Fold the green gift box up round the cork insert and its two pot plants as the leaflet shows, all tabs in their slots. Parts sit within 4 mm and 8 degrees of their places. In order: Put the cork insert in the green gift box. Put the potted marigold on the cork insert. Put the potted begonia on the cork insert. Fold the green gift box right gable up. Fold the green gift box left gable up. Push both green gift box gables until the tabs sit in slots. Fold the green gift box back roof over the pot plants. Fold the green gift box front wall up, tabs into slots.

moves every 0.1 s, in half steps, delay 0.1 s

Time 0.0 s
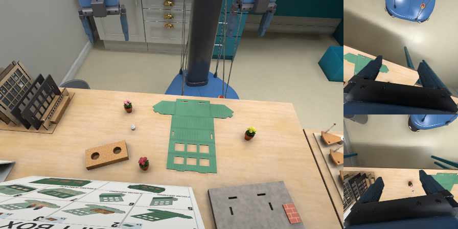C552 R452583390500600500599500513094e488547458 L560583398500600500599500513094e594545467

hold
B502498500
B506494499
B512488498
B517483498
B522477498
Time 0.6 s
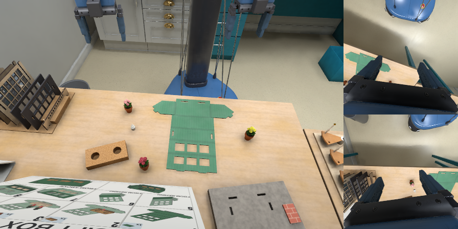C552 R449582387500600500599500513094e486547455 L557582395500600500599500513094e591545464

B527473497
B531470496
B533467496
B533466496
B533466496
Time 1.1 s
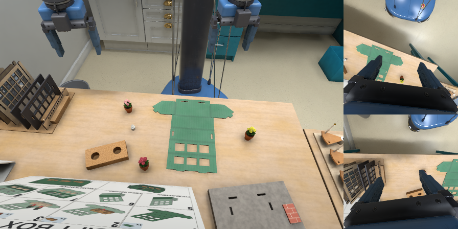C552 R433583370500600500599500511094e472547439 L541583376500600500599500512094e577545447

B533467496
B531469496
B528472496
B524475497
B520480498
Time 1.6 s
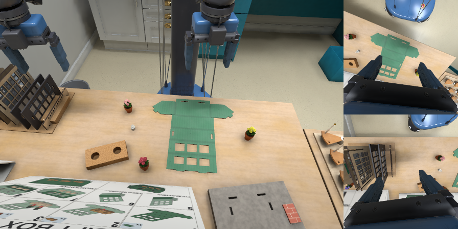C552 R416583352500600500600500510094e455547421 L523583357500600500599500510094e561545427

B515485498
B509491499
hold
hold
R508496502500498500484 L510500503500502500460
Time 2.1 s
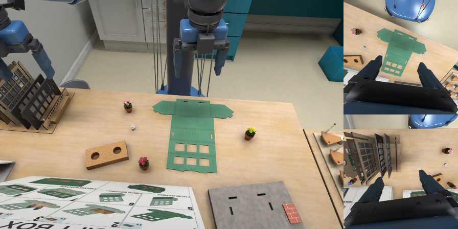C552 R410583346500600500600500509094e449547413 L518583351500600500600500510094e555545419

R519504491500484500500 L537518485500516500460
R529514475500470500500 L567536464500530500460
R535520468500466500500 L585544454500534500500
R537518468500466500500 L587540453500536500500
R538516473500464500500 L588538457498536499471
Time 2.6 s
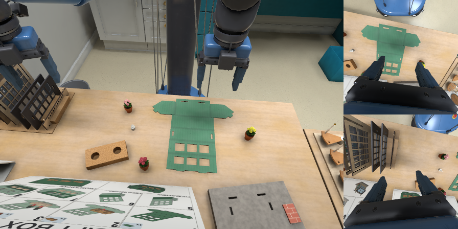C552 R417586342500600501595500531078e450547412 L533590344500600501599500488074e559545418

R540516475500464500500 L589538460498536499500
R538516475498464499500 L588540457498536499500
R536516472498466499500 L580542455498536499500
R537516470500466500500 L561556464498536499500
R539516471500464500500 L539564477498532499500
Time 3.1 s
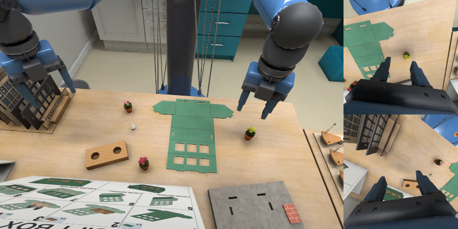C552 R428590334500600500579500561078e453546409 L556602332500600500589500455052e566543412

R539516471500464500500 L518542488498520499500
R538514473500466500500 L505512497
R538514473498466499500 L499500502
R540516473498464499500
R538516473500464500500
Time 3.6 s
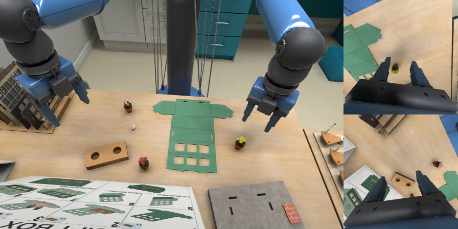C552 R439595326500600500554500584078e456544404 L560610330500600500583500444052e568542409

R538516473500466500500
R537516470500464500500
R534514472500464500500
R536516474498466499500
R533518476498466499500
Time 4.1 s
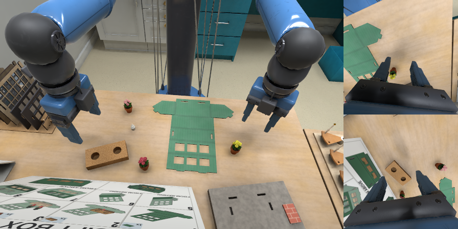C552 R449600318499600501522500597078e459541398 L560610330500600500583500444052e568542409

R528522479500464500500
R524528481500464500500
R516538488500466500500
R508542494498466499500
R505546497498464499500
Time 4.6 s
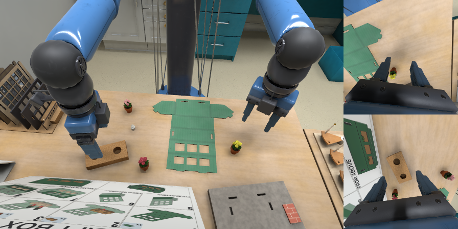C552 R456608313499600500489499599078e461538392 L560610330500600500583500444052e568542409

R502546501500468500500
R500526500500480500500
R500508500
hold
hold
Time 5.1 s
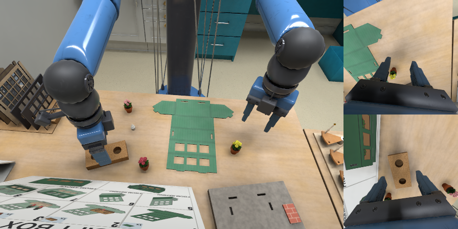C552 R456616313499600500469500595078e461537390 L560610330500600500583500444052e568542409

R500498500 L472498474492500506500
L443496448482500512500
L433494441477500515500
L436496446477500515500
L461496467
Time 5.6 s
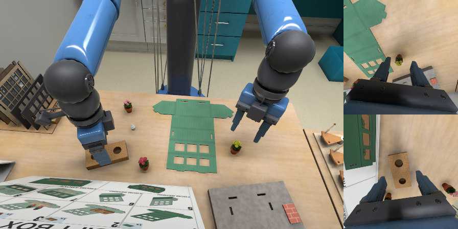C552 R456616313499600500470500595078e461537390 L548609320491599487583500444052e566540406

L486496490495500503500
hold
L502500501
R500504500 L502504501
R500528500500502500500 L502522499
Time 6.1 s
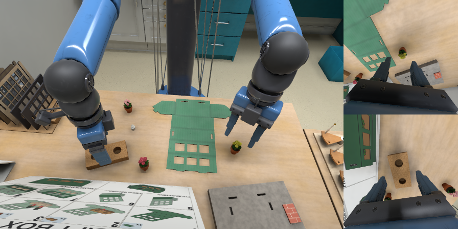C552 R456616313499600500470500595078e461537390 L545609317489598483583500444052e565539405

R498550499 L502542499
R500548500501502498500 L502548499
R500532500 L503542497
R499514502 L501532498
R499502502 L500522500
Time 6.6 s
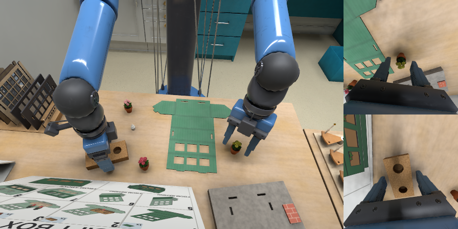C552 R456626313500600500471500596078e461533385 L546620316489598483583500444052e564537402

L499510502
hold
R500500500
hold
hold
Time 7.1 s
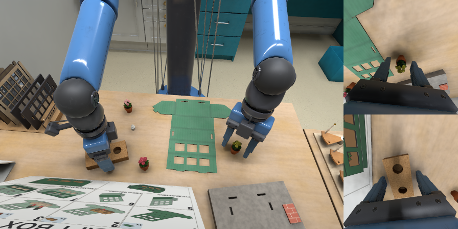C552 R456626313500600500471500596078e461533385 L546622316489598483583500444052e564536400

hold
hold
R500498500500500500472 L500500500500502500470
hold
hold
hold
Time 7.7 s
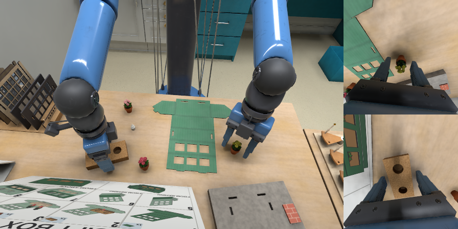C552 R456626313500600500471500596078e461533385 L546622316489598483582500443052e564536400

hold
hold
hold
R499500502498500499494
R500484500 L499486502499500502495
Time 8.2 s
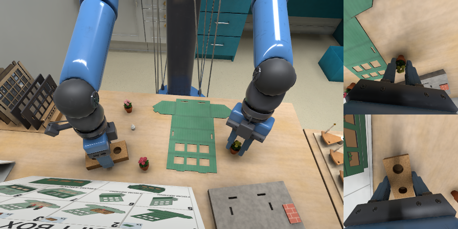C552 R456626313500600500471500596055e461533385 L546622316489598483582500443026e564536400

R498456499 L498462501
R499428502500502500500 L499438502
R502412507502506501500 L501422502
R513418512502510501500 L510430517
R530438520502510501500 L521450537
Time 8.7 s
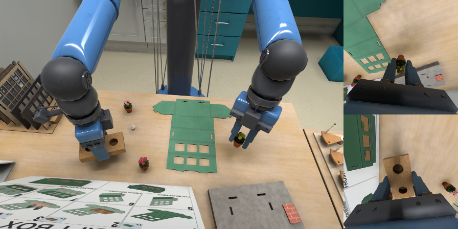C552 R456612313500600499473501596055e461538392 L546610317488598483582500443026e565539405

R550462536502510501500 L531472556
R570482549500510500500 L540486568
R580494556500510500500 L546494576
R582498557500510500500 L547496579
R580498556501510498500 L547496579501500498500
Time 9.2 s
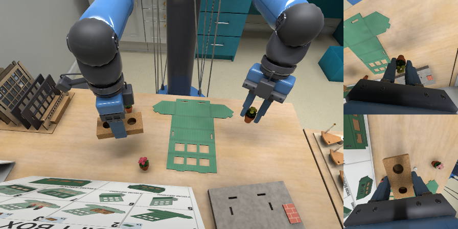C552 R471603324499600499483501598055e467545404 L554602332488598483582500443026e569548422

R580500556501508498500 L544498576
R580502556502508499500 L542498575
R580502556502510501500 L544496576
R580500556500510500500 L534496559
R581500554501510498500 L516498527
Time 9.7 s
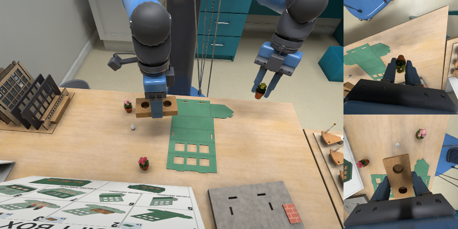C552 R493603339499600500492500600055e472549417 L567601353488598482582500443026e572552443

R579500554501510498500 L503500505
R579504554501508498500
R568516547501508498500
R551538534502510499500
R532562521502510501500
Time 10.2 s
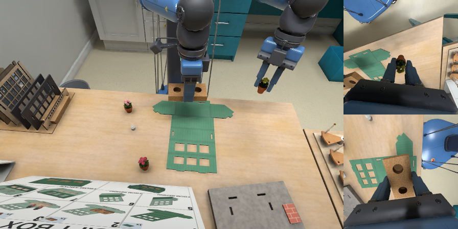C552 R514604354500600499501501600055e475550424 L569601356488598483582500443026e572552446

R514580508500510500500
R504570501
R499532498499502498500
R499506498
hold
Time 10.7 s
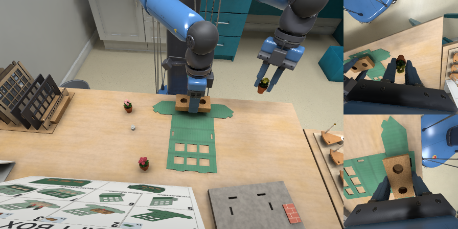C552 R519620357500600500508500600055e476550424 L569601356488598483582500443026e572552446

hold
R503508503
R507520504500502500500
R505524503
R501522502
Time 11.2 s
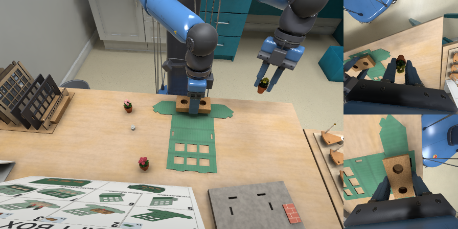C552 R519622357500600500508500600055e476550424 L569601357488598483582500443026e572552446

R499514502
hold
hold
R500500500500500500515
hold
hold
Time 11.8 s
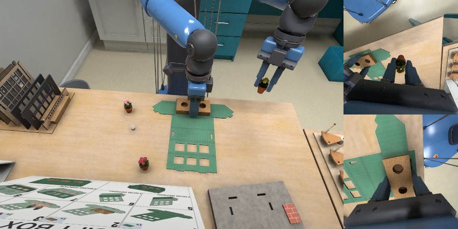C552 R519626357500600500509500600055e477550423 L569601357488598483582500443026e572552446

hold
hold
hold
R500478500
R500444500500502500500
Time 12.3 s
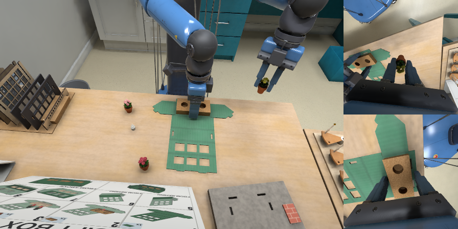C552 R519626357500600500509500600070e477550423 L569601357488598483582500443026e572552446

R498422501500506500500
R493416502501510502500
R479428503501512502500 L477500502
R455450498500512500500 L435500503
R430472498500512500500 L406500502
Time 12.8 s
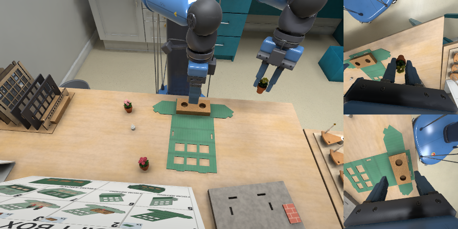C552 R517607358500600500515500599070e475551425 L567601357488598483582500443026e572552446

R412490497502512501500 L396500501
R403500497500512500500 L396502501
R403502497500512500500 L400504503
R406500496499512502500 L400504503
R404498495499512502500 L399504500
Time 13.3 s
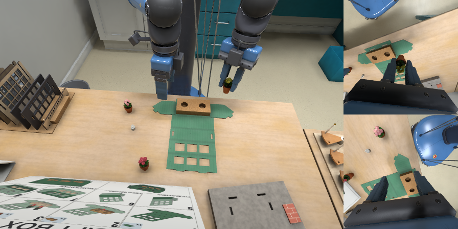C552 R494603357501600500526500596070e468552432 L540602357489598483582499443026e570552443

R403498497501512502500 L399506498
R402498497499512502500 L399506500
R416514496500512500500 L418526503
R445542498500512500500 L454556502
R472544497499510502500 L483558502
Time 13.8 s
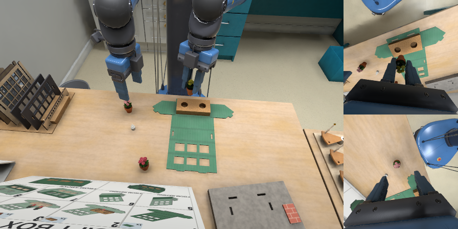C552 R469604356501600500537500593070e465552435 L513605357489598483583499443026e562551435

R492522500 L498530501
R500504500
R502500501
hold
R501516498500500500482 L500504500
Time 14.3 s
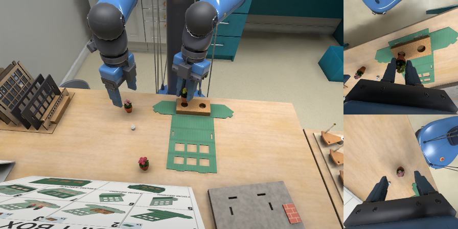C552 R465610355500600500541500591070e465552435 L511613358488598483582500443026e561550435

R501548496 L501514498
R502560499 L501524496
R502548501 L502528499
R500528500 L502528501
R500512500 L501526502
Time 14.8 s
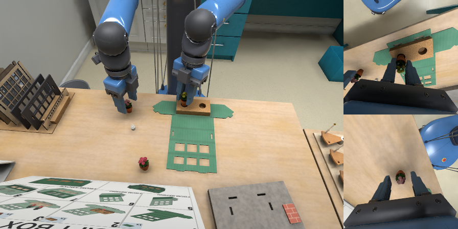C552 R465621355500600500541500591052e465552434 L511617357488598483582500443026e561550434

L499518502
hold
hold
hold
hold
hold
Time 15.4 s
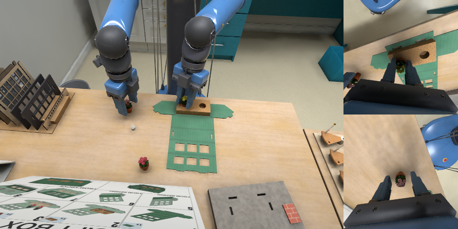C552 R465623355500600500541500591052e465552434 L511621357488598483582500443026e561550434

hold
hold
R499500498
hold
hold
hold
L500500500
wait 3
R500498500500500500471 L500500500500500500526
hold
hold
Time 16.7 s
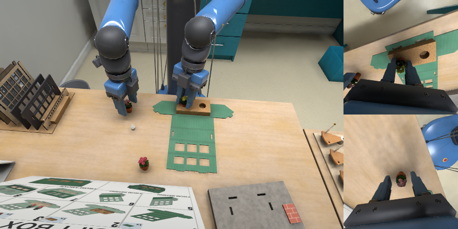C552 R465622355500600500541500591051e465552434 L511621357488598483582500443026e561550434

hold
hold
hold
R500490500 L500486500
R500464500500500500496 L498456499
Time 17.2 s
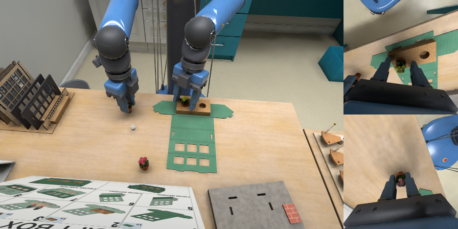C552 R465622355500600500541500591026e465552434 L511621357488598483582500443052e561550434

R502440501 L498432499499504502500
R504424499 L504426501499516502500
R516424500 L518438501499528504500
R541446501 L540462498499534504500
R566472501 L561482497499534504500
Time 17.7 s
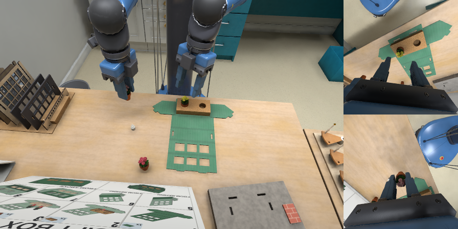C552 R468605354500600499541501591026e465552434 L514604357484597484573501432052e563551436

R584490502 L571492498499534504500
R592498504 L572496501497534503500
R594500504 L576498503497534503500
R595500502 L576496502498534506500
R597500503 L576496502499534504500
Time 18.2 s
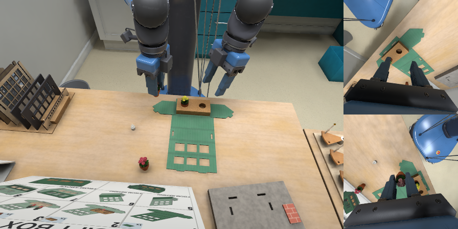C552 R492603355499600500541500591026e468552432 L534602357475596489547502412052e569552440

R599498501 L574498501497534503500
R599496501 L575500499497534503500
R598498503 L577500498497534503500
R592506504 L579496500497534503500
R574524503 L578494504499534504500
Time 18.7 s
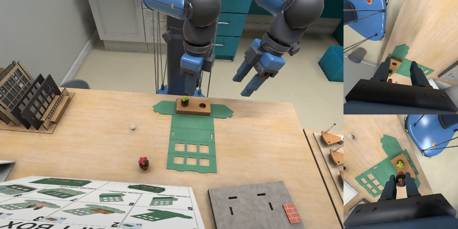C552 R519603356499600500541500591026e475550424 L555602357468595496516501401052e572552440

R543552501 L576496503499534502500
R516560500 L562498500498530501500
R504536501 L531500500
L506498500500504500500
hold
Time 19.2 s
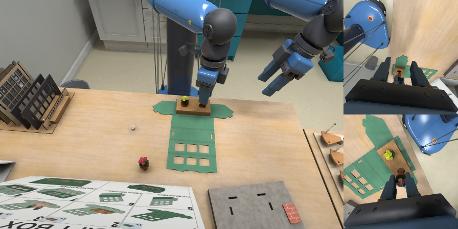C552 R527613356500600500541500591026e480549421 L570601358465594503493500400052e575551435

L499500502
hold
hold
hold
R500500500
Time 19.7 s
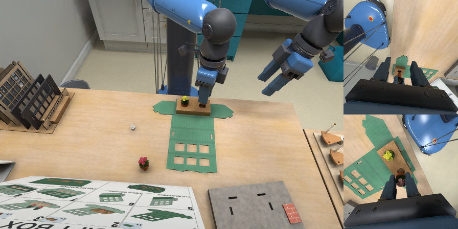C552 R527613356500600500541500591026e480549421 L570601358465594503492500400052e575551435

hold
hold
R499510502
R499520502
R500528500
R498532499
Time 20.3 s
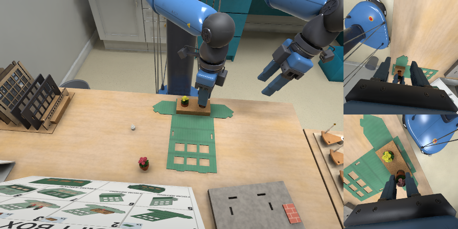C552 R527616357500600500541500591026e480549421 L570601358465594503492500400052e575551435

R498530499
R500522500
R500512500
R499508502500500500505
L501500498
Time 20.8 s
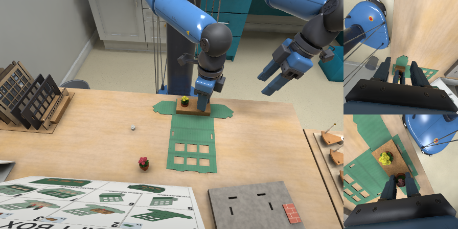C552 R527621357500600500541500591026e481549420 L570601358466594503492500400052e575551435

R498508499
hold
hold
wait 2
R501500498500500500500
hold
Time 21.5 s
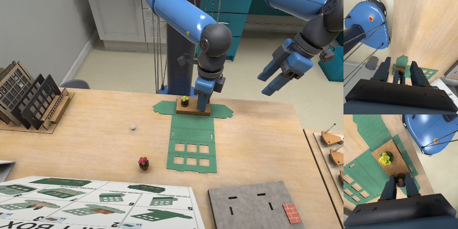C552 R527621356500600500541499591026e481549420 L570601358466594503492500400052e575551435

hold
hold
hold
hold
hold
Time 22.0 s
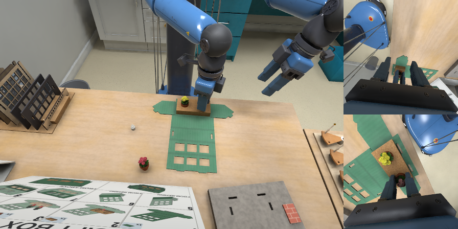C552 R527621356500600500541499591026e481549420 L570601358465594503492500400052e575551435

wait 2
R500500500500500500540 L500500500500500500518
R500500500500500500540
R500500500500500500540
R500500500500500500540
R500500500500500500540
R500498500500500500530
hold
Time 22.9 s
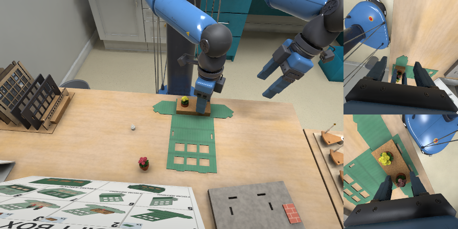C552 R527621356500600501541499591055e481549420 L570601358465594503492500400070e575551435

hold
R499486502 L479502501499500502500
R498458501 L441504503500500506500
R494438500498496501500 L415506502501500511500
R487430501499492502500 L406508502501500511500
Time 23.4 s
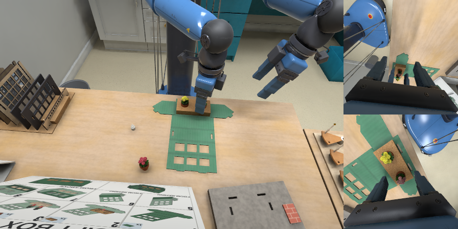C552 R527617356500600500541499591070e480549420 L564602358463593503493500400070e574551435

R468444504500488500500 L407508500499500510500
R438472508500484500500 L410508497499500512500
R416494511502484501500 L410508495501500513500
R413500510502486501500 L410508497501500513500
R413502508500484500500 L416512498501500513500
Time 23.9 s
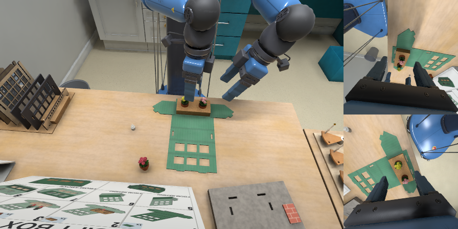C552 R514606358500600500530500595070e474551427 L539604358454589504492500400070e571551435

R413504508499484502500 L423518500501500513500
R424514507499486502500 L442534501501500513500
R445534506499486502500 L469556500501498513500
R468556504499484502500 L488552499500498508500
R485572500500484500500 L498526499499500504500
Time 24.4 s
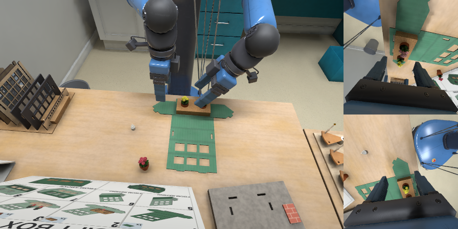C552 R493609360500600500516500599070e467552435 L521613358445583505492501400070e568550432

R496560501500488500500
R499528502
L500500500
hold
hold
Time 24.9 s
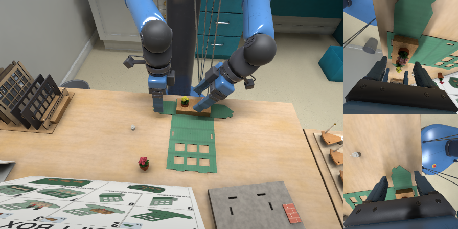C552 R491621360500600500508500600070e467552435 L521616357443582505492500400070e568550431

R498520499 L502530499
R496538499 L504556499
R497534497 L502548501
R499522498 L500528500
R500510500 L499512502
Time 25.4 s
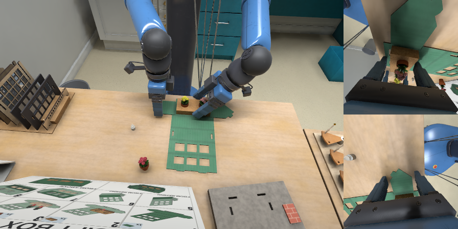C552 R491627360500600500508500600070e467552434 L521625357443582505492500400070e568550429

L499508502
L499508502500500500500
hold
R499504502500502500488
hold
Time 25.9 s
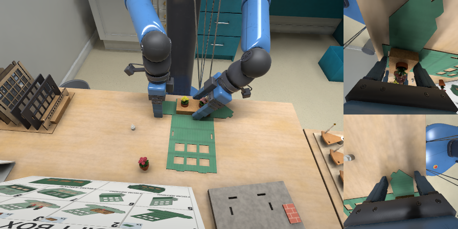C552 R491628359500600500508500600070e467552434 L521625357443582504492500400070e568549428

R499504502500500500500
hold
R502502501
R502496499
R502488499
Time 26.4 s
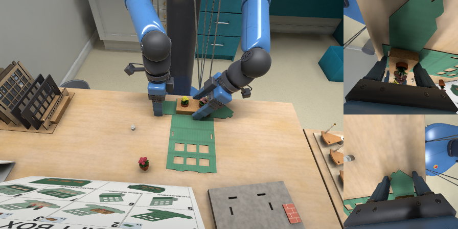C552 R491628360500600500508500600059e467552434 L521625357443582504492500400070e568549428

R504480499
R509476498
R511476499
R515478498
R519480499
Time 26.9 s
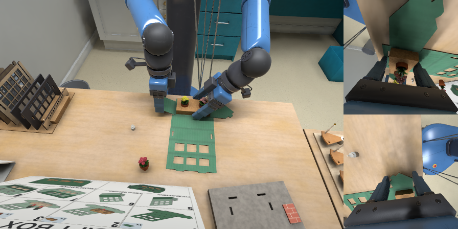C552 R492622360499600500508500600060e467552434 L521625357443582504492500400070e568549428

R521480497
R526482496
R528486497
R530490496
R530494496
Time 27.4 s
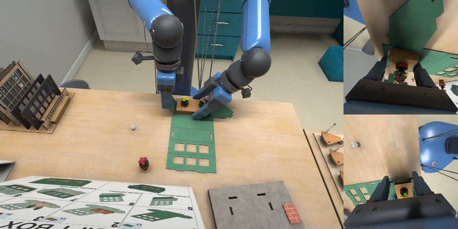C552 R498617359499600500508500600060e468552433 L521625357443582504492500400070e568549428

R528498495
R524502496
R513502497
hold
R501502498
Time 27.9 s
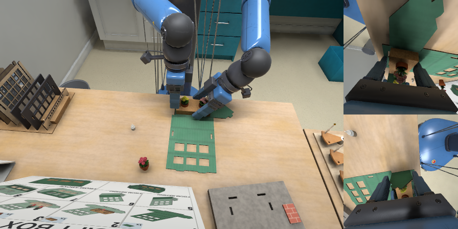C552 R504617359500600500508500600059e470552430 L521625357443582504492500400070e568549428

hold
R501502498500500500535
hold
hold
hold
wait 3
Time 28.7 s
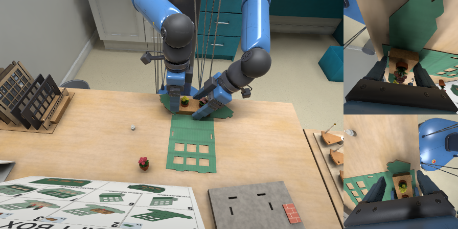C552 R504617359500600500508500600089e470552430 L521625357443582504492500400070e568549428

hold
R502502499501500498500
R509506496499500487500 L499500502
R519512492496500474500 L501494502501500498500
R522514494496500468500 L519494499500500485500
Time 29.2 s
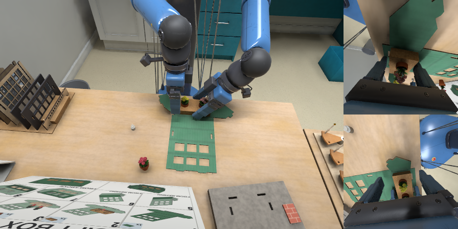C552 R506618358506600500508500600094e470552431 L521625357443582505492500400070e568550428

R524514494499500467500 L538498498497500472500
R524514494498500468500 L546500498496500468500
R522512494496500468500 L547502496496500468500
R522512494496500468500 L549502494498500468500
R523510492496500468500 L551504495498500468500
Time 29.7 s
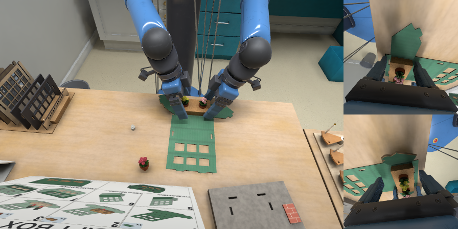C552 R512622356537593497508500600094e468552433 L532625357466594502492500400070e568550431

R523510492498500468500 L549502494496500468500
R518512494497500470500 L547502496497500466500
R509516498498500483500 L545502495498500468500
R502518499 L540504496499500473500
R500512500 L525512500498500483500
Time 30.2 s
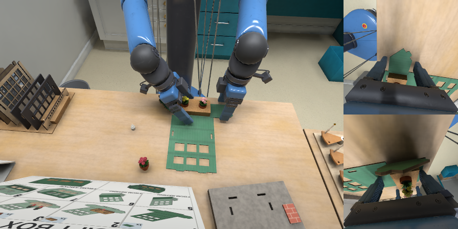C552 R517625354557582496508500600094e467552432 L545626355495600500492500400070e567550431

L510518501500500494500
L502514499
hold
hold
L499502498500500500487
hold
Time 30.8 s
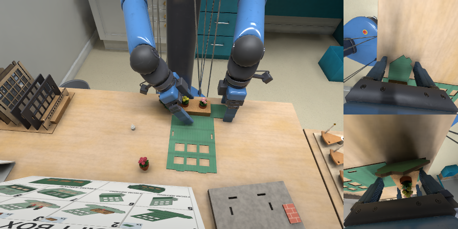C552 R517625354557582496508500600094e467552431 L547628356500600500492500400070e567550430

hold
hold
hold
hold
hold
L498494501
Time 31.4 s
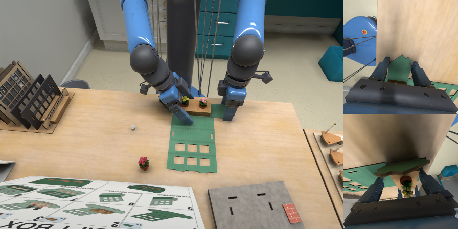C552 R517625354557582496508500600094e467552431 L547628355500600499492499400059e567550430

L498486501
L496480501
L493478502
L491478502
L487478503
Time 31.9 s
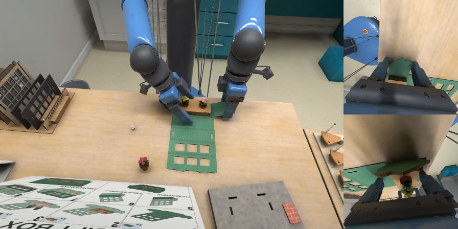C552 R517625354557582496508500600094e467552431 L546624355500600499492499400060e567550431

L483478502
L479478503
L474482504
L470486503
L468490502
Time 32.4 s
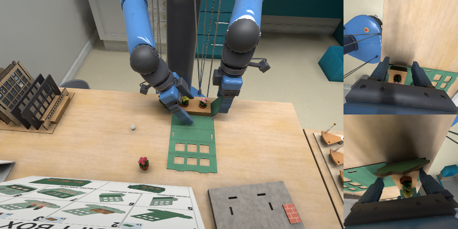C552 R517625354557582496508500600094e467552431 L541618356501600499492499400060e566550431

L468494502
L471498501
L477500500
L487502501
hold
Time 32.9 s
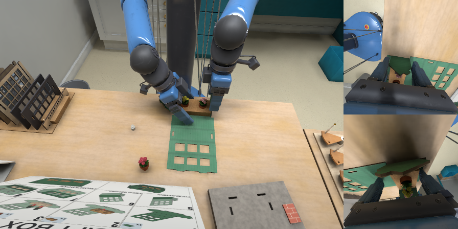C552 R517625354557582496508500600094e467552431 L534617356500600500492500400060e564550430

hold
L500500500500500500511
hold
hold
hold
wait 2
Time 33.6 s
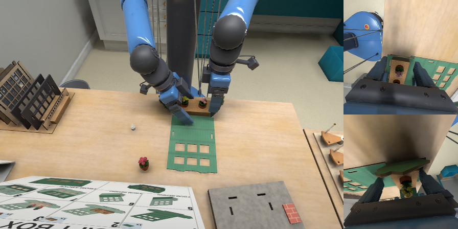C552 R517625354557582496508500600094e467552431 L534617357500600500492500400070e563550430

L502496499499496502500
L508470500498480514500
L517444505495462526500
L523452516492454529500
L524474527492452531500
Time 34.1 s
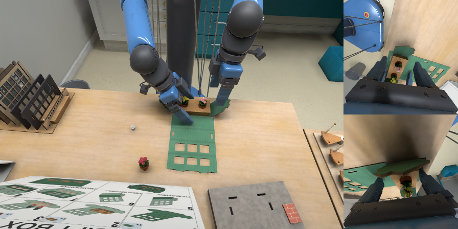C552 R517625354558582496508500600094e467552431 L537608358488599495512497401070e567551435

L523486529492452531500
L520490528492454529500
L514498524492454529500
L509504521492454531500
L506508518492454531500
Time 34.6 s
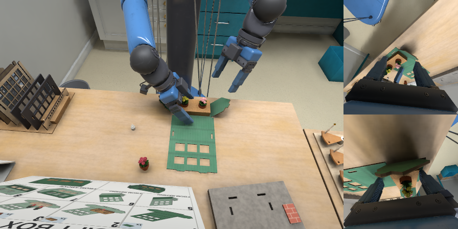C552 R517625354557582496508500600094e467552431 L542606366466591477555499417070e573553456

L504512518492454529500
L502516517492452529500
L502514515492452531500
L501516511492454531500
L498520506492454529500
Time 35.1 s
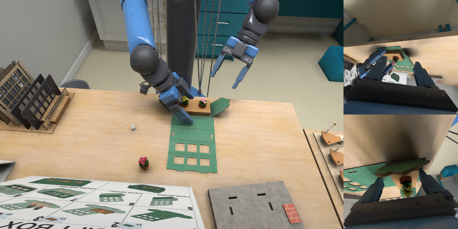C552 R517625354557582496508500600094e467552431 L543609371457577453584515449070e574550475

L495524497492454529500
L492526490492454529500
L491526487492456529500
L493528488493460525500
L494520490495472517500
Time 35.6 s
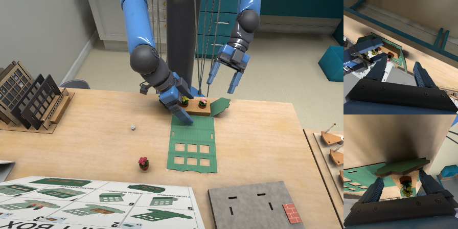C552 R517625354557582496508500600094e467552431 L541616369464562430592538486070e579547482

L495506495496488509500
hold
hold
L501502498
hold
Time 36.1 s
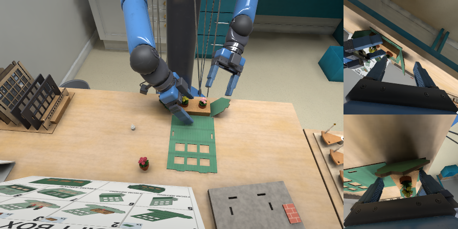C552 R517625354557582496508500600094e467552431 L540617369467558425590543493070e581548481

L501502496502500499467
L500510492
L498516485
L497514479
L498508475
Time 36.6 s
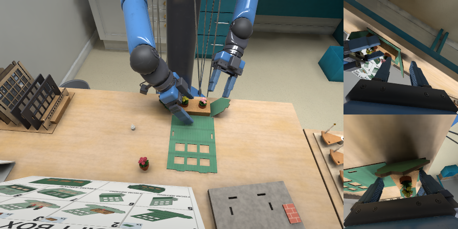C552 R517625354557582496508500600094e467552431 L540619367467559426590542493042e580548479

L498504475
L496500474
L495500480
L496500484
L498500491
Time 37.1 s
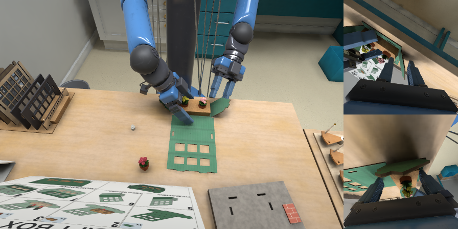C552 R517625354557582496508500600094e467552431 L539620361467559426590542493037e578550473

hold
hold
L501500498500500500463
hold
hold
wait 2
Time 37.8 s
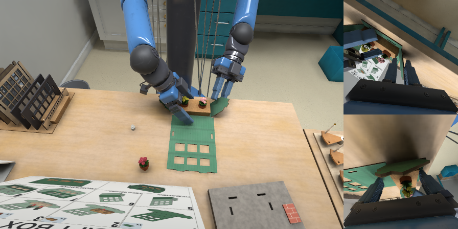C552 R517625354557582496508500600094e467552431 L539620360467559426590542493015e578550472

hold
R498510501500500500500 L502506501501500496500
R489500501499500496500 L498504501501500488500
R479488503498500491500 L494502500499500479500
R470480503499500489500 L491502502499500473500
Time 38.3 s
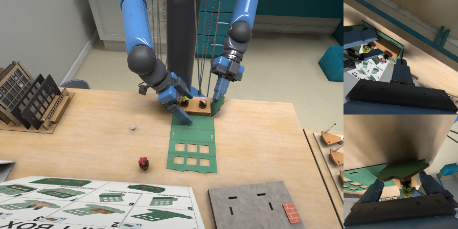C552 R515625355560580495508500600094e467552431 L538619360470560426592538493002e579550472

R445482506500500492500 L487502503500500469500
R417490509 L487502503499500467500
R403500507502500501500 L489502503495500464500
R406508504506500502500 L489502503491500464500
R443508481513502499500 L490500506483498469500
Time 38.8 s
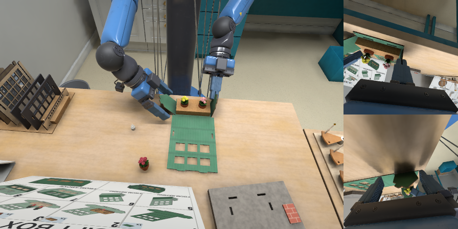C552 R496622356564577496508499600094e465552435 L535618360490563423599507492002e582551468

R485504457519502499500 L494498509476498475500
R513498452525500500500 L496498509469498484500
R529492460527498499500 L497498510467500491500
R538490475527494499500 L500498508478500498500
R541490484527492499500
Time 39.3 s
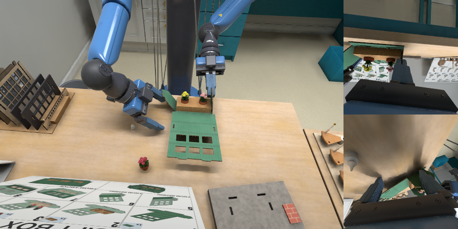C552 R495622347565575511508479597094e463549417 L534617363501542409599489495002e584551463

R542492490519492499500 L499502502
R539494494508492500500
R523498498 L499502502500502500500
hold
hold
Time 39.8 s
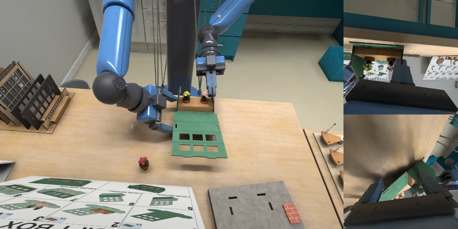C552 R503620345564573525501467594094e465544403 L535617363502541409599489497002e584551463

R506502500
R507502498498502499500 L494502498502504499500
R507504489485502500500 L496506493515504498500
R507508483473504501500 L495510488530504497500
R506512485467504500500 L495510486535504499500
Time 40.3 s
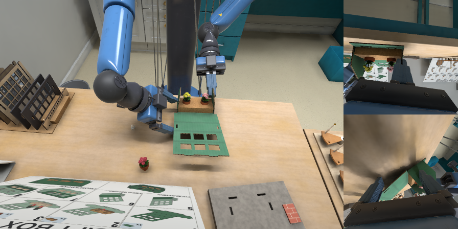C552 R504621343564574520500474596094e465545404 L535617362503548412599488497002e584551463

R504512491465502499500 L493510486533504499500
R504506499463502500500 L492508490519506499500
R506496508461502500500 L493504494506506502500
R507490512461502500500
R509490515461502500500
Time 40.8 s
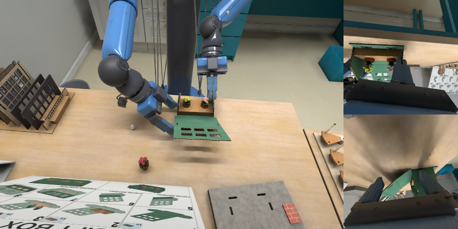C552 R503621342564577494501506600093e465550419 L535618360504563423599487494002e581552462

R508490517461502500500
R507492520461500500500 L491504496501502504500
R504490524463498499500 L493504496502502509500
R497492526468498498500 L495502497502502515500
R491494527473496499500 L497502497503500519500
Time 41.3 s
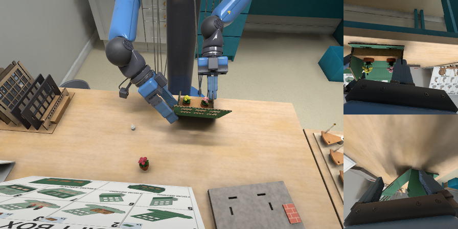C552 R503617347563571469500540591094e465553440 L535618360501563423599489492002e581551463

R487494526480496499500 L501502496503500521500
R492496516488496499500
L501502498501498504500
hold
hold
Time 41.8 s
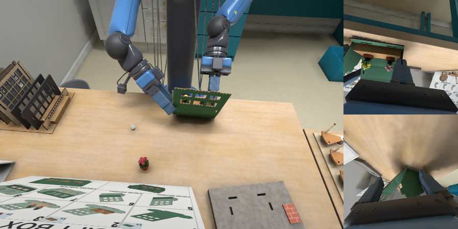C552 R501617351565566462498552586094e465552449 L535618360494564423600500492002e582551466

R500500500500500500460
R500500500500500500460
R500500500500500500460
hold
R500500500500500500460
R501500502500500500468
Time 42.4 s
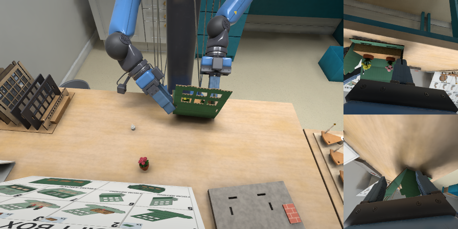C552 R501617351565566462498552586070e465552449 L535618360494564423600500492002e582551466

R501500502
hold
R501502502498502499500
R502504515488510499500
R502504525479518501500
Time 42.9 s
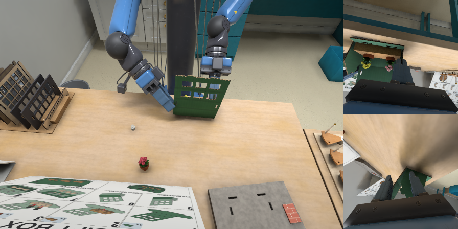C552 R501616351564565459500553585046e465552449 L535618360494564423600500492002e582551466

R501504521485514500500
hold
R499502502
hold
hold
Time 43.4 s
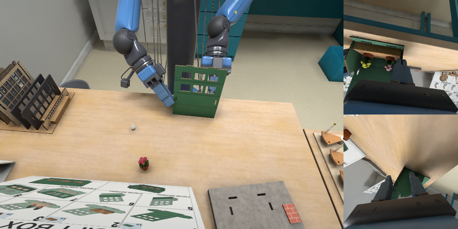C552 R501617354560561449506560580046e465551458 L535618360493564423600500492002e582551466

R502500494507506496500 L499504496501498504500
R503502488513512491500 L501504496502498507500
R503504497502508494500
R504504509490502499500 L501504498501500502500
R501504511
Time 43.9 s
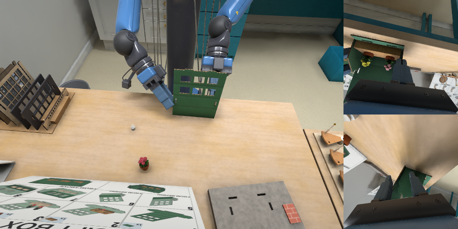C552 R501618353560560447513558580046e464551457 L535618360492564424600503492002e582551466

hold
R503502503498498499500
hold
hold
R500502494510494503500
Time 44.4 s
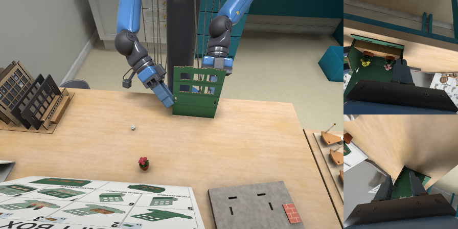C552 R501618354560558445514560579046e464551459 L535618360491564423600503491002e582551467

R497502487513492506500
R499500496503494505500
R501498511491498502500
R501500513491500502500
hold
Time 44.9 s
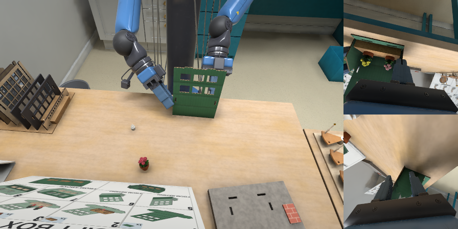C552 R501618354560561448509559580046e465551458 L535618360491564423600504491002e582551467

hold
R502500501500498500500
hold
hold
R501500502499502498500 L499502498501498496500
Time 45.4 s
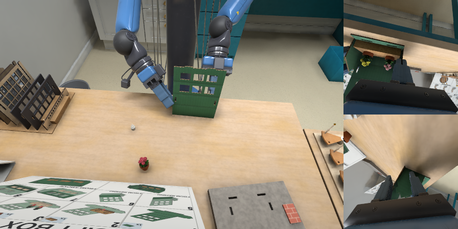C552 R501618354560561448509560580046e465551458 L535618360491564424600504491002e582551467

R501502502499504496500 L497502497500498494500
hold
L499502498501498498500
hold
hold
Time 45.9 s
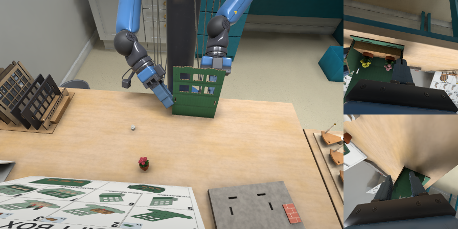C552 R501618354560559446511560579046e465551459 L535618360494564423600500491002e582551466

R502496507498500499500
R503494511496500501500
R502496515494500500500
R504500516492498500500 L499502498502496501500
R505504514487498501500
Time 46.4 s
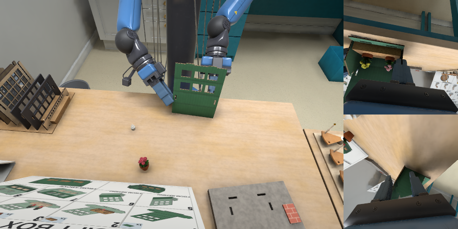C552 R501617356559558444512563577046e464550461 L535618360493564423600500490002e582551466

R505508514483498502500 L499502496
R507510514487498501500
R506510516
R507510514498496501500
hold
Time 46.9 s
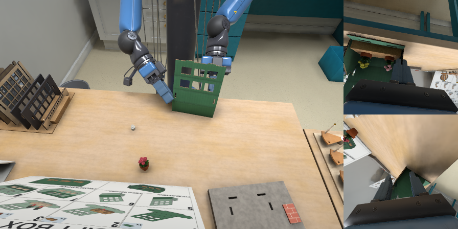C552 R501618358559551437513571570047e464550464 L535618361494564423600498491004e582551466

hold
R508506508
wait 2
R506502500506494502500
R506498491510494503500
R505494483514496502500
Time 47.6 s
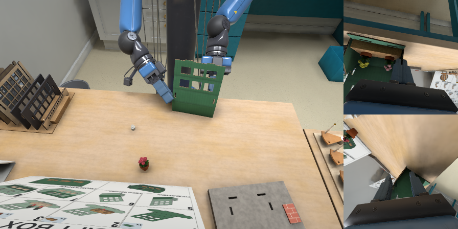C552 R501618358559552438512570570046e464550464 L535618361494564423600498491004e582551466

R503492480518496501500
R500488477518496501500
R499486479516498500500
R499486489510500501500
R501490502
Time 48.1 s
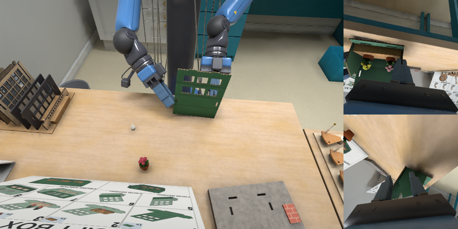C552 R501615352560561448510559580045e465551458 L535618360494564423600500492002e582551465

R502498515496498499500
R503504521494498500500
R501504513496500501500
hold
hold
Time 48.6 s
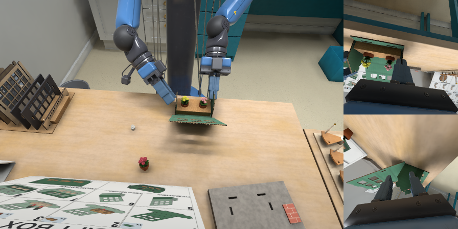C552 R501615355560560447509560579045e464551461 L535618360494564423600500492002e582551465

R482504497509500498540
R465506493517500498540 L500504500
R471508486525500498540
R484512483532498498540
R490512483536498497540
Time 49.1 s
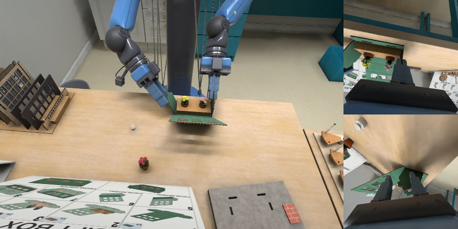C552 R496616354561565455510550586054e466551456 L535618360494564423600500492002e582551465

R492510483535498499500
R492510483535498499500
R492510483535498499500
R492508483533498499500
R492508481533498499500
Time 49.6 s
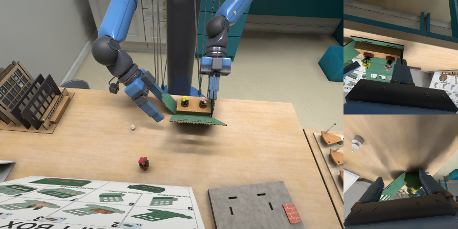C552 R494619349563575480509519598094e464553438 L535618360494564423600500492002e582551465

R502510478534496497500 L498504499500500494500
R512512472533494499500 L496504499499500487500
R524514471529492499500 L496504499500500485500
R534512474521492499500 L496504499500500485500
R540506484513494499500
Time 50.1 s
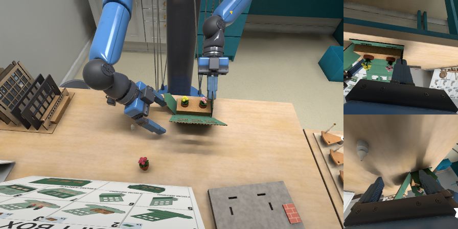C552 R496622343565576506505488599094e463548413 L534618360499564423599492493002e581551463

R539500494 L498504499
R525498500
L498504499500502500500
hold
hold
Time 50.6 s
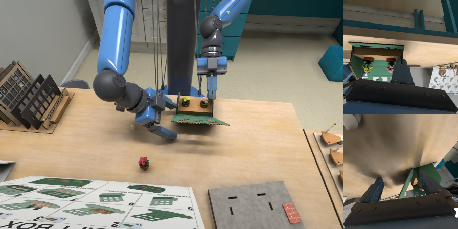C552 R503623341564576513501482598093e465545406 L534618360503563423599488493002e581552462

R507500504490502499500
R511496507479502501500
R511492513471502501500
R510492515465502499500
R512492518463502499500
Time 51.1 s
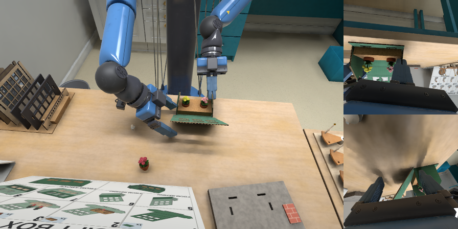C552 R503621341563577502501496600092e465549415 L534618360503563423599487493002e581552462

R511492520461502498500
R511494521461502498500
R511494521463504499500 L493504496501500504500
R506494522466502497500 L495504497502500509500
R501496527469498498500 L495504495503500513500
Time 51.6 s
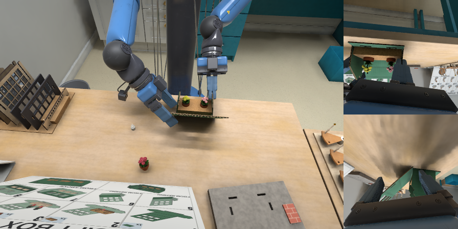C552 R503618345563574475500532595092e465552436 L535618361503563423599487493002e581551463

R493494525474498497500 L499504496502500517500
R486494521480498499500 L501504496501500519500
R489496511488498499500 L501504496502500515500
hold
hold
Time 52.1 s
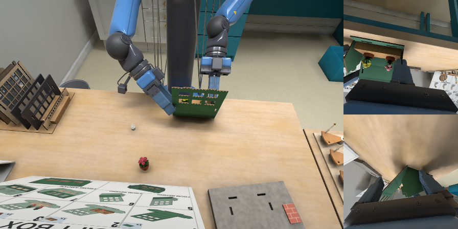C552 R501617351565566462498551586094e465552449 L535618360494564423600500492002e582551465

R500500500 L499504498500500500500
hold
hold
R501496504496504499460
R500490508494506500460
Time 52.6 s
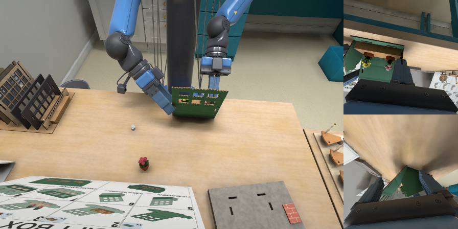C552 R501617351565566462498552586094e465552449 L535618360494564423600500492002e582551465

R499488510492508500460
R501490511490508499460
R501494513492508500470
R501498511494506500500
R502502509494504500500
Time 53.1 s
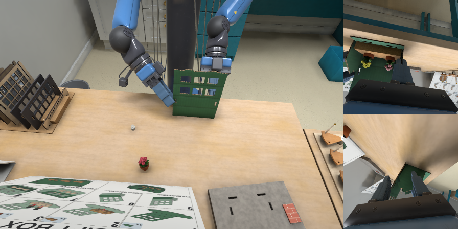C552 R501614354562563452504558581050e465551457 L535618360494564423600500492002e582551465

R503504511
R502504507500502500500
R503504503500500500500
hold
hold
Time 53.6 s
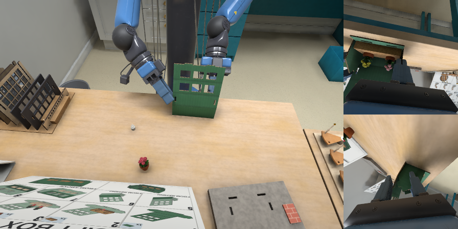C552 R501614355560561448507560579046e464551460 L535618360493564423600500491002e582551465

R503504503501500498500
R503504503501502498500
L498504499502498501500
hold
R505502503
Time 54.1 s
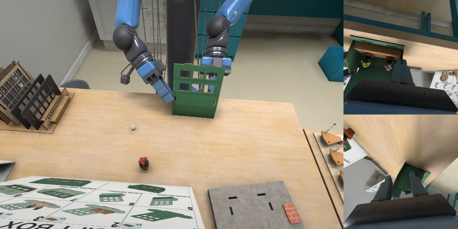C552 R501614355560560447509561579046e464551461 L535618360494564423600500492002e582551465

hold
hold
R503504503501500498500
hold
R505504505
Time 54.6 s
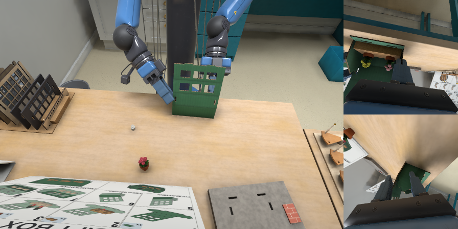C552 R501614355560560447509561579046e464551461 L535618360494564423600500492002e582551465

R504504507500500500500
R504504509 L500504500501498502500
R504504509498498499500
hold
R505504505
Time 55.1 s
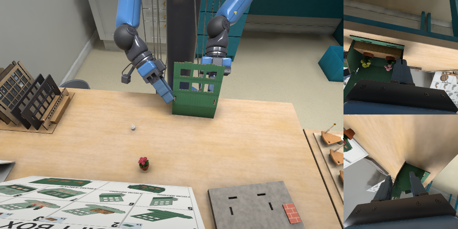C552 R501614356560559445511562578046e464550462 L535618360493564423600500491002e582551466

hold
hold
R504504501501496502500
hold
R504504501
hold
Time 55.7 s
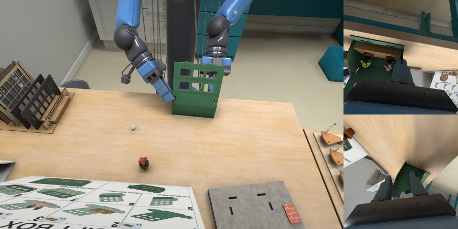C552 R501614356560559446510562578046e464550462 L535618360494564423600500491002e582551466

hold
R505506505499496502500
R504508509497496503500
R505510512
R505510512498498501500
hold
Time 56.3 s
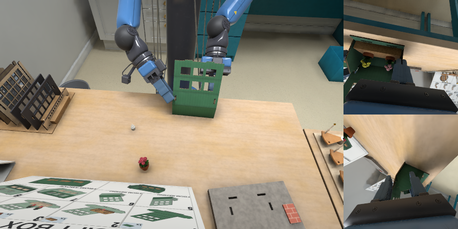C552 R501615357559558445509564576047e464550463 L535618360493564423600500491002e582551466

hold
hold
R502510507498496501500
R501512511493496502500
R501514513493498502500
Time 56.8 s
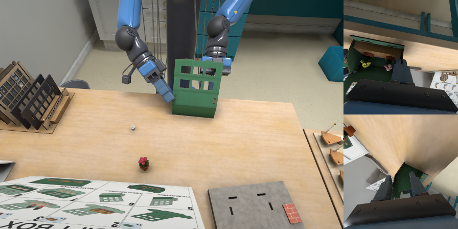C552 R501616357560557443508566574047e464550463 L535618360493564423600500491002e582551466

R501514511493498502500
R501516511495498503500
R503516513498498501500
R503518513
R503518513503496503500
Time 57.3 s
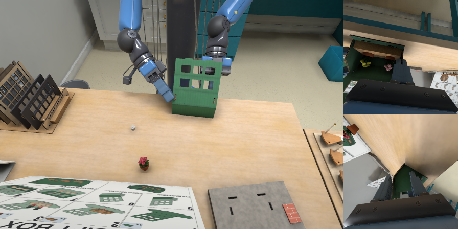C552 R501617358559552439508572569048e464550465 L535618360493564423600500491002e582551466

hold
hold
hold
R502504507503498503500
R502496507503500503500
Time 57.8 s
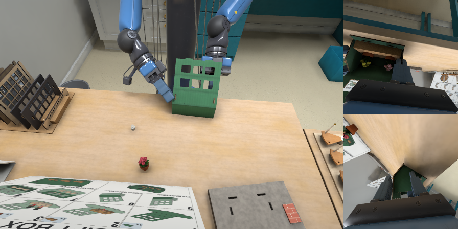C552 R501617358559553439508571570047e464550465 L535618360493564423600500491002e582551466

R502486509501502502500
R501480513
R500490515
R500506515
R502516517502500501500
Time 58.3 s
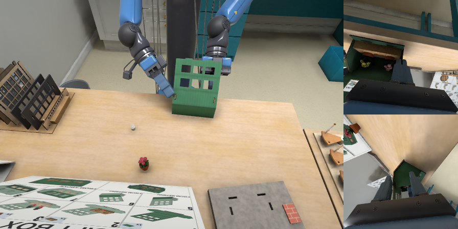C552 R501614360558554438508571570046e463549469 L535618360493564423600500491002e582551466

R504520518
R502520517
R502520515
R500520515503498503500
R500520515505498503506
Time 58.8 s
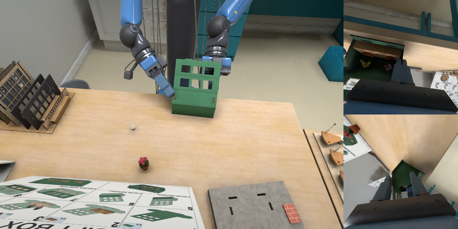C552 R501615361557552437510572568049e463548469 L535618360493564423600500491002e582551466

hold
R501516511505496503500
R501506498505494503500
R498494485505492503500
R495490478503492503500
R495490478
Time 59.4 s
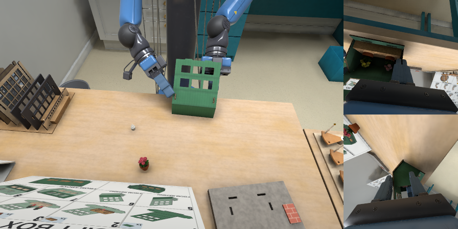C552 R501614360558554439508571570045e464549468 L535618360493564423600500491002e582551466

R499496487502498501500
hold
hold
hold
L500500500500500500500
hold
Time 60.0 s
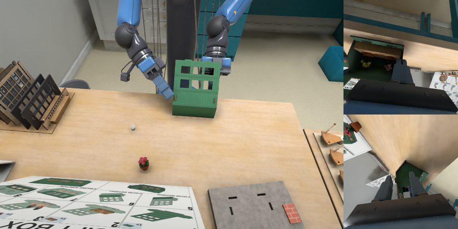C552 R501613358559555441506571571045e464549466 L535618360494564423600501492002e582551465

hold
hold
L500500500500500500516
hold
hold
hold
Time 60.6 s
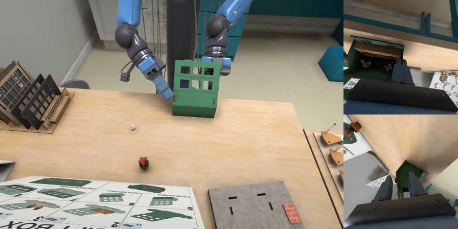C552 R501613357559555441506571571045e464549466 L535618360494564423600501492002e582551465

hold
hold
R495498503504498499500 L499498510
R483496510516498494500 L501494533
R478490506525498490500 L503484550506500500500
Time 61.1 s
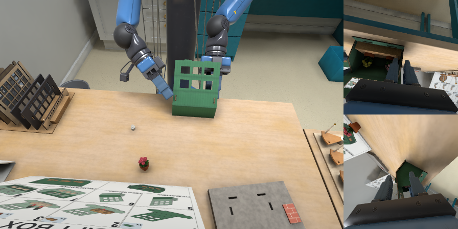C552 R500613358560556443506568573045e465549465 L535618362494564423600501492018e583551466

R484482490530498489500 L498470553521500499500
R491476473532496490500 L492458547532498496500
R494474467534496490500 L487450540536498495500
R498476468536496491500 L484440535536500497500
R501480471534496490500 L480424530534502497500
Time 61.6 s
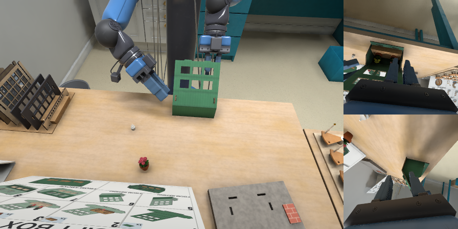C552 R496607353567563462509543590045e466552455 L533607375496580441600500494018e588549470

R509482473534498490500 L475416522534502497500
R519484476534498490500 L474416512534500497500
R530490479532496490500 L475428491532500498500
R541498486532496490500 L474456456523500498500
R550504492532496490500 L478488434517500498500
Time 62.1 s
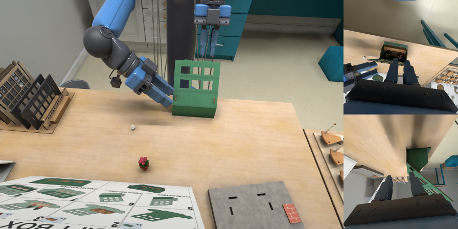C552 R502603347575565485509512599045e464552436 L527587377497594466600500492018e578552459

R551508495530496489500 L488516443517500498500
R544510497523498492500 L497524464517500498500
R531512500511500497500 L500514485
R520512501
hold
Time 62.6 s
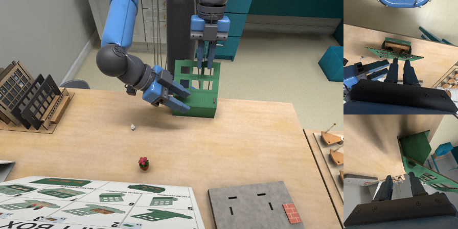C552 R513607346579562500508491599045e465551424 L525590367499598478600500492018e568552445

hold
hold
hold
hold
R502500501
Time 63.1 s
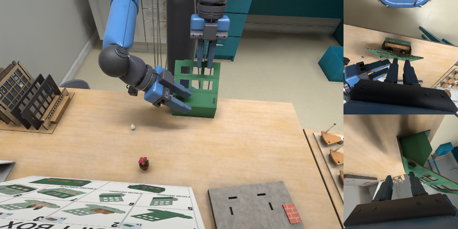C552 R513607346579562499508492599045e465551424 L524590367499598478600499492018e568552445

R503508503
R505520505
R505516503
hold
R502510501 L501500498
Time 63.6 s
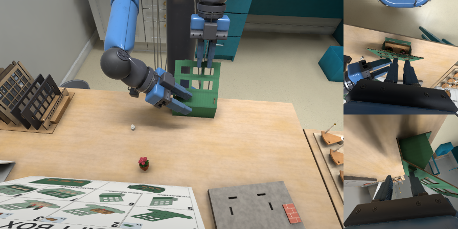C552 R514609346579561499508491599045e465551423 L524590367499598478600499492018e568552445

hold
R501508502499500502500
R501510502 L501510513
R502512501 L501524529
L501536535
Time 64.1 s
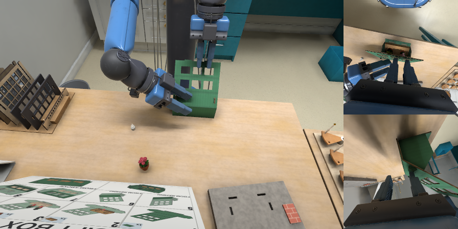C552 R514609346579561500507490599045e465551423 L525591369499598478600499493018e568552446

L502544532504500501500
L502548523508500502500
L500550515508500500500
R501512502 L500552506509500498500
L499552502511500499500
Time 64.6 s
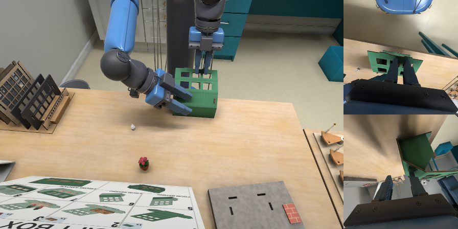C552 R514609346579561500508490599045e465551423 L525604376499598482600500493018e572553451

L501546496511500499500
L501538490513500499500
L499532487515500500500
L500528485513500499500
L500522485511500499500
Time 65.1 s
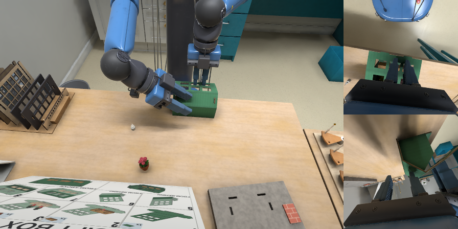C552 R514609346579561500508490599045e465551423 L525615374500600494600500493018e568552446

L499516489511500499500
L500510494
hold
hold
L501500498500500500482
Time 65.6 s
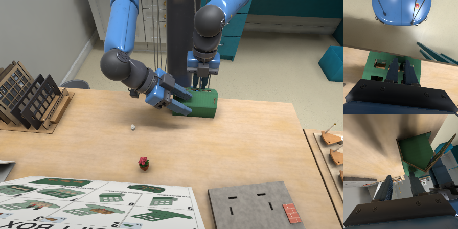C552 R514609346580561500508490599045e465551423 L524618373500600500600500493018e565552441

hold
hold
hold
hold
hold
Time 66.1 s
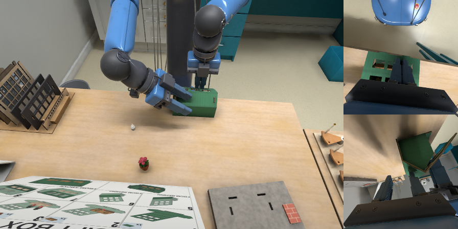C552 R514609346579561500508490599045e465551423 L525618373500600500600500493007e565552441

hold
L497502495491500502500
L498504491481500503500
L498506491472502503500
L498504491467502501500
L498502493462502502500
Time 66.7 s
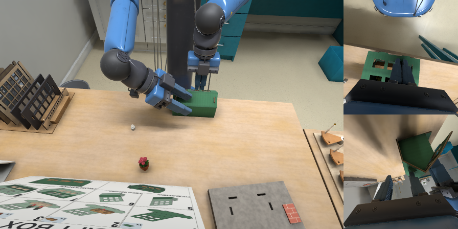C552 R514609346579561500508490599044e465551423 L525619372499599485600500493007e568552446

L498500493460502504500
L498500491460502504500
L498500491460500502500
L499500489460500502500
L499500489460500502500
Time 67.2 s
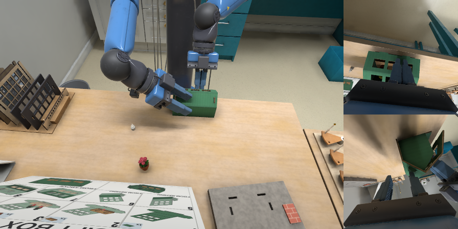C552 R514609346579561500508490599044e465551423 L525620370497587451600500493007e577552457

R501512502 L499500489460500504500
L499500489460502504500
L497500487460502502500
L497500487460500502500
L499500489466500503500
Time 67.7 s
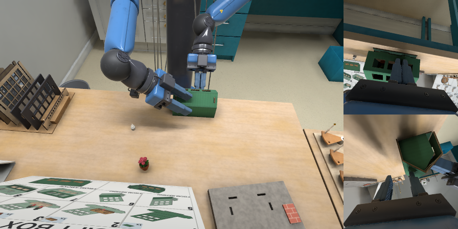C552 R514609346579561500508490599044e465551423 L525620367495563422600500493007e582552461

L498500491472502503500
L498500493483502502500
hold
L499500498498500499500
hold
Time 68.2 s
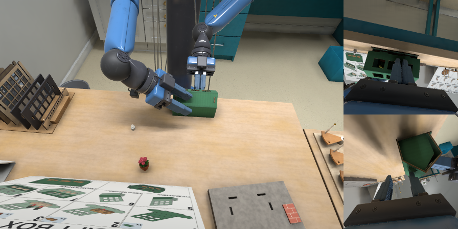C552 R514609346579561500508490599045e465551422 L524621366494549413600500493007e582552460

hold
L499502498502500501500
L499502496508500500500
L497504495511500499500
L497504495508502500500
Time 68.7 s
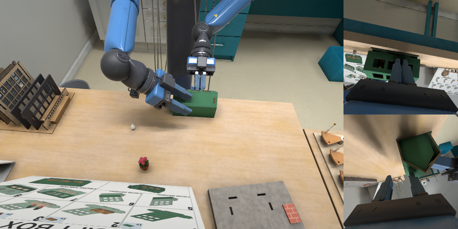C552 R514609346579561500508490599045e465551422 L524621366494552415600500493007e582552460

L497506495508502500500
L499510496508500500500
L499514498511500499500
L499518498517500498500
R501514502 L499520498517500498500
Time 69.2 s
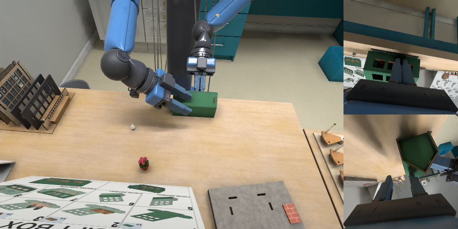C552 R514609346579561499508491599044e465551422 L524622366494558418600500493007e581552460

L498522499513500499500
hold
hold
L498516499
L500510500
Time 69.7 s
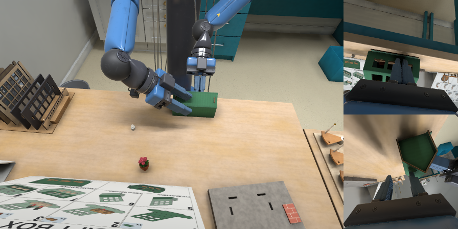C552 R514609346579561500508491599044e465551422 L524622365495560420600500494007e581552459

L499508502
L500508500506502500500
hold
R501512502
L499500498500500500500
hold
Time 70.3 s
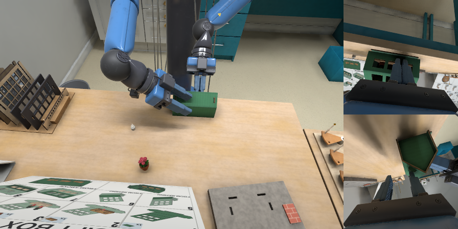C552 R514609346579561500508490599044e465551422 L524622366494562422600500493007e581552460

hold
hold
L500500500
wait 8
L500500500500500500515
L501500498500500500513
hold
hold
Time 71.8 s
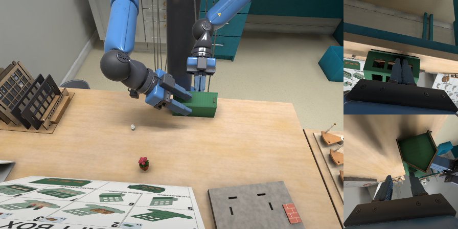C552 R514609346580561500508490599045e465551422 L524622366494562422600500493007e581552460

hold
hold
L501500504502500501500
L500500516504500499500
R499504502 L502492532
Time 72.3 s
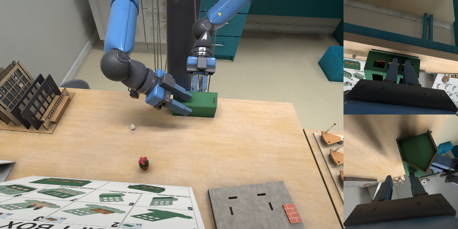C552 R514609346580561500508490599045e465551422 L524622366494562422600500493020e582552460

R490486497 L511472544
R475464493 L520452549
R452444494 L530438541
R442444499 L535440526
R465468501 L522466512500500500500
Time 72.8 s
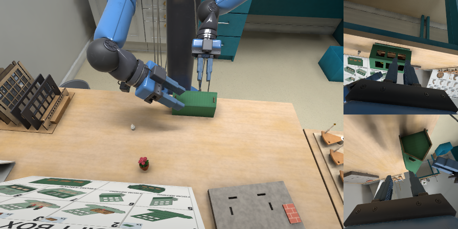C552 R506601345579562499508491599045e464551424 L529611377494563423600500493020e593549467

R490492499 L506490502
hold
hold
hold
hold
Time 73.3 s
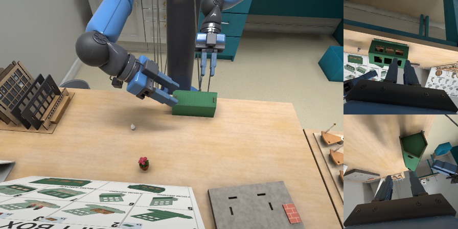C552 R504598345579562499508491599045e464551424 L531608378494563423600500493020e596548469

hold
hold
hold
hold
hold
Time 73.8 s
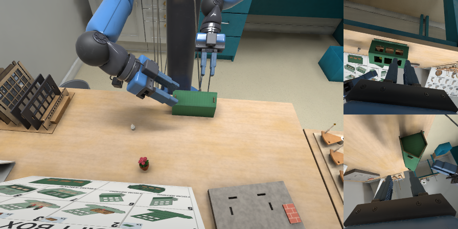C552 R504598345579562499508491599045e464551424 L531608378494563423600500493020e596548469

hold
hold
hold
hold
hold
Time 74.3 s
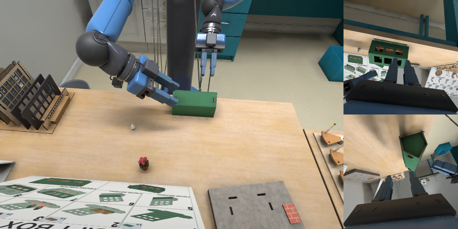C552 R504598345579562499508491599045e464551424 L531608378494563423600500493020e596548469

hold
hold
hold
hold
hold
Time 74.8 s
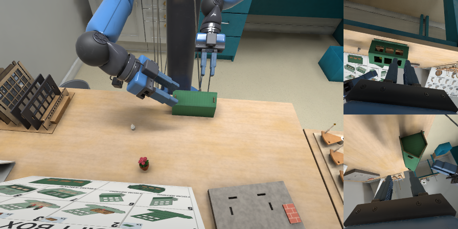C552 R504598345579562499508491599045e464551424 L531608378494563423600500493020e596548469

done
